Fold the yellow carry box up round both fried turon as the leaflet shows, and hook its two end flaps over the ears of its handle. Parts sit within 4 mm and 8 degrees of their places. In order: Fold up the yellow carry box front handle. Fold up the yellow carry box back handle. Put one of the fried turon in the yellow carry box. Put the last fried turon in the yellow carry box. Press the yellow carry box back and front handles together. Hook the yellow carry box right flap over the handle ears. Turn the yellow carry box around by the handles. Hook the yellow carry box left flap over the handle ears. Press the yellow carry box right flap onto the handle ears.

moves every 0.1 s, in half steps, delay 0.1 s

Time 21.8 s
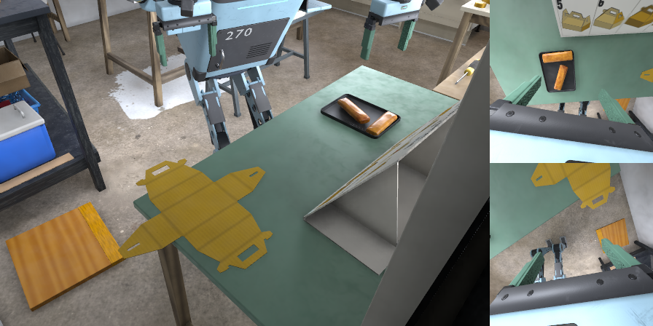C541 R469596452500600500411500455110e397539482 L587598465500600500411500455110e619576527

hold
B500499500
B502496500
B504493500
B505489500
B506485500
B508482500
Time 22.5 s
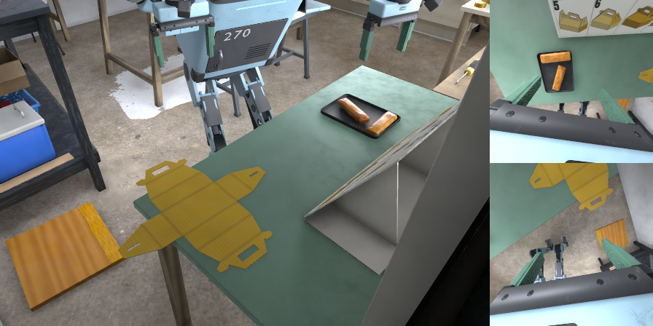C541 R467596450500600500411500455110e395539480 L586598463500600500411500455110e617576524

B510479500
B512475499
B513472499
B513470500
B514468500
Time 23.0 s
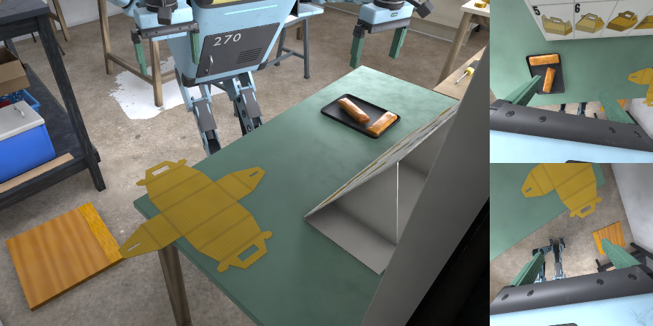C541 R458596439500600500411500455110e387539470 L577598452500600500411500455110e609576514

B516466500
B517464499
B517463499
B517462500
B518461500
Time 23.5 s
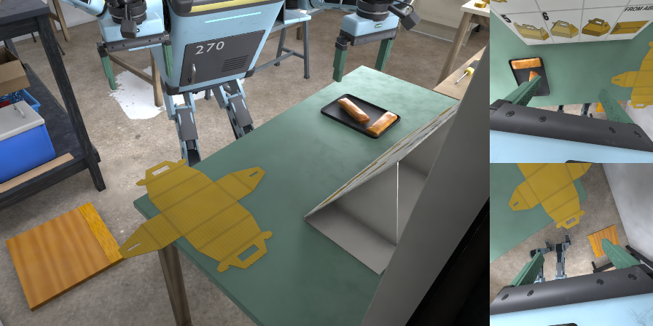C541 R445596423500600500411500455110e374539454 L564598436500600500411500455110e596576498

B518460500
B518460499
B518461499
B517462499
B517463500
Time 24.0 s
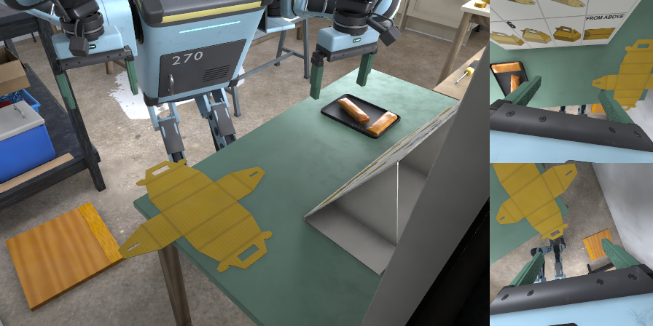C541 R430596405500600500410500455110e359539436 L549598418500600500411500455110e581576479

B516465500
B515467500
B514468500
B514470500
B513473499
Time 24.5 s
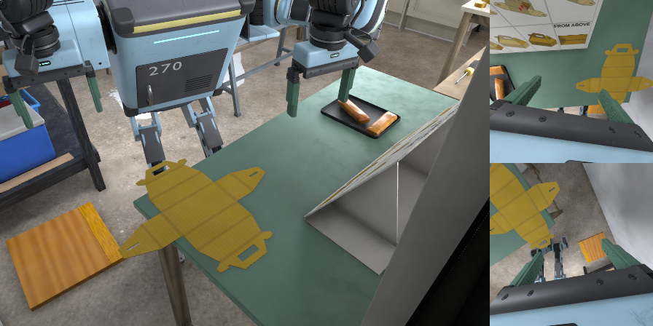C541 R417596389500600500410500455110e346539420 L536598402500600500411500455110e568576464

B511476499
B509479500
B508483500
B506486500
B505490500
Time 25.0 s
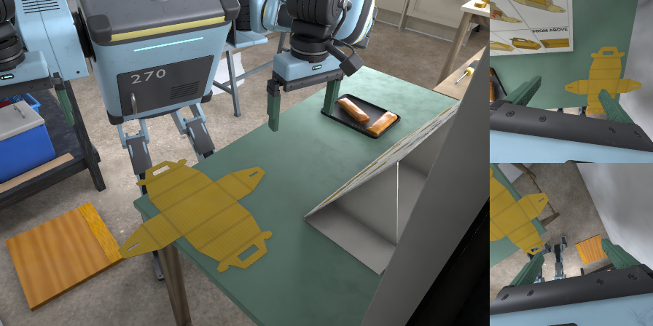C541 R408596379500600500410500456110e338539410 L527598391500600500410500456110e560576453

B503493500
hold
hold
hold
hold
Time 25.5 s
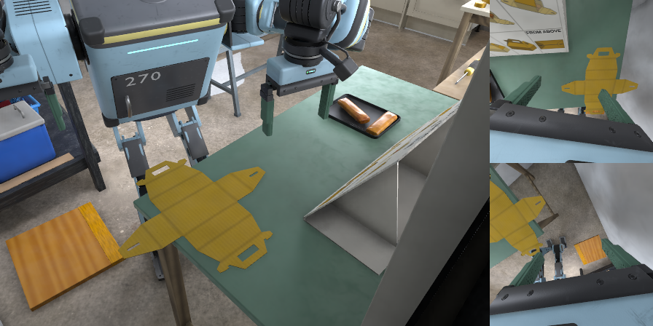C541 R406596376500600500410500456110e335539407 L525598388500600500410500456110e557576450

hold
hold
hold
R504502500496492498488 L496494504500506500460
R506506498494482496500e498504500 L490486508500512500460e500482504
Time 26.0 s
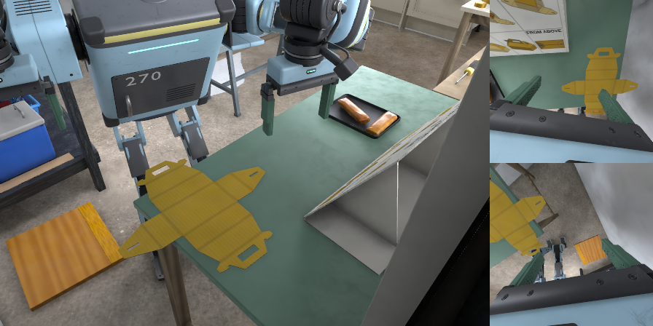C541 R406596376500600500410500456110e335539407 L525598389500600500410500456110e557576450

R512512496492474494500 L480468514500518500460e500460510
R520518494490468492500e494518488 L470452523500522500460e496440514
R528524491488466490500 L463438531500526500460e492424518
R532530491488466490500 L457430533500526500466e486418522
R536530491488464488500 L453426535500526500500e478410524
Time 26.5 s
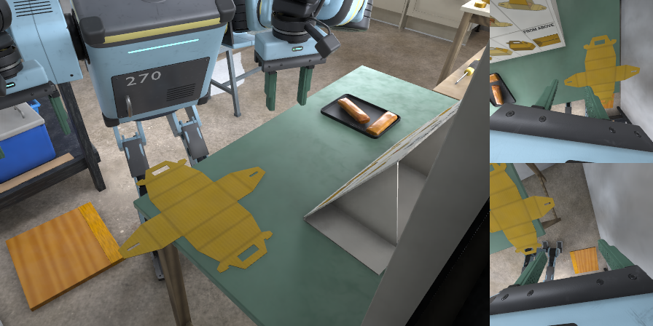C541 R411600375507600493424500435098e334542405 L519589393500600500404500472043e557564453

R538530491490464488500 L449436533500526500500e474418524
R538530491490466488500 L445456531500524500500e476446512
R536532493492466486500 L443482529502524502500e482476500
R536530491494464486500 L441508527502526502500
R534528489494464486500 L436526525500526500500
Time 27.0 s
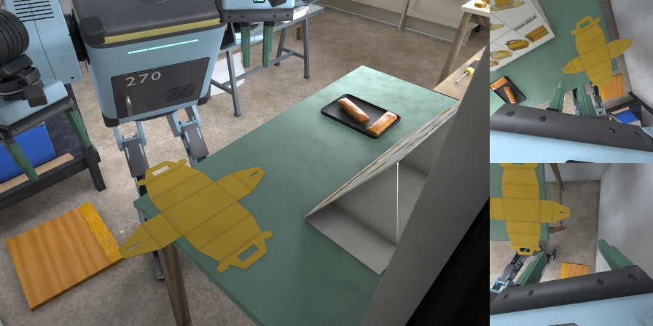C541 R421609373521597488449500414098e335547400 L505575402500600500400500495023e551547457

R532528491494466484500 L434548525500524500500
R532526493494466484500 L436566525500524500500
R532524495496466486500 L436582523500524500500
R530524495498468486500 L436590521500524502500e489532470
R530526495498468486500 L436592519500524502500e483532468
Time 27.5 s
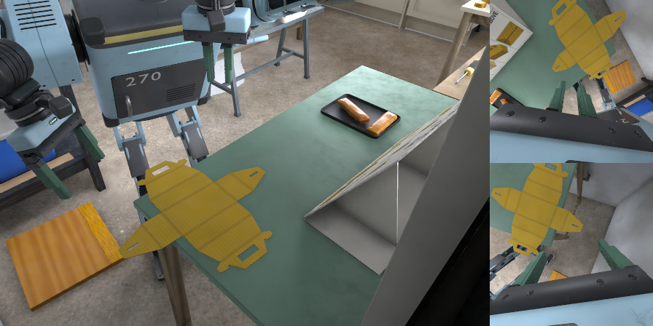C541 R429616371536593492479500402098e336553396 L488589409501600500402501518023e549552451

R532528495498466484500 L434590521500524500500
R532528497500466484500 L434586521500524500500
R532528497502466484500 L436580521500524502500
R534528497502466484500 L438576521500526502500
R534530495502466486500 L438570523500526500500
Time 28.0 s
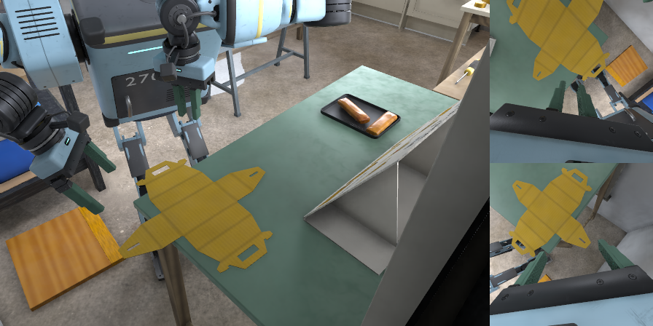C541 R438623370550587505511500401098e339560390 L471613414500600500408500540023e542562442

R534530495504464486500 L438560523500526500500
R534532497506464484500 L440554523500524500500
R532536499506464484500 L444552525500524502500
R528544499506466486500 L448556525500526500500
R524554500508466488500 L454560521500526500500
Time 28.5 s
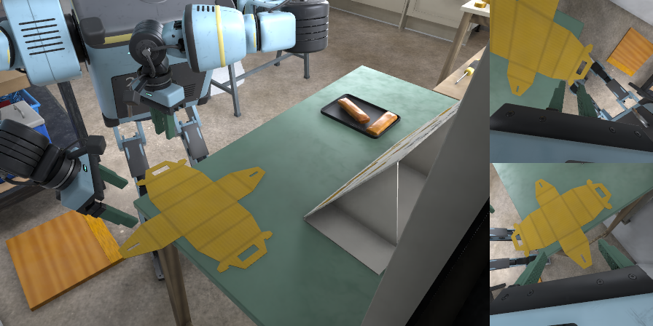C541 R447632369556579526542500409098e347568381 L455629421500600500420500560023e530570433

R520562502508466488500 L462562517500524500500
R512562502506474490500 L476556512500518502500
R506554502504482492500 L490546508500514502500
R502532502502490496500 L498526504
R500512502
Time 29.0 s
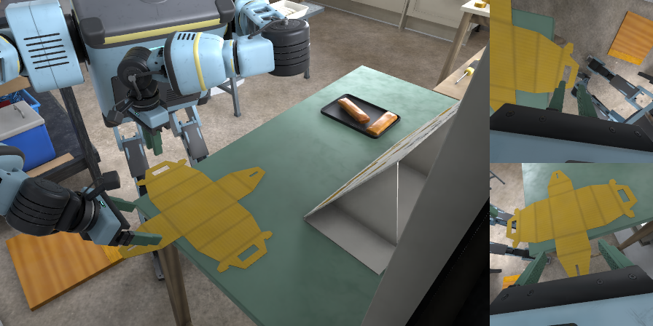C541 R451647369554571545565500424098e356581375 L446644425500600500434500575023e522579429

L500500500
hold
R502502502 L500506500
R512520510 L500528500
R522538520 L500550502
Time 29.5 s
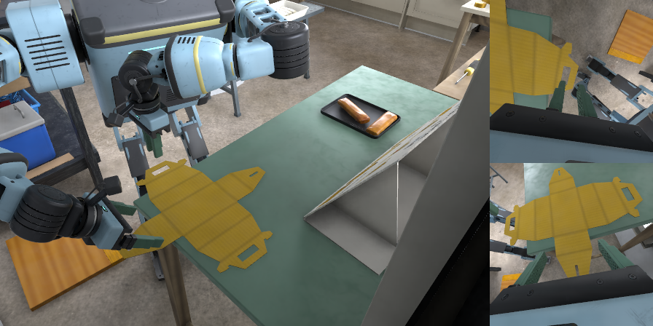C541 R451648370553571546566500425098e357582375 L446646425500600500434500575023e522580429

R520540516 L498556500
R510528508 L498552500
R502514502 L498544500
L498534500
L500518500
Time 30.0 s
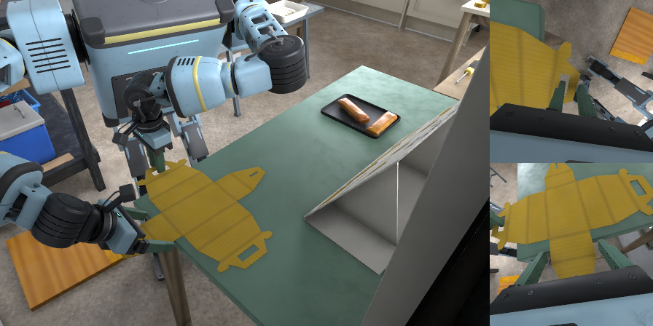C541 R455656373553571546566500425098e361585373 L446659425500600500434500575023e521588428

hold
L500500500
R500500500500500500483 L500500500500500500490
hold
hold
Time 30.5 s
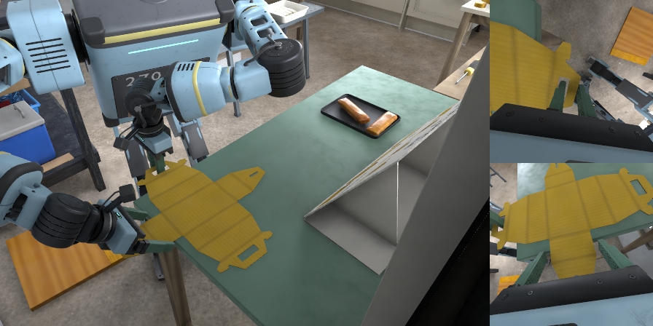C541 R455656373553571546566500425093e361585373 L446661425500600500434500575015e521590428

hold
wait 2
L500484498
L502468496
L504458496e506468502
L506454494
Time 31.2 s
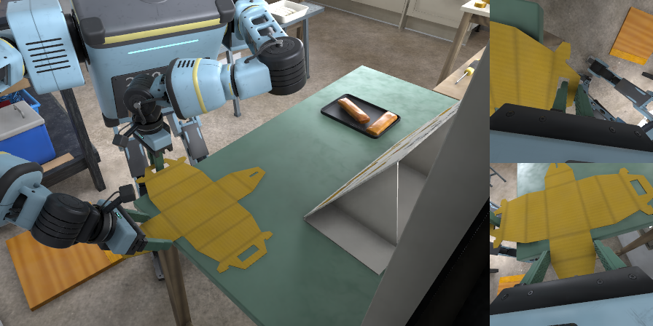C541 R455656373553571546566500424084e361585373 L446658425500600500434500575015e521588428

L510450492
L514448488
L518444482
L522444476
L525446470
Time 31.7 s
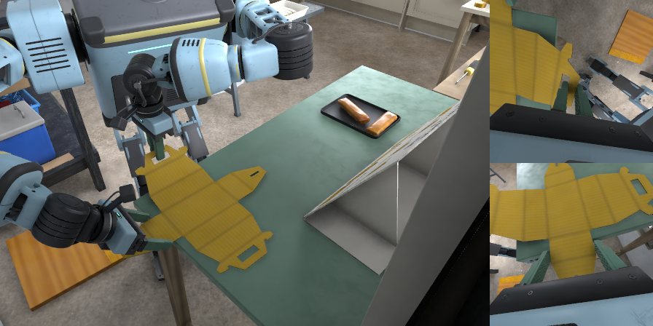C541 R455656373554571546565500424084e361585373 L449645422499600500434499575014e525580430

L529450463
L537454455
L543458449
L547460443e526478515
L551466439
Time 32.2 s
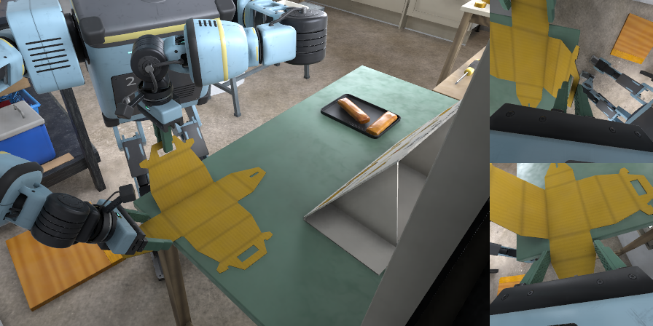C541 R455656373553571546565500424084e361585373 L458631412499600500434499575013e532574433

L553474437
L549484443
L531492465
L510498488
hold
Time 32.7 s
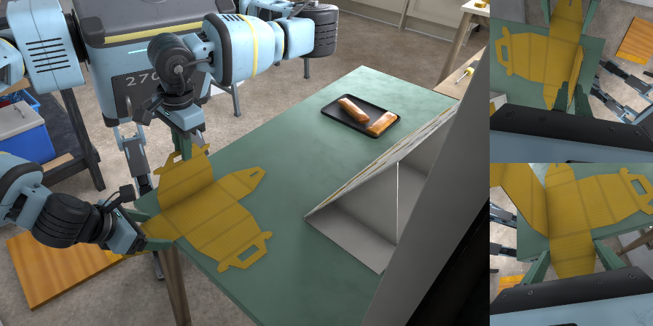C541 R455656373553571546566500424084e361585373 L470625397499600500434499575013e537572436

L500502500498500498487
hold
L500500500
hold
L502502496
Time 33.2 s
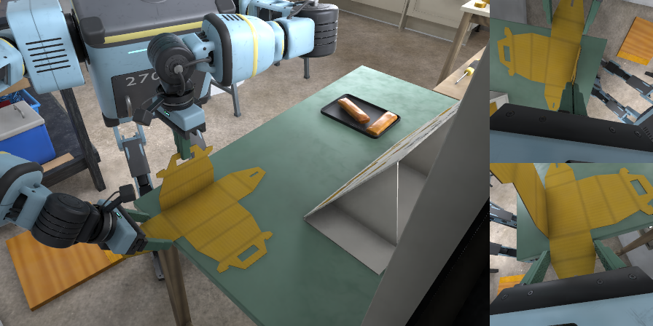C541 R455656373553571546566500424084e361585373 L470625397500600500434500575000e536572435

L520510478
L535522459
L537530459
L525536472e508516502
L514538484
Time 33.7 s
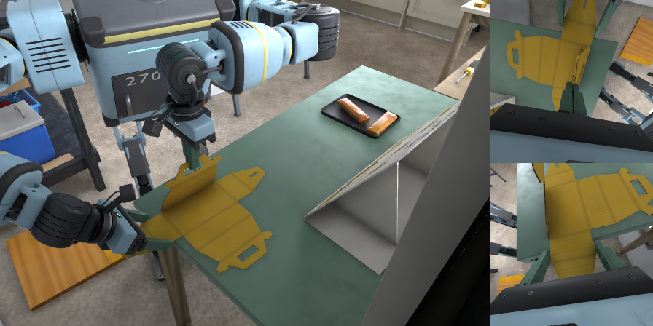C541 R455656373553571546566500425084e361585373 L476628391500600499434501575000e538575436

L504534496
R502500498500500500500 L490514514
L477486528
L461466545
L451462555502500502526
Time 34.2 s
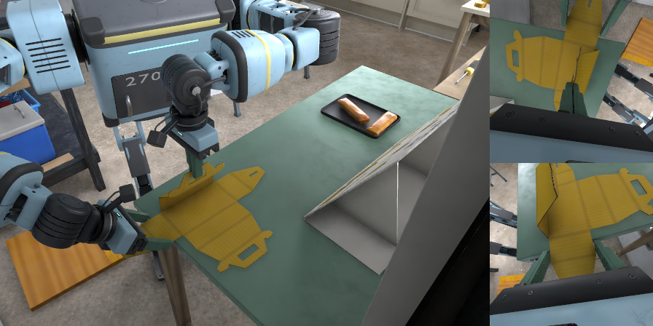C541 R455656373553571547566500425084e361585373 L476631391501600499434501575000e538576436

L453470553e488478498
L461478545e484478496
L471466533e488472500
L482450520e488468502
L492462512e494482502
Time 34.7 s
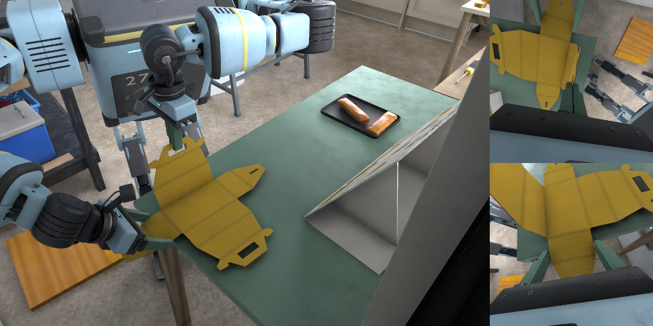C541 R455656373553571547566500425084e361585373 L464622403500600499434500575000e534569435

L498482504
R500498500
hold
hold
hold
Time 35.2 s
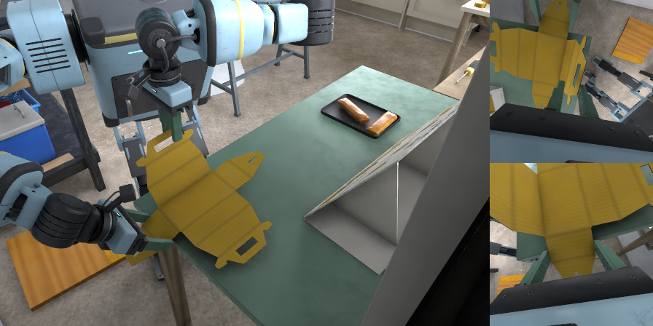C541 R455656373553571546566500425084e361585373 L464617404500600500434500575026e534567436

L484506488510500488490
L470510479518500480474
L474508483512502484500
hold
L502500500500500498500
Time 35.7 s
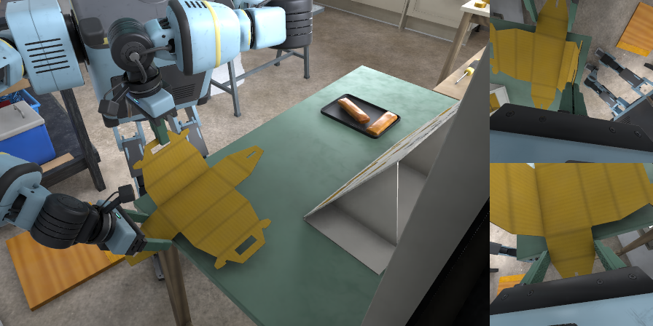C541 R455656372553571546566500425084e361585373 L459619401510599508434500575000e523567431

L506504500500500500500
L518516492496500504500
L536530485492500510500
L550534481488500514500
L554534477488500514500
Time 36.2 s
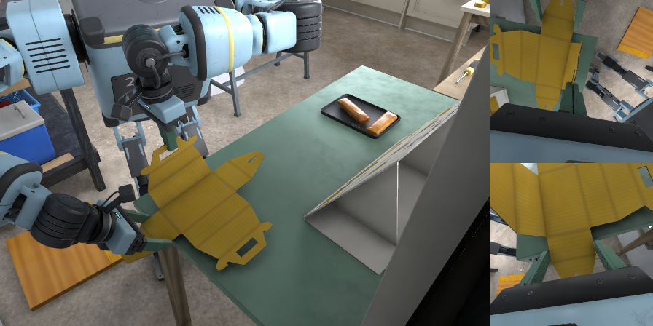C541 R455656373553571546566500425084e361585373 L464623400505600505434500575000e528569432

L549532467492500508500
L537528465e520514508
L502506498e502496502
L469482535500500500534e490482498
L457482547
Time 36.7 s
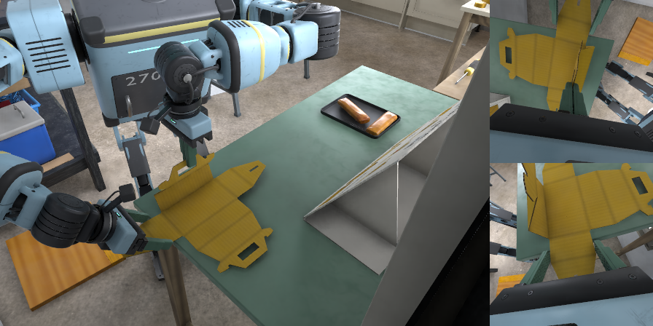C541 R455656373553571546566499425084e361585373 L472627396500600500434500575000e538574436

L463494541500500500540
L467502537500500500540
L471498535500500500511
L480470522
L492444508
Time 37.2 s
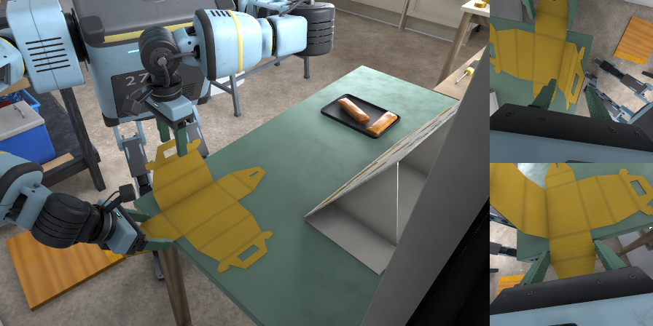C541 R455656373553571546566500425084e361585373 L463625406500600499434500575049e534571435

L498456502
hold
hold
hold
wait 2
L523502474500500500479
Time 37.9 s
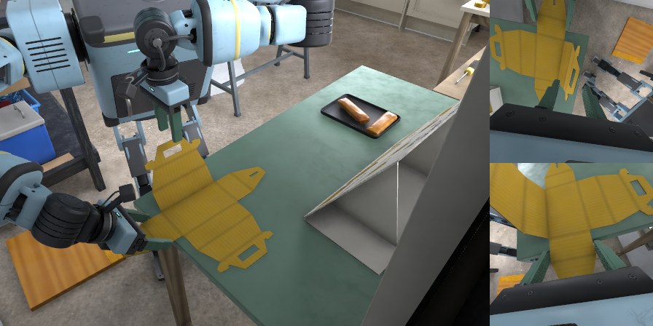C541 R455656373553571546566500425084e361585373 L462618407500600499434500575044e533568435

L549502445e518506508
L567504427e522506510
L570506419e516510506
L572510415e508516500
L574512413e502514498
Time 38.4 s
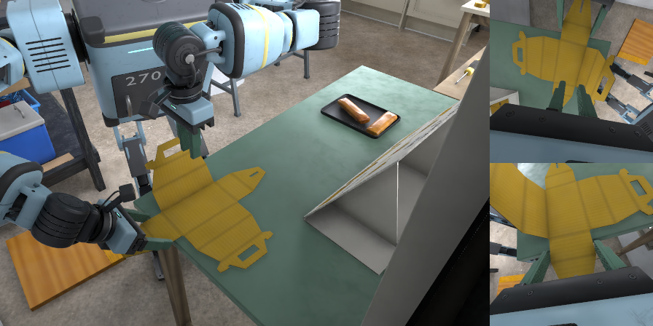C541 R455656373553571546566500425084e361585373 L476619390500600500434500575023e537569437

L574514415
L572518415
L570528417
L568542419
L559564429e466532479
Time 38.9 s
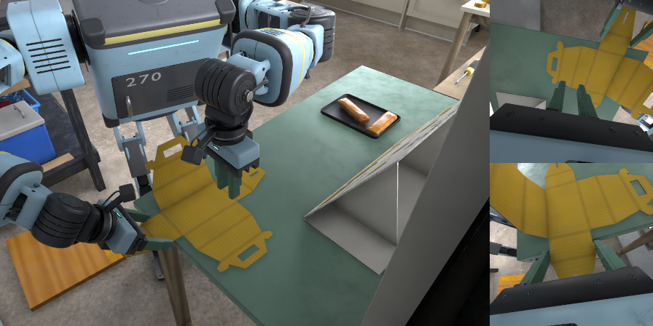C541 R455656373553571546566500425084e361585373 L496624367499600500434499575023e535575434

L547582441
L531590459
L518594480
L508578490
R500496500 L506560496
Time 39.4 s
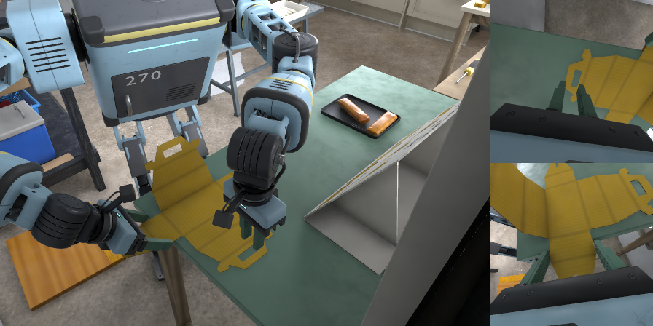C541 R455656373553571546566500425084e361585373 L506646356500600500434500575023e527587430

R500484500 L502546498
R500472500 L502540500
R500470500 L500528500
R500476500 L500516500
R500486500
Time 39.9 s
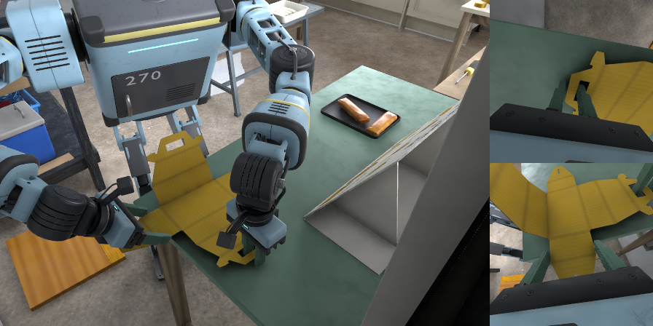C541 R455651373553571546566500425084e360583374 L506657356500600499434500575023e526594430

R500496500 L500504502
hold
L500500500
hold
L498498500500500500490
L500500500
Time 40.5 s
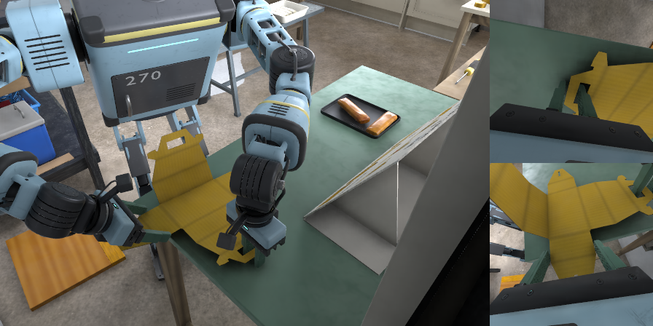C541 R455650373553571546566500425084e360582374 L506657356500600499434500575023e526594430

hold
hold
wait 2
R500514500 L500500500
R500526500
R500530500 L498496502
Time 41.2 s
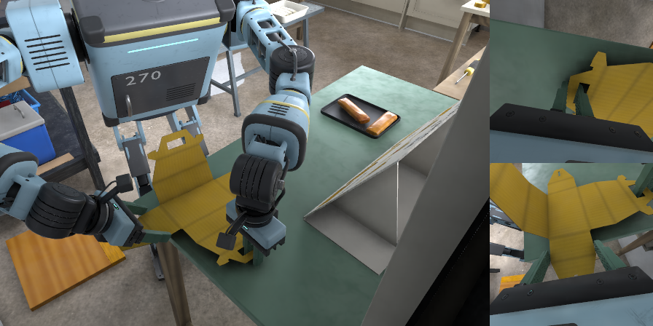C541 R455651373553571546566500425084e360582374 L506657356500600499434500575015e526594430

R500524502 L498488502
R500514502 L496478502
L494468504e508476500
L490456508500500500500
R500500500 L488448514
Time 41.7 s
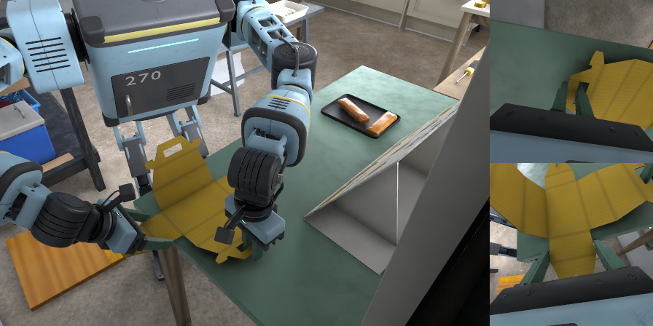C541 R455656373553571546566500425084e361585373 L506653357500600499434501575016e528591430

L484444520
L480444524
L475446530
L469448535e518466510
L463452541e516466510
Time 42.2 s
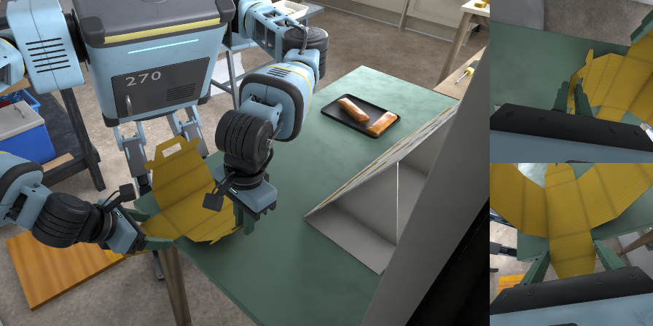C541 R455656373553571547566500425084e361585373 L501639362500600499434501575013e533583433

L457454547e516470512
L451460555e516474512
L449470561
L449478563
L453488559
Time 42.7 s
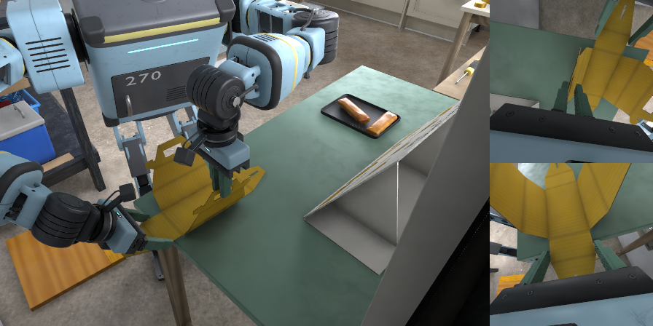C541 R455656373553571546566500425084e361585373 L489627376500600499434501575013e538576436

L471494537
hold
L498500500
L500500500502500500487
L500500500
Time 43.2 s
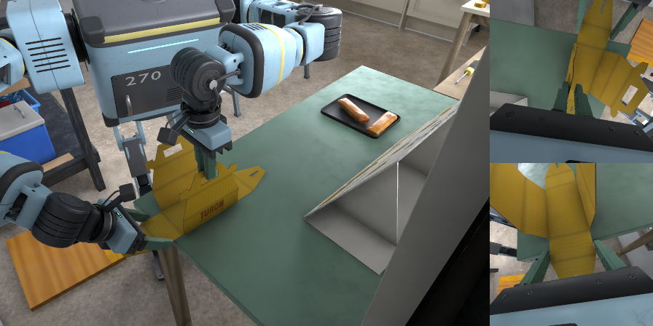C541 R455656373553571546566500425084e361585373 L483626384500600499434501575013e539575436

hold
hold
L496502504
L478510522
L461520541e500500500
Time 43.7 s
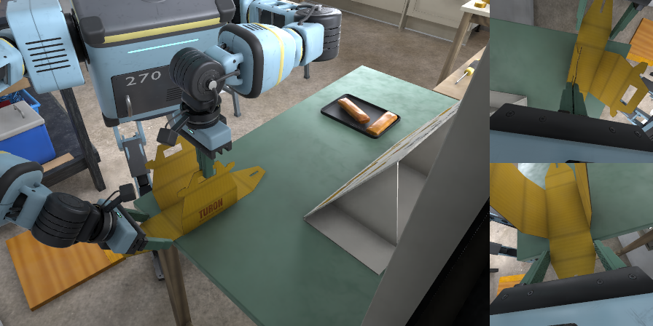C541 R455656373553571546566500425084e361585373 L482626384501600500434500575000e538575436

L461530541
L471534529
L484536516
L496534504498500502500
L512514486
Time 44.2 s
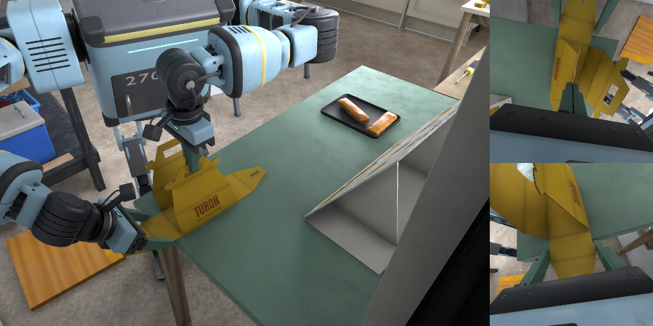C541 R455656373553571546566500424084e361585373 L474631393501600501434500575000e537576435

L525486470
L541464453
L549462445498500502534
L547474449
L537490457498500500540e498492498
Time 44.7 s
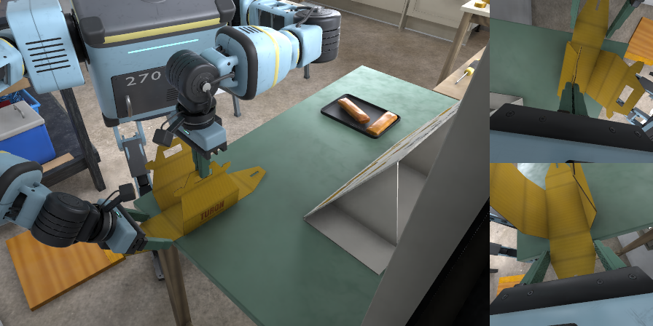C541 R455656373553571546566500425084e361585373 L482627384500600500434500575009e538575436

L531500461500500500537
L527496463500500500507
L518470476
L506444492
L498456500
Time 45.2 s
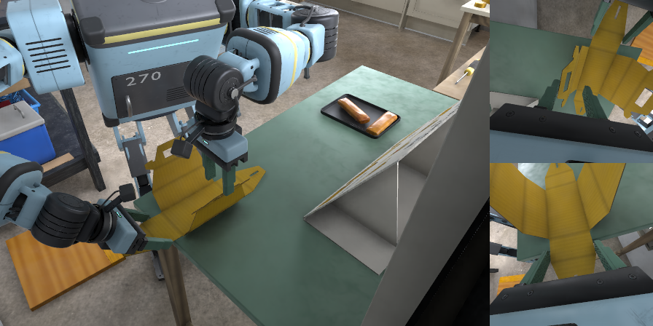C541 R455656373553571546566500425084e361585373 L490623375500600501434499575044e537574435

L498484502
hold
hold
L512502514500490500508
L527502531500482500500
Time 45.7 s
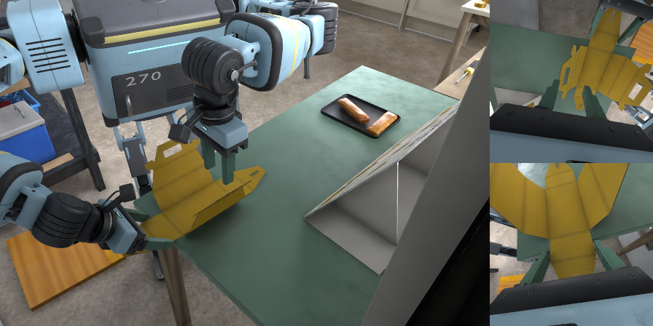C541 R455656373553571546566500425084e361585373 L490617375500600500434500575044e536571436

L547502555500476500500e565494541
L562502577500474500500e583494558
L570504587500476500500e587494570
L572506591500478500500
L572506589502478500500
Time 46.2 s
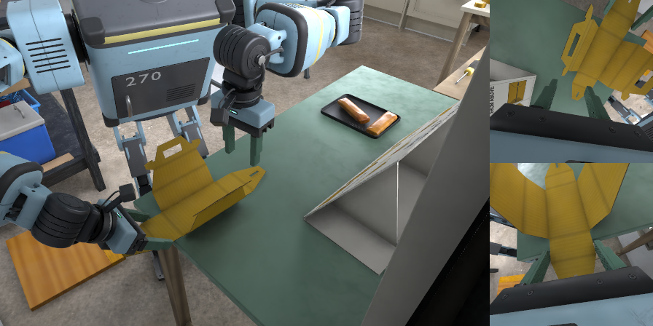C541 R455656373553571546566500425084e361585373 L502618391500600499420501560052e554570448

L572506589502476500500
L572506589502476500500
L570506589502476500500e558508595
L570506589502476500500e552506603
L570504589502476500500e546508609
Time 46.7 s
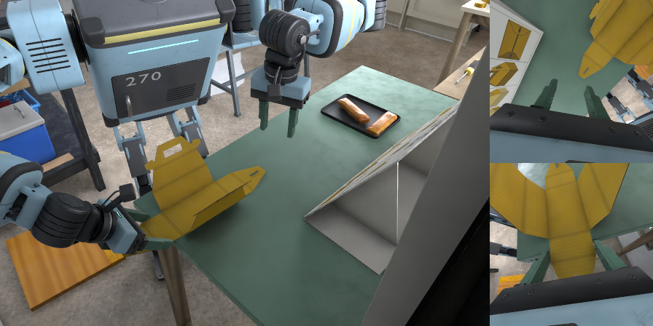C541 R455656373553571546566500425084e361585373 L521620414500600499409500542052e572573471

L572502589502476500500e538512613
L574502587500474500500
L574502587500474500500
L572500589502476500500
L574500589502476500500
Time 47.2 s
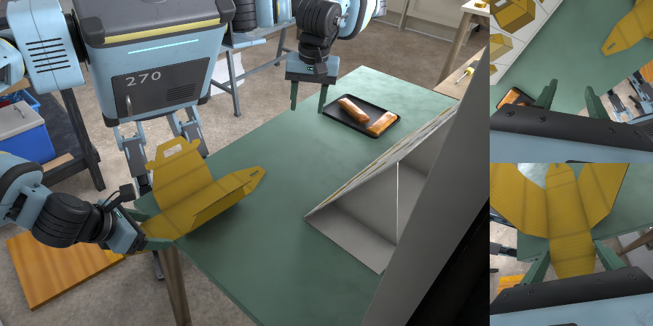C541 R455656373553571546566500425084e361585373 L541621438500600499402500520052e582577503

L574504589502476500500
L570506589502476500500
L568508589502476500500
L568508589500478498500
L568508589500478498500
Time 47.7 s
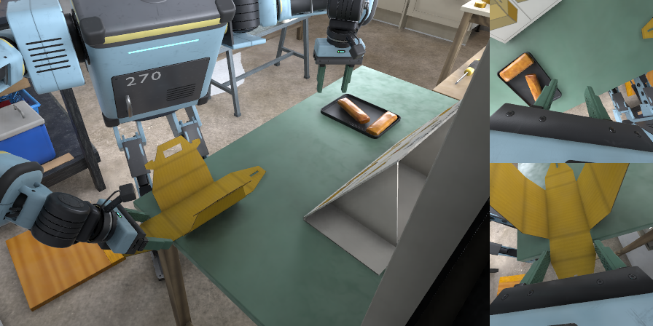C541 R455656373553571546566500425084e361585373 L560622462500600500400500497052e578584535

Re502500500 L570508587500478500500e456528589
L570514587502476500500e453528577
L566530583502476500500e451528569
L557546573502476500500
L541550549500480498500
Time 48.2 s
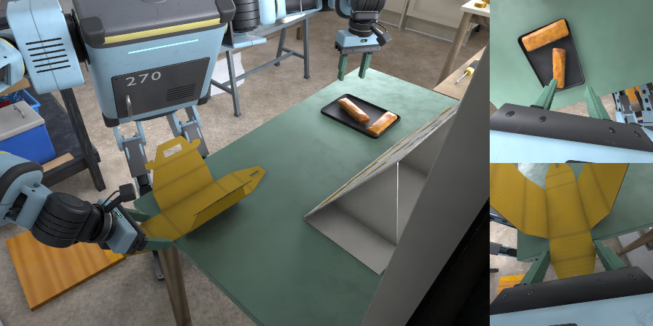C541 R455656373553571546566500425084e361585373 L578626485500600500403500476052e566591559

L523546528500484498500
L508528510
L502510502
hold
hold
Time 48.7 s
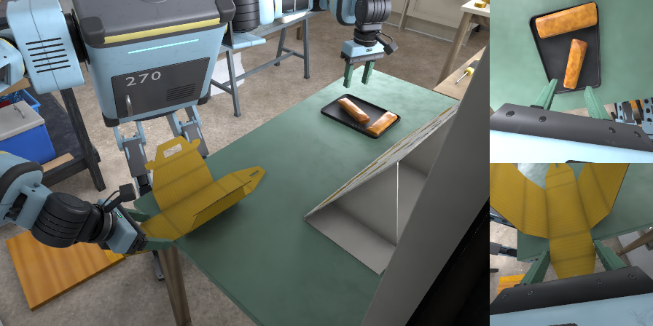C541 R455656373553571546566500425084e361585373 L584635493500600500406500465052e560593565

hold
L502514488500498500496
L506530480
L506548478500496500500
L506560480e510502486
L502562488
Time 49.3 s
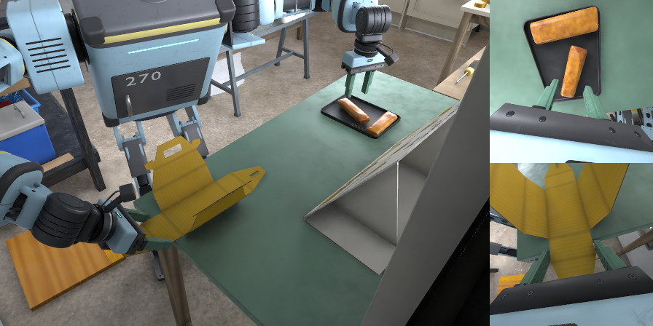C541 R455656373553571546566500425084e361585373 L585643489500600500407500463048e562592563

L500558494
L500544500
L500528500
L500514500
hold
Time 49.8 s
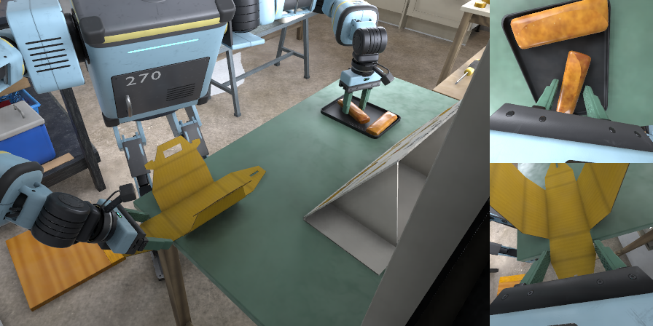C541 R455656373553571546566500425084e361585373 L585655488500600500407500463048e564592561

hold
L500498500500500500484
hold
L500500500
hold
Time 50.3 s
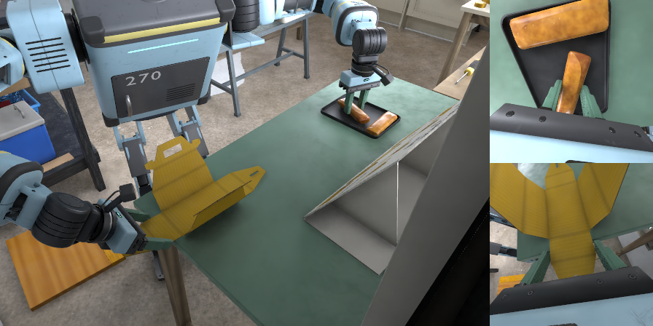C541 R455656373553571546566500425084e361585373 L585655488500600500407500463035e564591561

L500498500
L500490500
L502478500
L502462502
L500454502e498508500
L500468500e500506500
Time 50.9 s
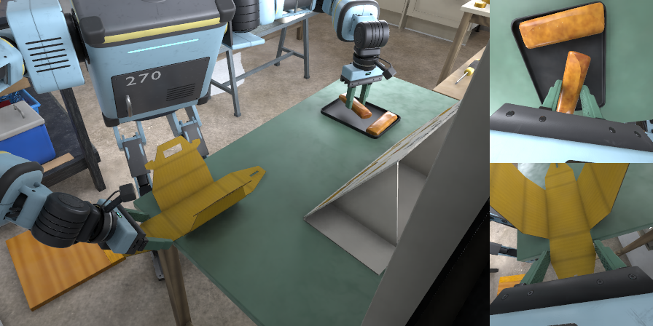C541 R455656373553571546566500425084e361585373 L585649488500600500407500463037e563591562

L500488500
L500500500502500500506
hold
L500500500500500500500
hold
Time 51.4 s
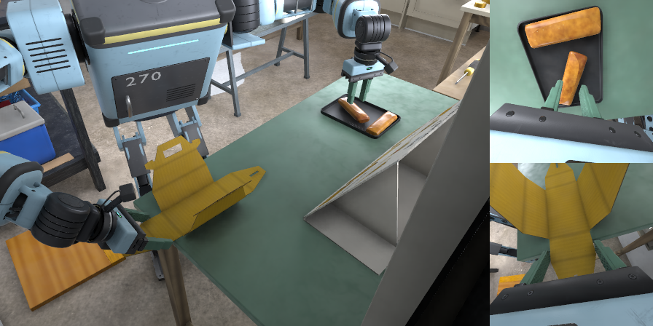C541 R455656373553571546566500425084e361585373 L585646488501600500407501463033e564592561

hold
L500504504500504500515
L502508508500506500500
L502518508
L502526504500502500500
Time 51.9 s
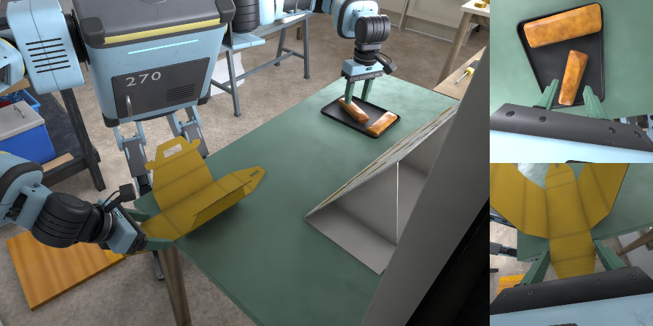C541 R455656373553571546566500425084e361585373 L585647489500600500406500465048e563592562

L500532500
L500532500
L500526500
L502516500
hold
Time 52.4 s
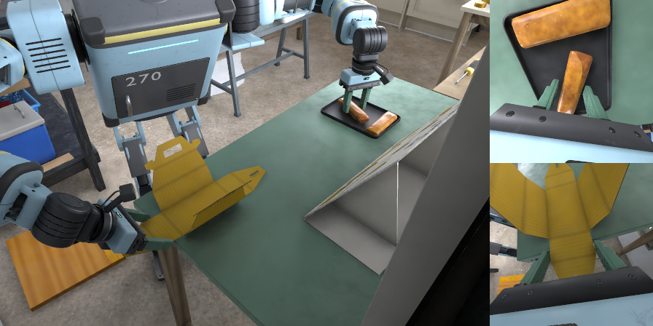C541 R455656373553571546566500425084e361585373 L586655489500600500406500466048e563591562

L500502498
L500500498500500500485
L500500500
hold
hold
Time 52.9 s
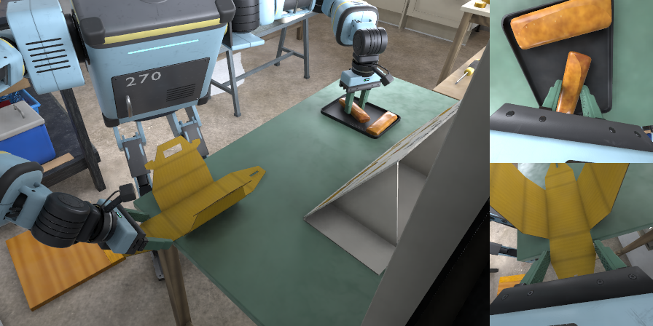C541 R455656373553571546566500425084e361585373 L586655489500600500406500466036e563591562

hold
L498492500
L498482500
L500466500e496508504
L500456502
L500468500
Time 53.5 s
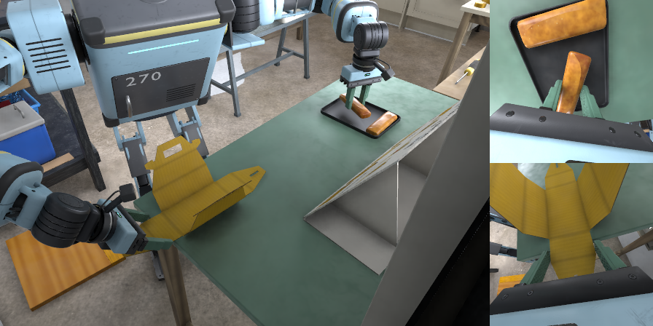C541 R455656373553571546566500425084e361585373 L586650489501600500406501466035e563592562

hold
hold
hold
L498470498500504500500
L496438494500506500500
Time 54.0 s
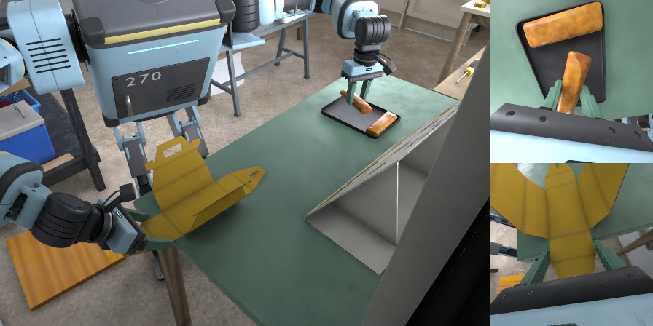C541 R455656373553571546566500425084e361585373 L585647489500600500406500466035e563592562

L486416484500510500500
L474410475500514502500
L457418459500518502500
L443436443500520500500
L431458431500522500500
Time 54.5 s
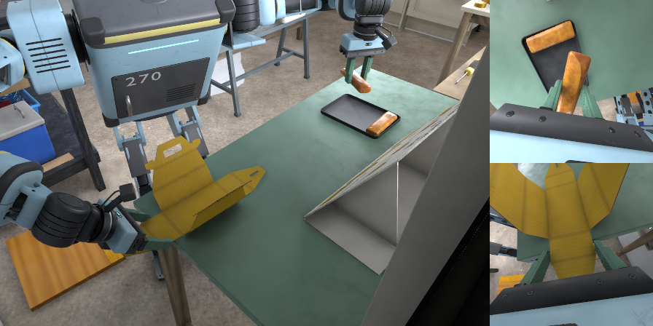C541 R455656373553571546566500425084e361585373 L578625482500600500402500478035e567590557

L425476425500522500500
L423492423500522500500
L425500423500522502500
Re498500500 L423502425500522502500e530472405
L423498427500522500500
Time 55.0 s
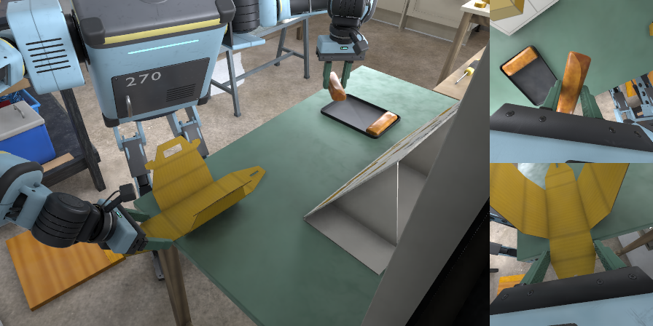C541 R455656373553571546566500425084e361585373 L558621462500600500400500498035e578585536

L423496425500522500500
L421500426500524502500
L423498423498524502500e500472384
L423496423498524500500e492470384
L425496423498524500500e482472384
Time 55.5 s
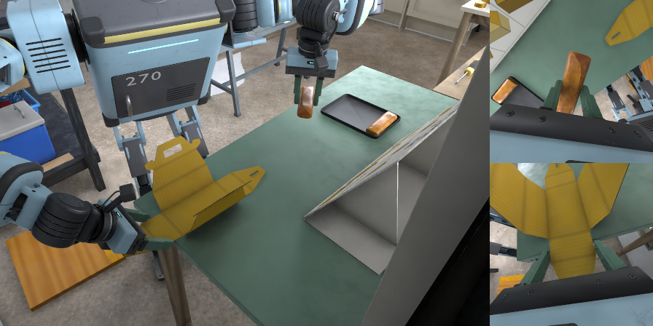C541 R455656373553571546566500425084e361585373 L537621442500600500402500520035e582577507

L425496425500524500500
L423498427500524502500
L421498428500524502500
L423500425498524500500
L423502425498524500500e446488405
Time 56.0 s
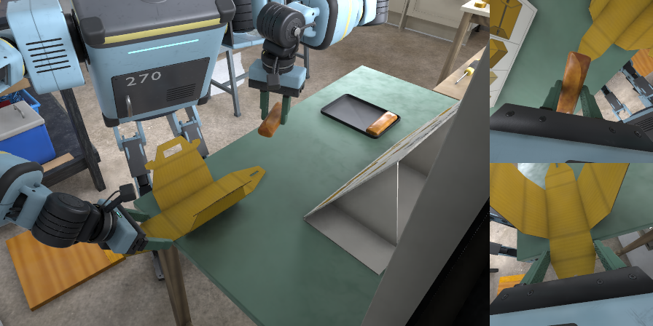C541 R455656373553571546566500425084e361585373 L516620422500600501409500542035e574572476

L421504426498522500500
L421504424498522500500
L421504426500522500500
L421502428500522500500e425500425
L423502425498522500500e421496434
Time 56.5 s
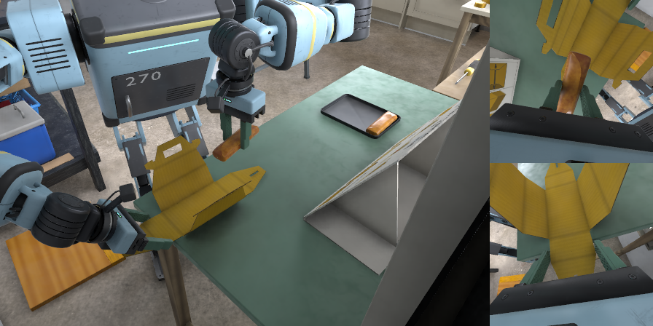C541 R455656373553571546566500425084e361585373 L495621402500600501420500560035e557571451

L427502427498524500500e419500440
L443500443498524502500e435504455
L463500463498520502500
L484502482498512500500
L496500494
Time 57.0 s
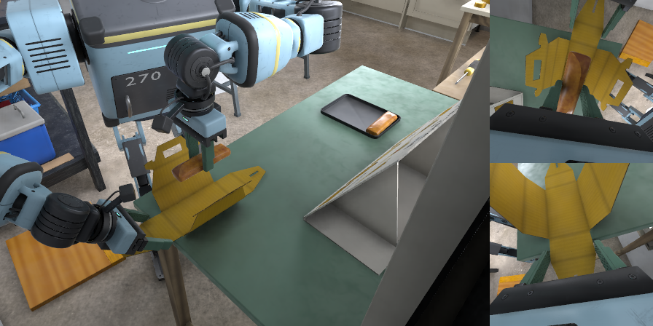C541 R455656373553571546566500425084e361585373 L479622387500600500433500574035e539571437

hold
hold
hold
L500518500
L500542500
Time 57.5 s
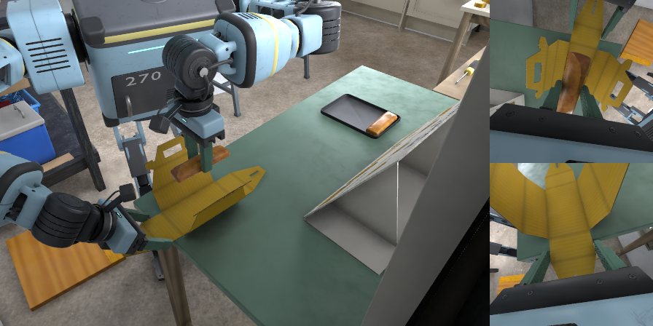C541 R455656373553571546566500425084e361585373 L479622387500600500434500575035e538571436

L500566500
L500578500
L500586502e502540496
L500588502e502540498
L500580502e500540498
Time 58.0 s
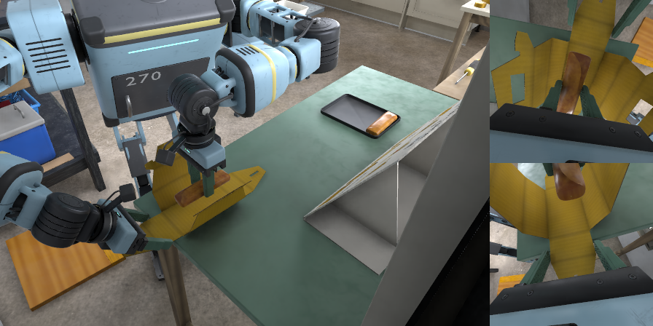C541 R455656373553571546566500425084e361585373 L479641387500600500434500575035e539580436

L500570502e496538496
L500550500e498528498
L500532498e500518500
L500516498e496508498
hold
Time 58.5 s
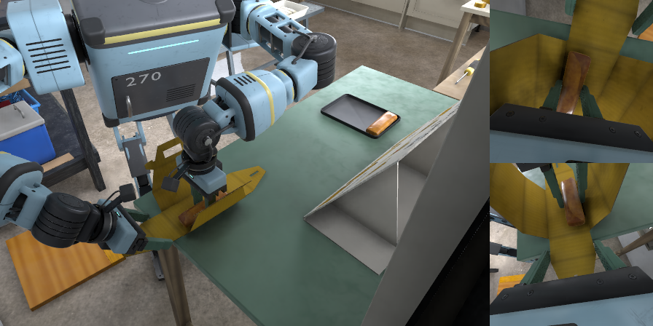C541 R455656373553571546566500425084e361586373 L479656387500600500434500575035e538589435

hold
hold
L500500500500500500505
hold
hold
hold
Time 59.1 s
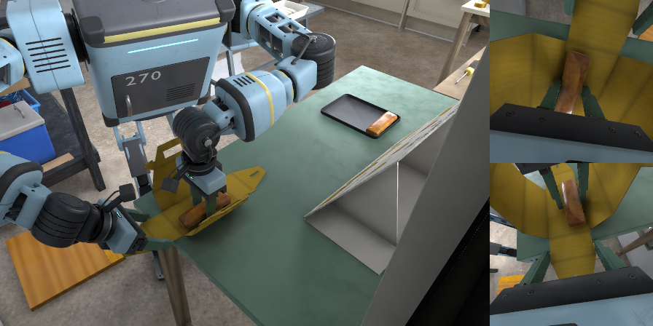C541 R455656373553571546566500425084e361585373 L479656387500600500434500575040e538589435

L500498500
L500486500
L500470500
L500448500
L500430502
L500414500e502450504
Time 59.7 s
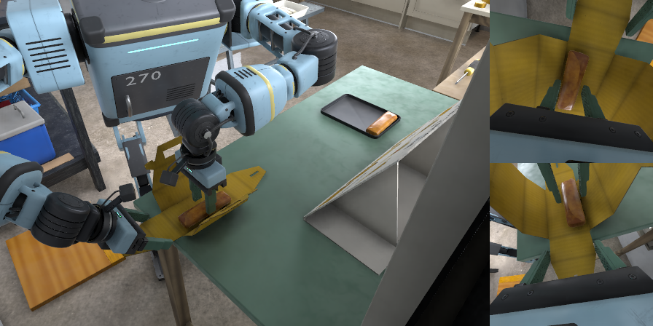C541 R455656373553571546566500425084e361585373 L479650387500600500434500575040e539586435

L506404502500500500512
L524406516
L547418533
L571442547502498500500
L585466556e575484561
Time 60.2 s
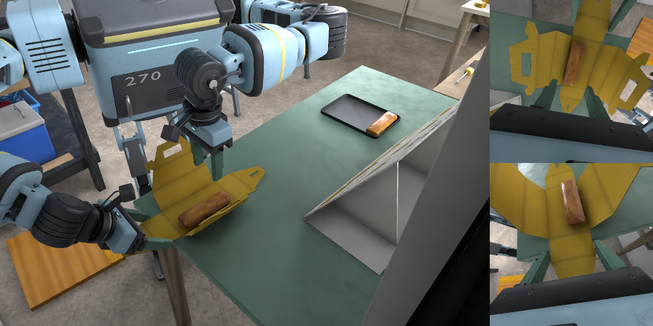C541 R455656373553571546566500425084e361585373 L484626390500600499434501575052e544574439

L591488562e581492572
L593498564500498500500e580498580
L593500564
L593500564502498500500
L593500564
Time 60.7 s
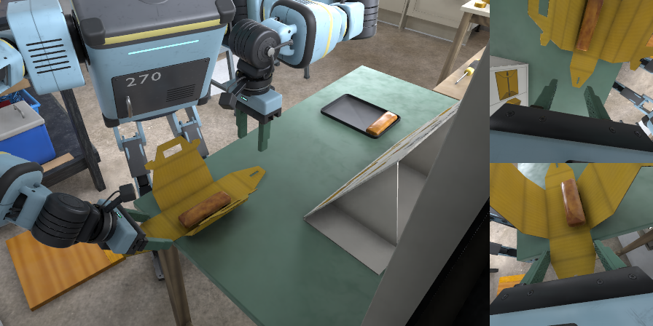C541 R455656373553571546566500425084e360586373 L508622406500600499432500574052e565572459

L593502564502498500500e554510597
L593502564e546506601
L593502564
L595500564500498500500
L595498564
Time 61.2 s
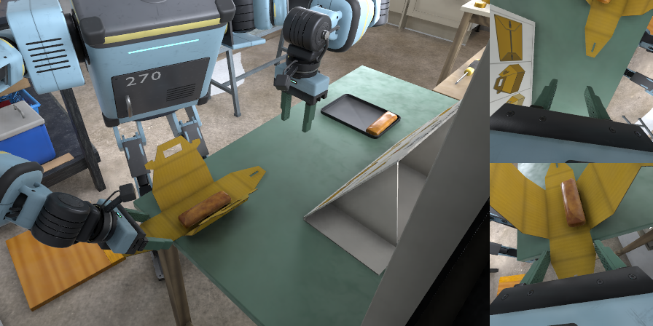C541 R455656373553571546566500425084e361585373 L533622424499600500432500573052e578576486

L595500566502498498500
L593502566502498498500
L593502564
L595502562500498500500
L593502562
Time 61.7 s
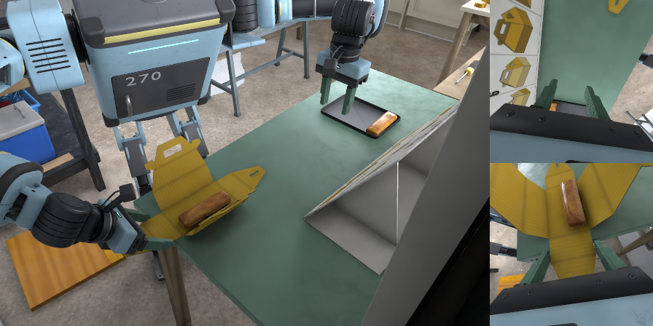C541 R455656373553571546566500425084e361585373 L559622441500600500430500572052e582581514

L593504560
L593504560500498498500
L593506562
L591506564502498500500
L591510566502498500500
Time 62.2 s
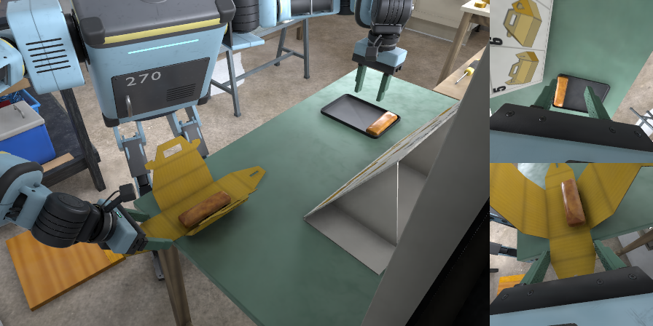C541 R455656373553571546566500425084e361585373 L584623458500600499429500571052e579585533

L585526562
L575544555500498498500
L551552535
L528548515500498498500
L510530504
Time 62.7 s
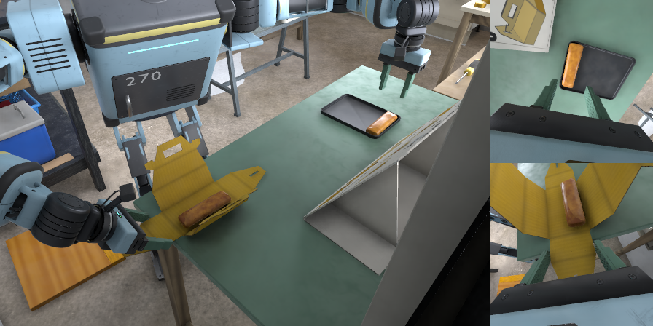C541 R455656373553571546566500425084e361585373 L605631473499600500428499570052e575586543

hold
hold
hold
L492514492500500500496
L486532486
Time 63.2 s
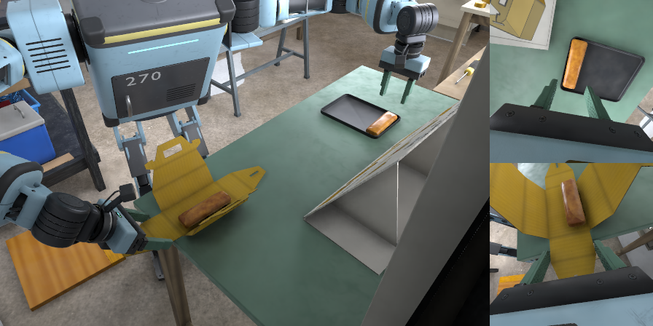C541 R455656373553571546566500425084e361585373 L606635473500600500428500569052e575587544

L484550484
L486558486
L492560492
L498554496
L500542500
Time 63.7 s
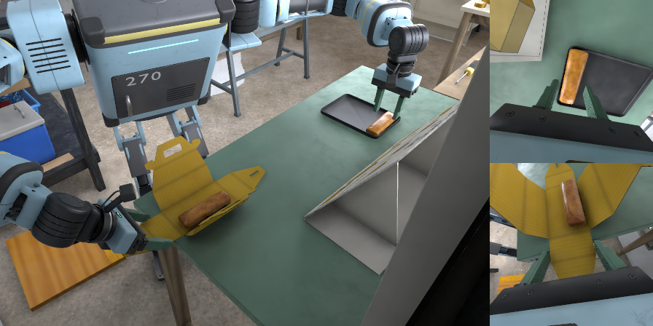C541 R455656373553571546566500425084e361585373 L602648470500600500428500569048e576587542

L500530500
L500516500
hold
hold
L500500502500498500484
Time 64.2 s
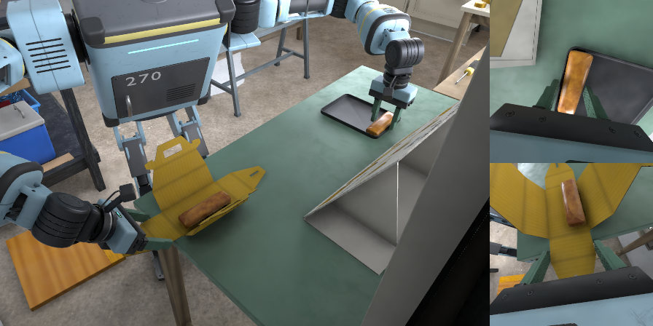C541 R455656373553571546566500425084e361585373 L603655470500600500428500569048e576588541

hold
L500500500500500500500
hold
L500498500
L498490500
L498480500
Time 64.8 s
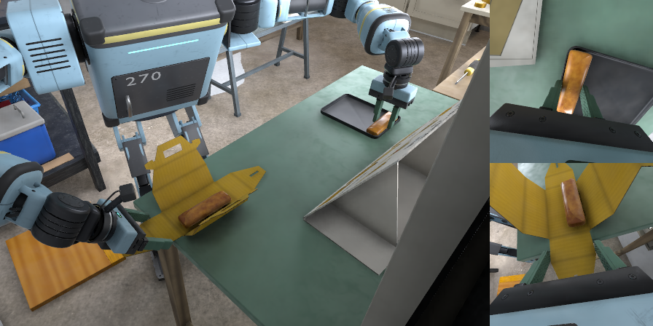C541 R455656373553571546566500425084e361585373 L603655470500600500427500569035e576588542

L500464500
L500452500
L500466502
hold
hold
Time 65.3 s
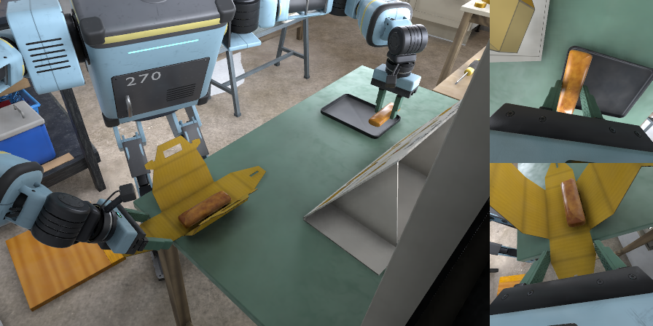C541 R455656373553571546566500425084e361585373 L602646470500600500428500569035e575587543

L500500500
L500494500
L498470498
L492442494
L482420486
L468410479500502500500
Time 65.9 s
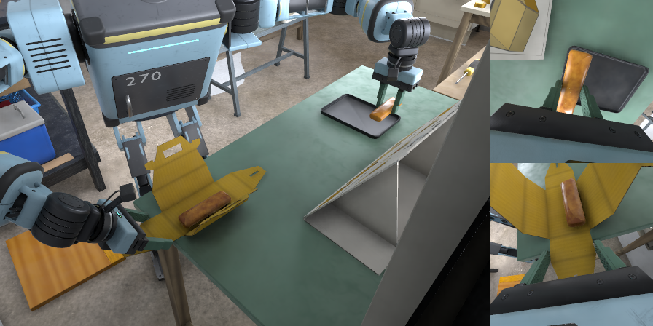C541 R455656373553571546566500425084e361585373 L602640470500600500427500569035e575587542

L447420469
L427438459
L415462452500502500500
L409480448
Re498500500 L407492448500502502500e515492448
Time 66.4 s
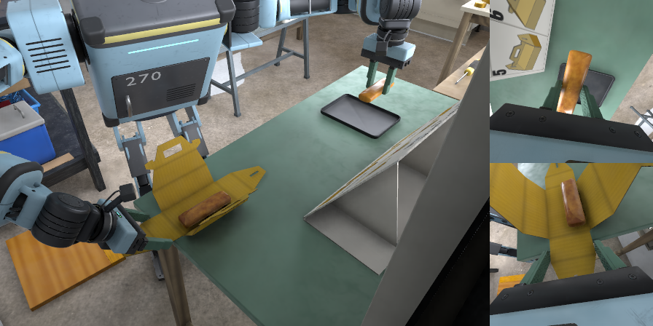C541 R455656373553571546566500425084e361585373 L586622461501600499428501570035e578585535

L407496450e517490444
L405498448500502502500e515490432
L403500448e513490424
L407498446500502500500
L409498448500502500500
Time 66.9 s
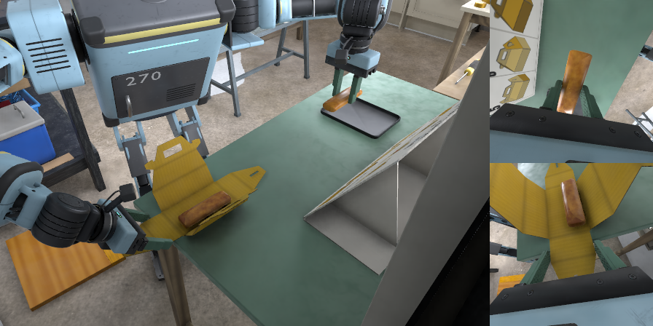C541 R455656373553571546566500425084e361586373 L561620447500600500430500571035e582583519

L409502446
L407502444500502502500e492486400
L405500444
L405498444498502500500
L403500446
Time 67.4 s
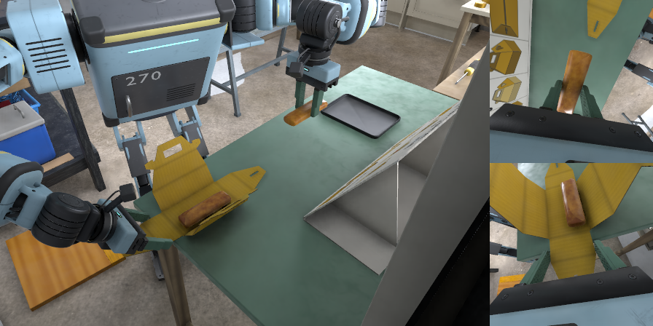C541 R455656373553571546566500425084e361585373 L536620432500600500430500572035e581580493

L403500446500502502500
Re500498500 L405502444500502502500e452486399
L405502444500502500500
L405504446
L403506448498502500500
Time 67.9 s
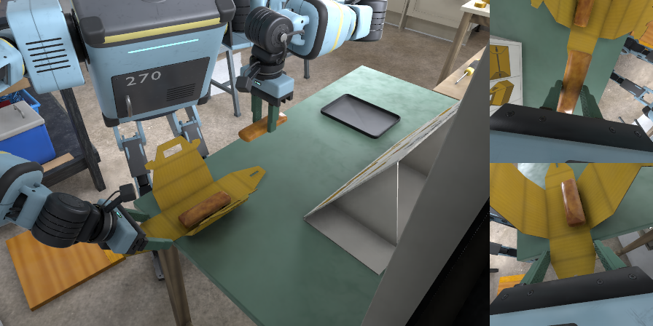C541 R455656373553571546566500425084e361585373 L510621417500600500432500573035e569578464

L405504448
L405502448500502502500e427492427
L405502448500502502500e421488434
L407500450498502500500
L421500458498502500500
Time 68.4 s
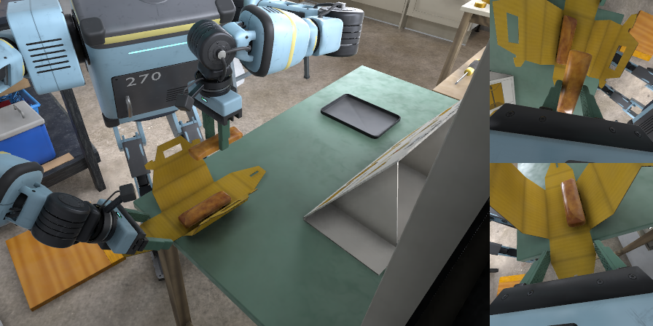C541 R455656373553571546566500425084e361585373 L484622403500600501433499574035e549576443

L441502467
L472500481500502500500
L492500494
hold
hold
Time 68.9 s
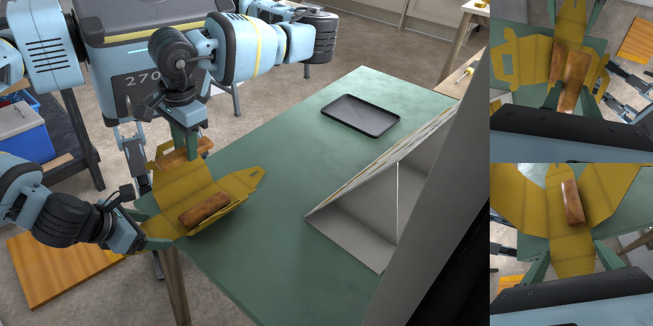C541 R455656373553571546566500425084e361585373 L471622396500600501434500575035e536576435

L502518500498500502500
L504538502
L502560502
L500572500e502532498
L498582500
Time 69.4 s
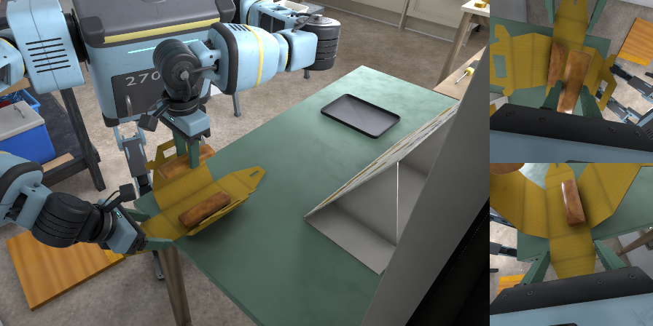C541 R455656373553571546566500425084e361585373 L472630396499600500434500575035e538580435

L500584500
L502578502
L502566502
L500548502
L500532500
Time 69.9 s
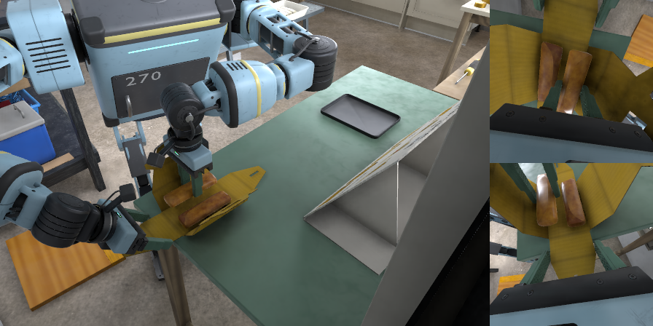C541 R455656373553571546566500425084e361585373 L472650396499600500434500575035e538591435

L500516500
hold
hold
L500500500500500500504
hold
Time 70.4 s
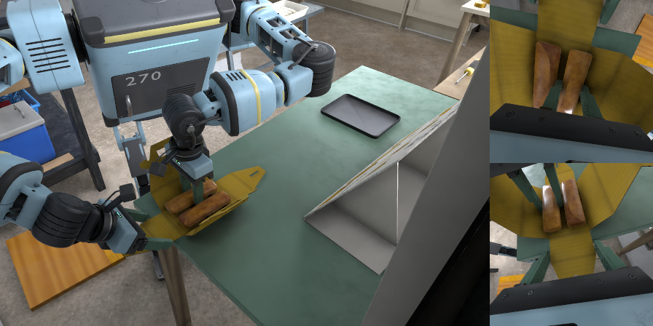C541 R455656373553571546566500425084e361585373 L472655396499600500434500575035e538594435

L500498500
L502486500
L502470500e500476498
L502448500
L500430498
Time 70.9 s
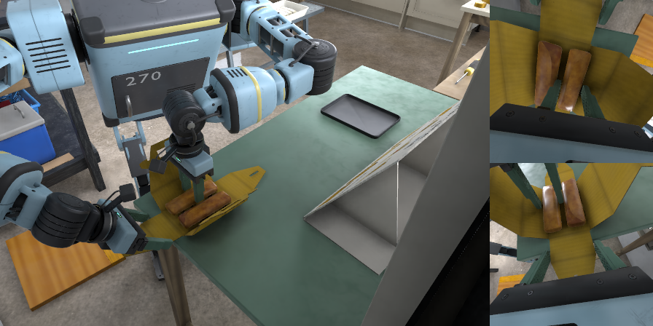C541 R455656373553571546566500425084e361585373 L472652396499600500434500575039e539592435

L498414498
L496406498
L498402500
Re500498500 L496408504500500498540e492444502
L479438526500500498540e490456500
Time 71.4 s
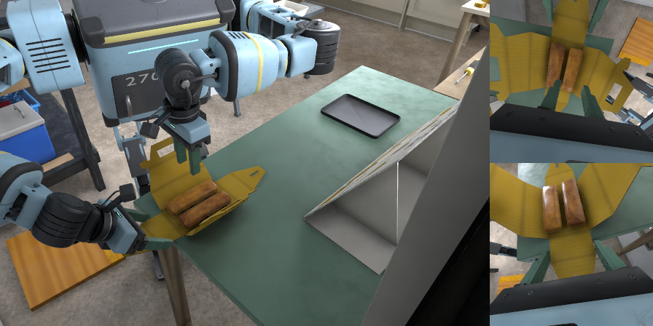C541 R455656373553571546566500425084e361585373 L472629396499600499434500575039e538580435

L459468547500500500540e484476496
L455492549500500500540e482492492
L465500539502500500535e484498492
L480502522e492500496
L494502508e500500500
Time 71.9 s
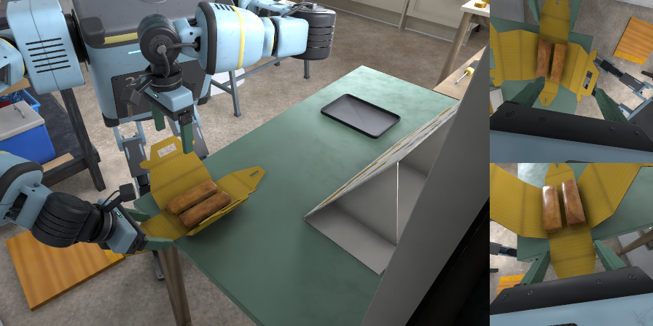C541 R455656373553571546566500425084e361585373 L463620406500600499434500575104e534573434

hold
hold
hold
hold
L498524502
L496548504
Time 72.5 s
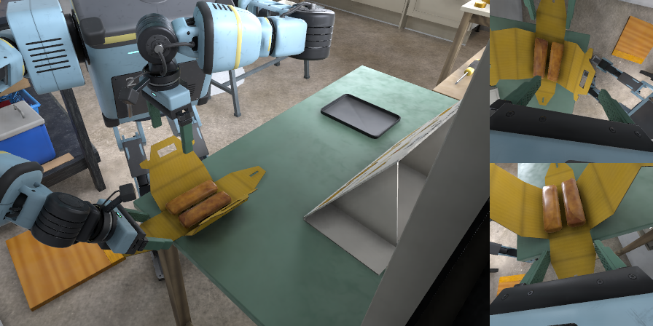C541 R455656373553571546566500425084e361585373 L463620407500600500434500575110e534573434

L498558502
L504548494498500500500
L527518471492500494500
L551484445486500488500
L561466431482500484500e514460512
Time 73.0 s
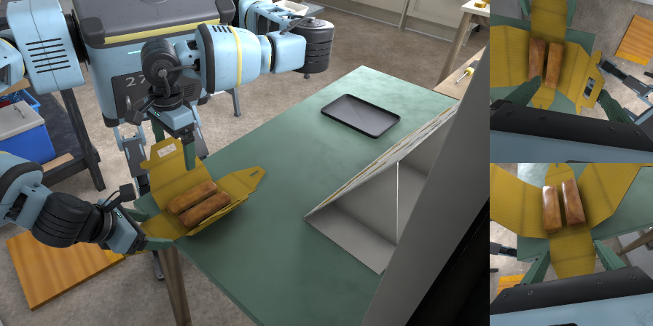C541 R455656373553571546566500425084e361585373 L464631405502600498434503575110e535579434

L561466429482500484500
L561474429484500486500
L561488431486500486500
L555502437488500488500
L547512445492500492500
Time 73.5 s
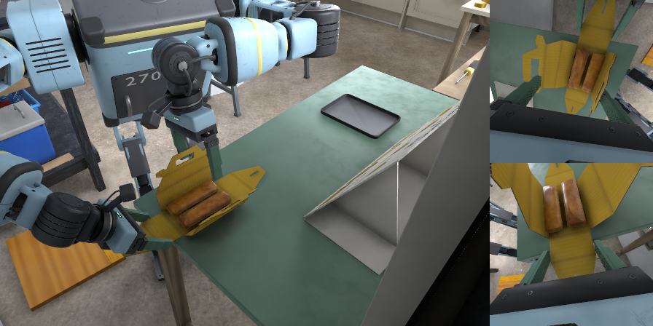C541 R455656373553571546566500425084e361585373 L481624386515597483436522573110e538573436

L541520453
L533524463500500502500
L520522478512500512500e502516498
L506518494522500522500
L494514506526500523500
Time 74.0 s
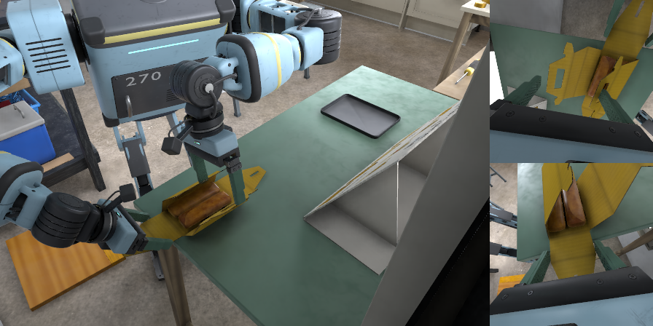C541 R455656373553571546566500425084e361585373 L490629375514598484436522573110e539576436

L488510514522500522480
L477498526514500514500
L467488537506500504460
L463484543
L463486543500500500490e504488504
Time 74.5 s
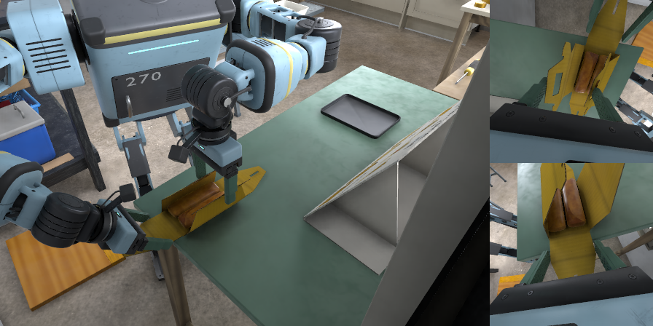C541 R455656373553571546566500425084e361585373 L486630380500600500434500575076e539580436

L465492541500500500490e500486502
L469494535500500500490
L475496526500500500460
L482500520500500500490
L492500510500500502490
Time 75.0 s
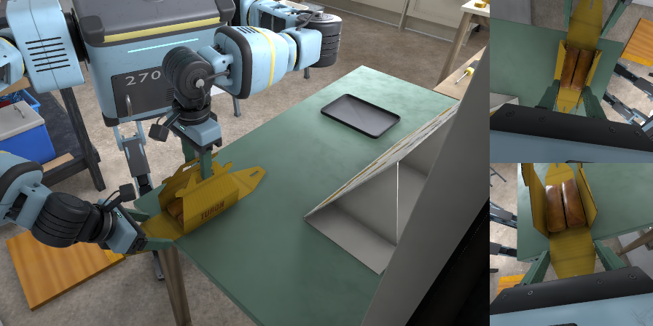C541 R455656373553571546566500425084e361585373 L477628390500600499434501575037e539578436

L498500502502500502490
L500500500502500500490
L500500500500500500491
L500500500500500500491
L500500500500500500491
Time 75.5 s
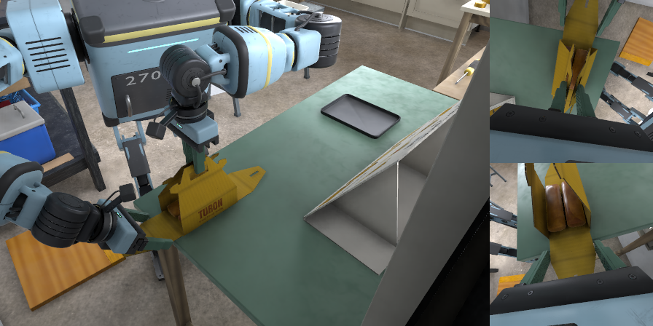C541 R455656373553571546566500425084e361585373 L476628391499600500434500575012e539578436

L500500500500500500495
L500500500500500500495
hold
hold
L500506500
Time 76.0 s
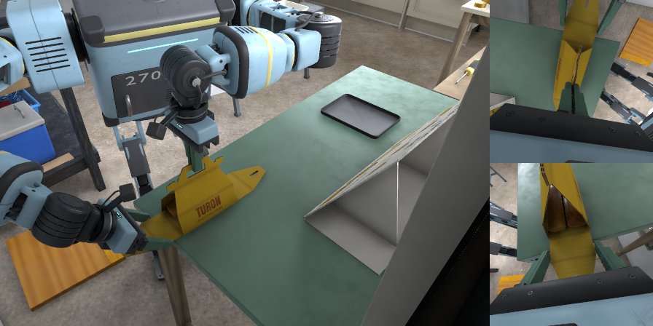C541 R455656373553571546566500425084e361585373 L476628391500600500434500575003e539578436

L500514500
L500518498
L500520498
L500516498
hold
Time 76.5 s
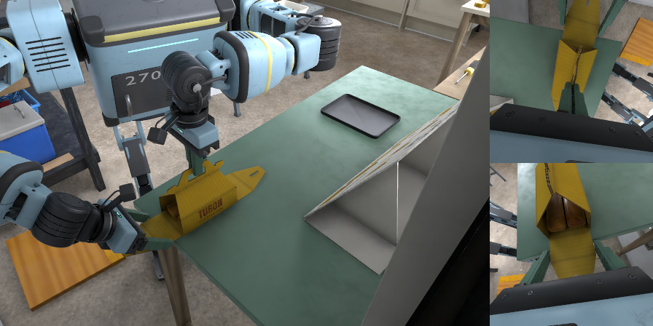C541 R455656373553571546566500425084e361585373 L476631391499600500434500575002e539580436

hold
hold
R502488500508500492500
R504478502514500486500
R506474504518500482500
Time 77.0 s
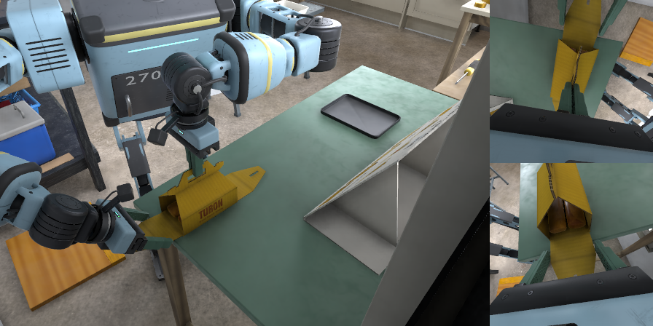C541 R455654373556567549566500425084e360586373 L476631391500600500434500575003e539580436

R508474504516500482500
R508478506512500486500
R508482508508500490500
R508488506
R506496504502500498514
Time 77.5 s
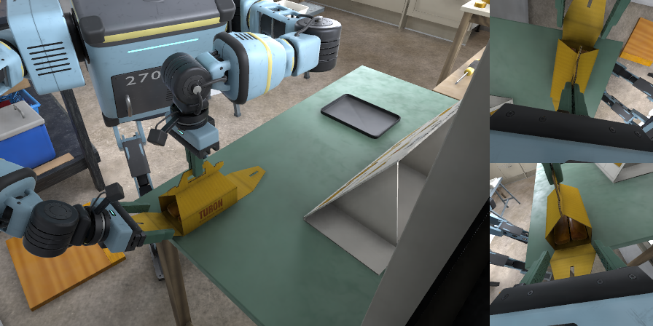C541 R457649374563555555566500425084e358590374 L476631391500600500434500575003e539580436

R504498502
hold
hold
R496502496500502502500
R478512480492502510500
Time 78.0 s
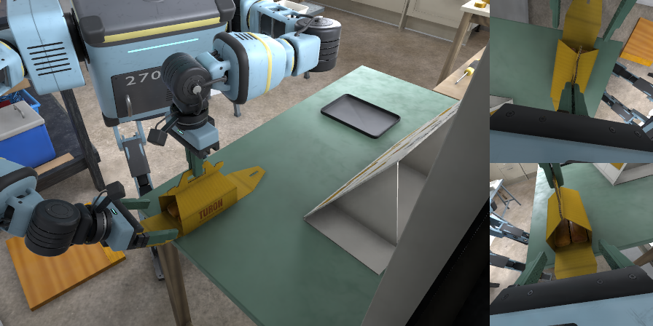C541 R458648375563555555566500425098e358590374 L476631391500600500434500575003e539580436

R457520461482500518500
R443526449480500522500
R437526443484500520460
R431522437486500516460
R429514437488500514460
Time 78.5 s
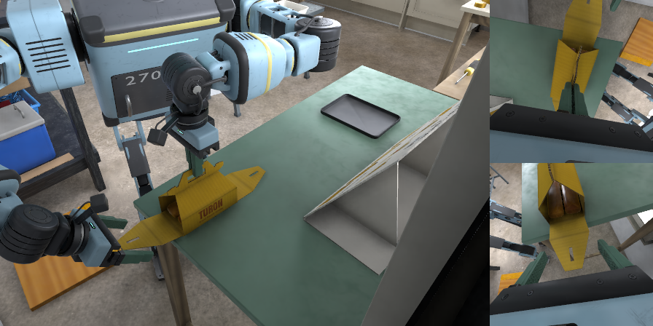C541 R445654363553571547566500425089e356586375 L476631391500600500434500575003e539580436

R453506459492500508460
R482504486496498504473
R498502500
R502500500500500500472
hold
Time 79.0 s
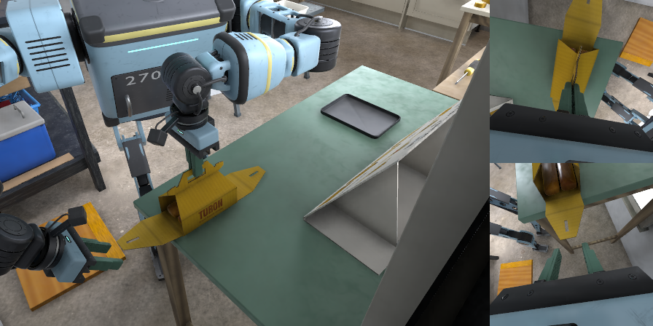C541 R436655356549576543566500425033e353585376 L476631391500600500434500575003e539580436

hold
hold
R502500502
R512500510
R522494520
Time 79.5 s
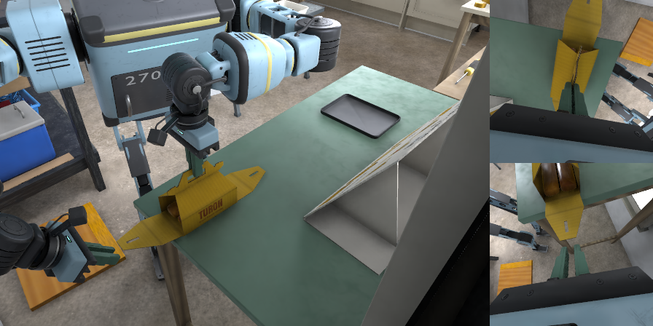C541 R437655356550575543566500425012e353585376 L476631391500600500434500575003e539580436

R528466525506500494500
R528438525512500486500
R531432527514500484500
R533442529514500486500
R539450531514500486500
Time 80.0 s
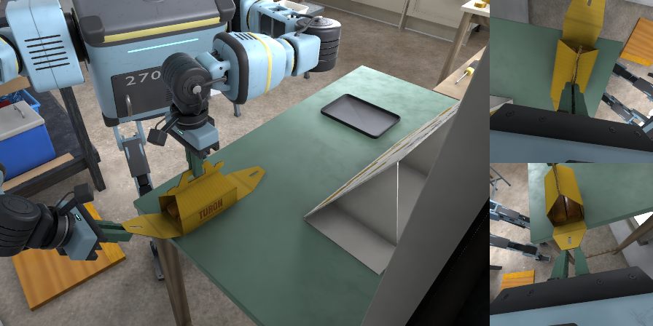C541 R445643363556567549566500425012e352583376 L476631391500600500434500575003e539580436

R541456533514500486500
R545466539514500486500
R547474539514500486500
R543484537510500488500
R539490531506500490500
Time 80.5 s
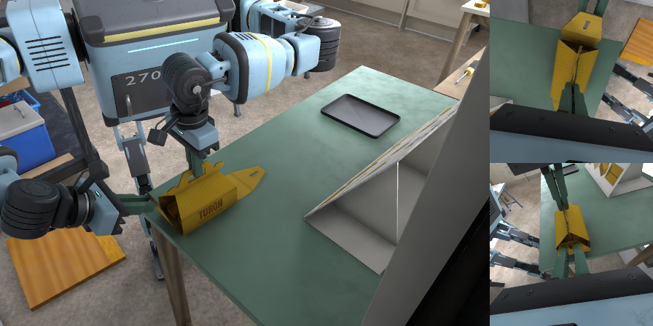C541 R456634373564553556566500425012e354583376 L476631391500600500434500575003e539580436

R530494525504500494500
R522496518
R514500514
R512502512
R508502508
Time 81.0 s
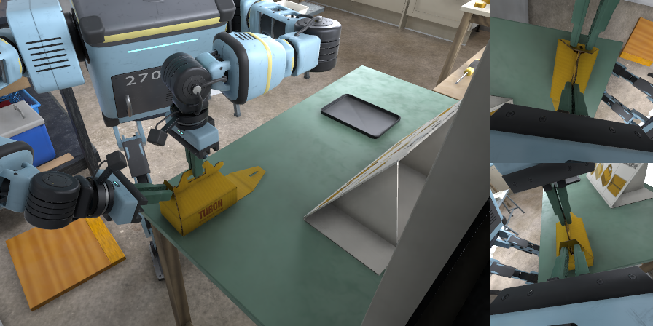C541 R463633379565550557566500425012e357584374 L476631391500600500434500575003e539580436

hold
hold
hold
R506504504 L500510500
R512506512 L502516500
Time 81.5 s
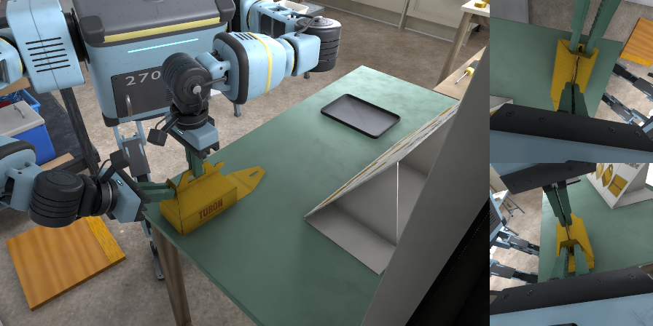C541 R463633380565550557566500425012e358584374 L476631391500600500434500575003e539580436

R514508514 L502516500
R512506512
R510506508
R506504506
R504504504
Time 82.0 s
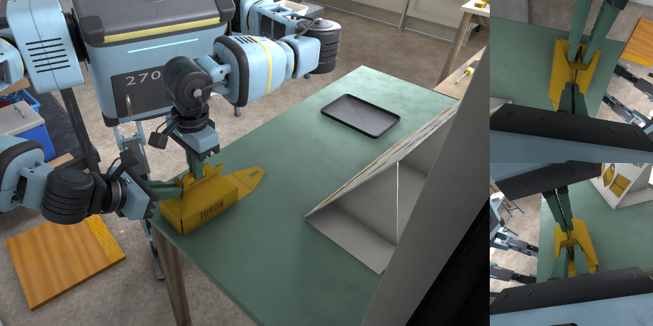C541 R466634382565550557566500425012e360585373 L476633391500600500434500575003e539581436

hold
L500496500
L500488500
L500484500
R498502500 L498484498
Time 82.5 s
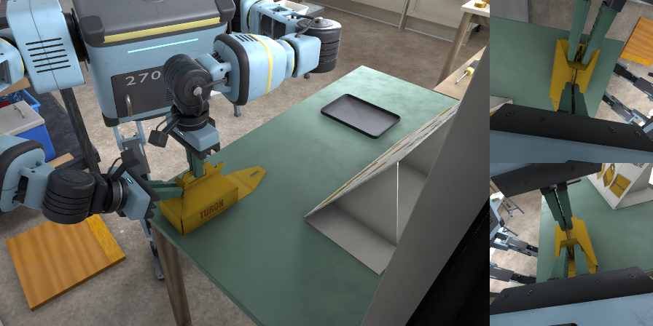C541 R467634382565550557566500425012e360585373 L477631391500600500434500575003e539580436

R482496484500500502500 L498488498
R459488467496500504500 L498490498
R441482449492500508500 L502484500
R431486439488500512500 L502474500
R425500435486500516500 L502466500
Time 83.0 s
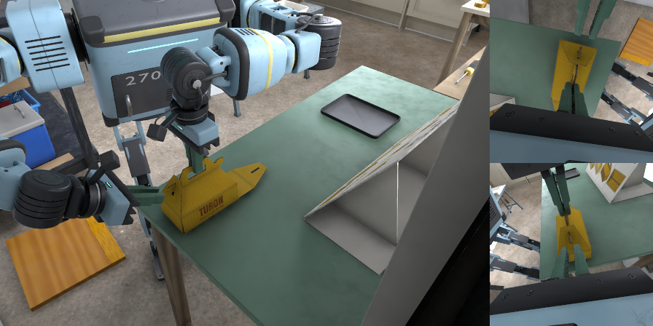C541 R457632374563555555566500425012e356583375 L477628391500600500434500575003e539579436

R423514431486500516500 L500466500500504500500
R425532427484496518500 L500476500500522500500e500486502
R433546427484494518500 L498490500500546500500e500492502
R449560435486494514500 L500498500500572500500
R465568449490494512500 L500498500500592500500
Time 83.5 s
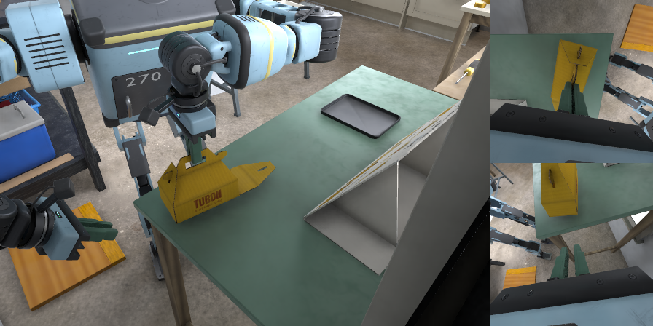C541 R438639356552570548568500426012e351581377 L476622391499600500454500589003e538575436

R485570466492492508500 L500500500500602500500e498508498
R500564478494492504500 L500500500500604500500
R506540486496494502500 L500500500498604500500
R510516490498494502500 L500500500500604500500e498506498
R512500492500494500500 L500498500500604500500
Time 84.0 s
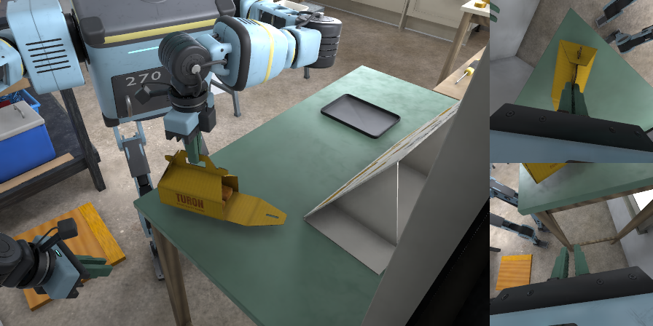C541 R435654348546575547572500431012e359586374 L476622390499600500544500590003e538578436

R512500494500494500500 L500498502500604500500
R510500492500494500500 L500500502500604500500e498504498
R510500492500494500500 L500500500500604500500
R506500494 L500500500500604500500
L500498500500602500500e500502500
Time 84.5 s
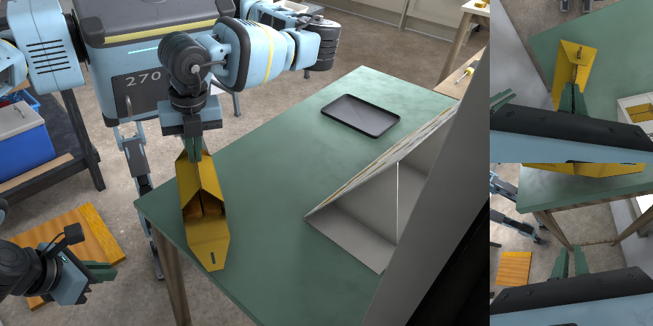C541 R438654346543575550576500435012e365587372 L476622391500600501599500514003e538579435

L498498500500596500500
L498498500500586500500
L500500500500568500500
L502500500500550500500
L500500500500526502500
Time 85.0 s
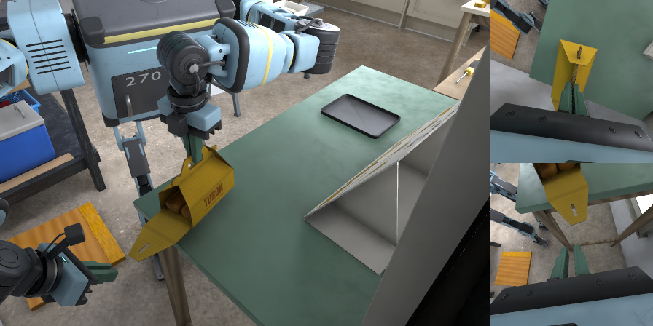C541 R438654346543575550576500435012e365587372 L476622391501600501581500442003e537581435

L500498500500508502500
L500498500
hold
R504500504
R514504518 L500498500
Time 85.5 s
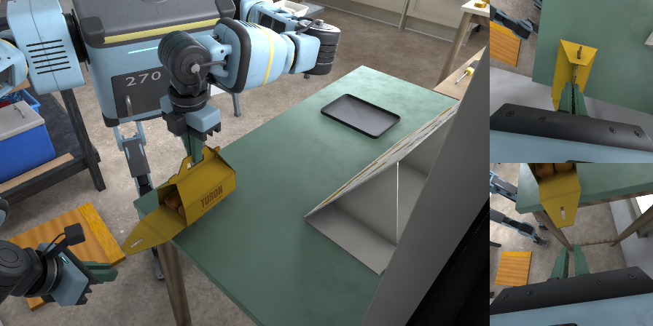C541 R438654346543575550576500435012e365587372 L476622391500600501576501436003e538581435

R525508534 L500496500
R529506535
R527498533 L500500500
R527468531508500494500 L500512500e500496500
R527440531514500488500 L500524500e504506502
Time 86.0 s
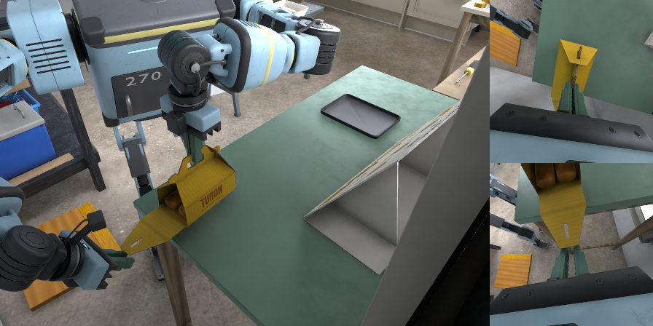C541 R445654354543575550576500435012e365586372 L476622391500600501577501436003e538581435

R527434531516500488500 L500532500
R529442535516498488500 L500534500
R533450537516500488500 L502530500
R535456543516500488500 L502522500
R537466547516500488500
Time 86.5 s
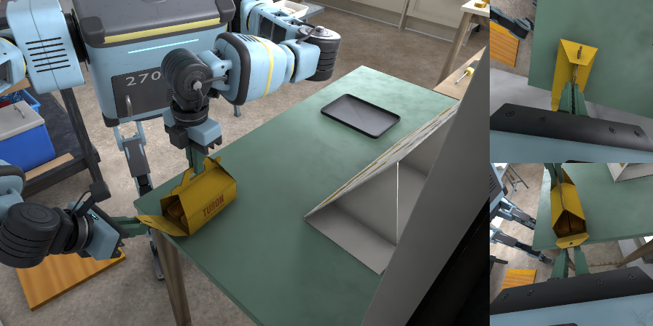C541 R453638364551562560576500435012e364584372 L476630391500600501577501436003e538585435

R539474547514500488500
R537482541512500490500 L500502500
R533488535508500492500 L500502500500502500500
R525496528
R518500522502500498500
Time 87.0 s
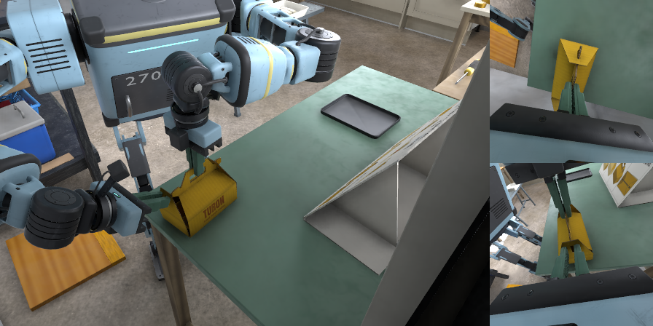C541 R462633375556551566576500435012e365585372 L476630391500600501576501435003e539586435

R514500516
R510502514
R508502510
R506502506
hold
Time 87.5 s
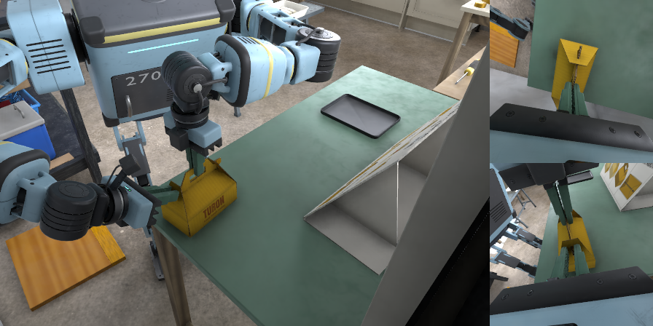C541 R465633378556550566576500435012e366585372 L476630391500600501576500435003e539586435

hold
hold
R500500500500500500488
hold
hold
hold
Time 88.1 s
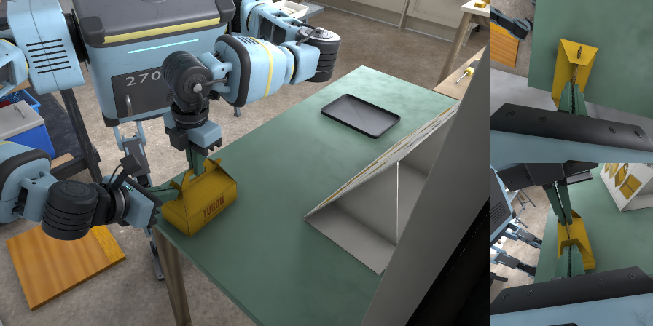C541 R466633379556550566576500435003e366585372 L476630391500600501576501435003e539586435

L500502500500500498512
hold
L500502500500500500500
hold
L502492502
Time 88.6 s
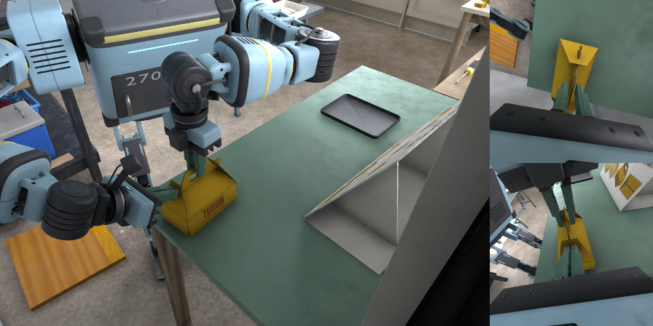C541 R466633379556550566576500435002e366585372 L476631391500600501576500435015e538586435

L506478506
L516472520
L531478539
L541494549
L541512551500498500500e555504537
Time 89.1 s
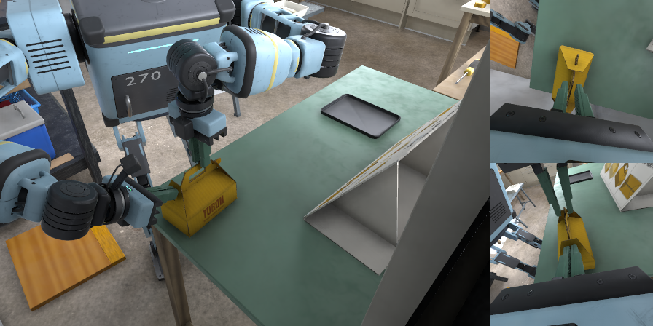C541 R465633379556550566576500435002e366585372 L479626395500600500576500435015e543584438

L531526539
L518534520
L506532504
L498522496
L496512494
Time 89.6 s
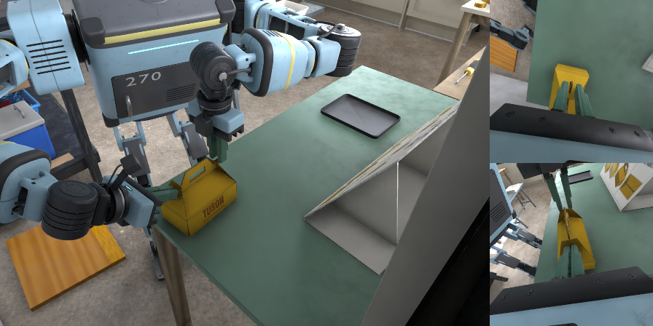C541 R466633379556550566576500435002e366586372 L486632403500600500577500436015e552587444

hold
hold
L498500498500500500486
hold
hold
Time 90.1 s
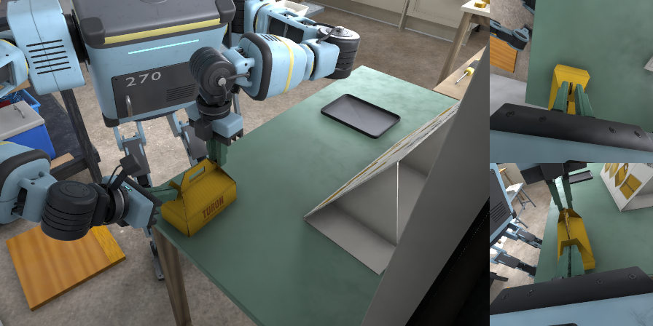C541 R465633378556550566576500435002e366586372 L486634403500600501577500436012e551588443

hold
R502500502500500500514
R502500502500500500510
hold
hold
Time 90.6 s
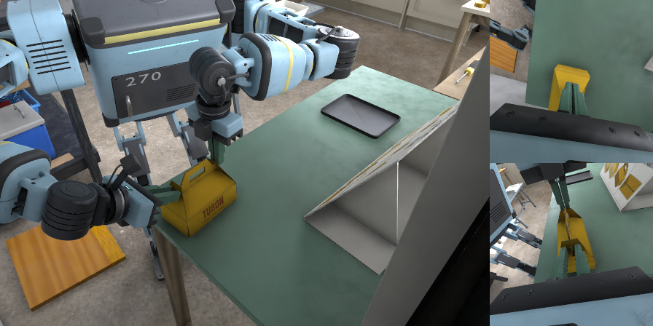C541 R466633379556550566576500435012e366586372 L486634403501600501576500436002e551588443

hold
R504502504 L498502500
R508504508 L498504500
R510508512 L498506498
R510510514 L500506498
R510510512
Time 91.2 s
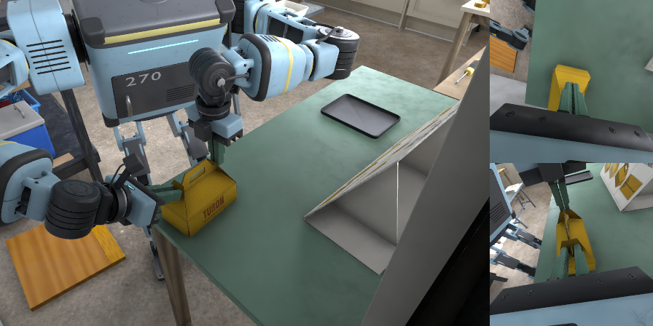C541 R467633380556550566576500435012e367586371 L486634403501600501577500436002e551588443

R508506508
R504502504
L498500498
R504504504 L498494498
L498488498
L498488498
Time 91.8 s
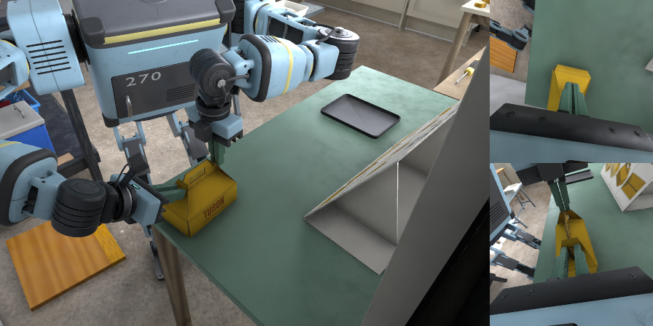C541 R468634381556550566576500435012e368586371 L486634403501600501577500436002e551588443

hold
hold
L496494496496502502518
hold
hold
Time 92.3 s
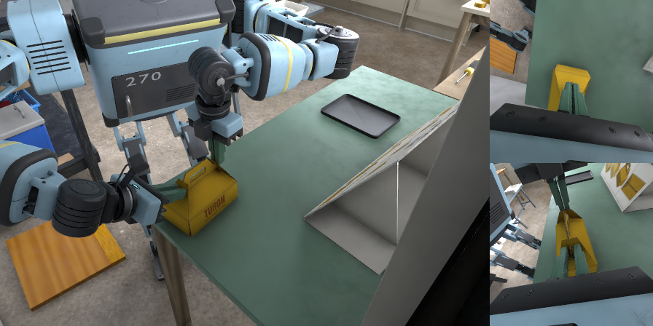C541 R468634381556550566576500435012e368586371 L486633403501600501576500435009e551588443

L500500500498500502500
R500502500 L502500500
R492496490 L502490502
R482486478 L504476506
R467466461496500502500 L512450514
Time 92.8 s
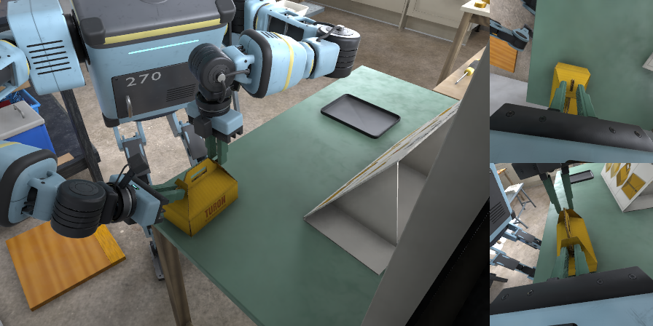C541 R467634380556550566576500435012e368586371 L486631403500600500576500435020e551587443

R455450447494500506500 L520424524
R449438437492500508500 L525410530e518442522
R451436439490500508500e490478502 L525412528e521424530
R467458461 L516444518
Re500480502 L506480506e502484508
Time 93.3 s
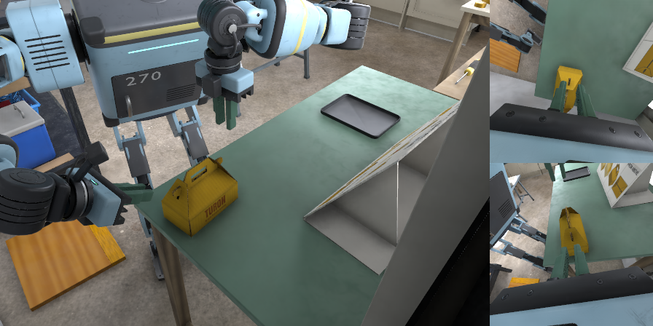C541 R455620366553557562576500435012e362580373 L492611409500600499576499435020e555575448

Le498494500
hold
R500500502
hold
R500500500 L500500500
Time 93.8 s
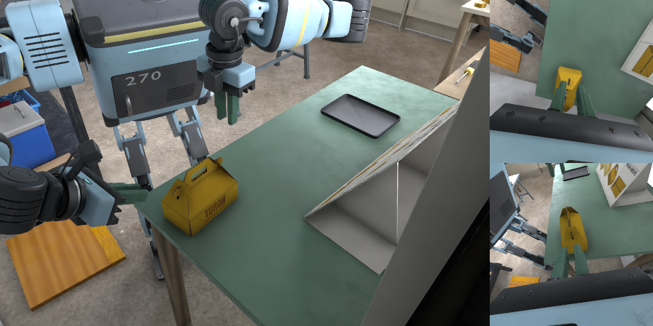C541 R455619365553557562576500435012e362577373 L492610409500600500576500435020e556572449

hold
hold
hold
hold
hold
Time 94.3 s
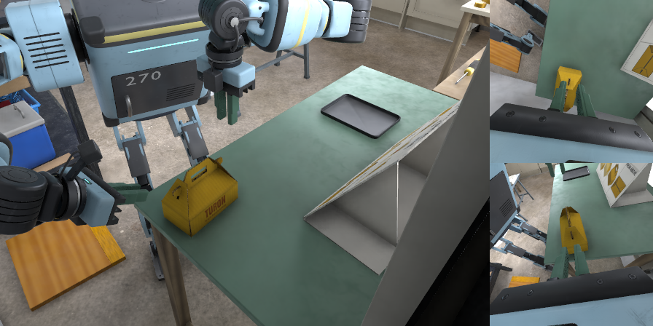C541 R455619365553557562576500435012e362577373 L492610409500600500576500435020e556572449

hold
hold
hold
hold
hold
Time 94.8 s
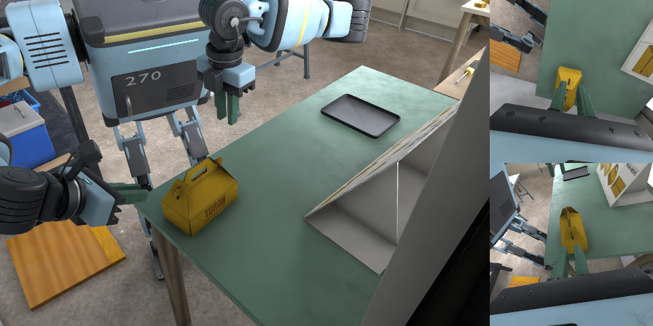C541 R455619365553557562576500435012e362577373 L492610409500600500576500435020e556572449

done
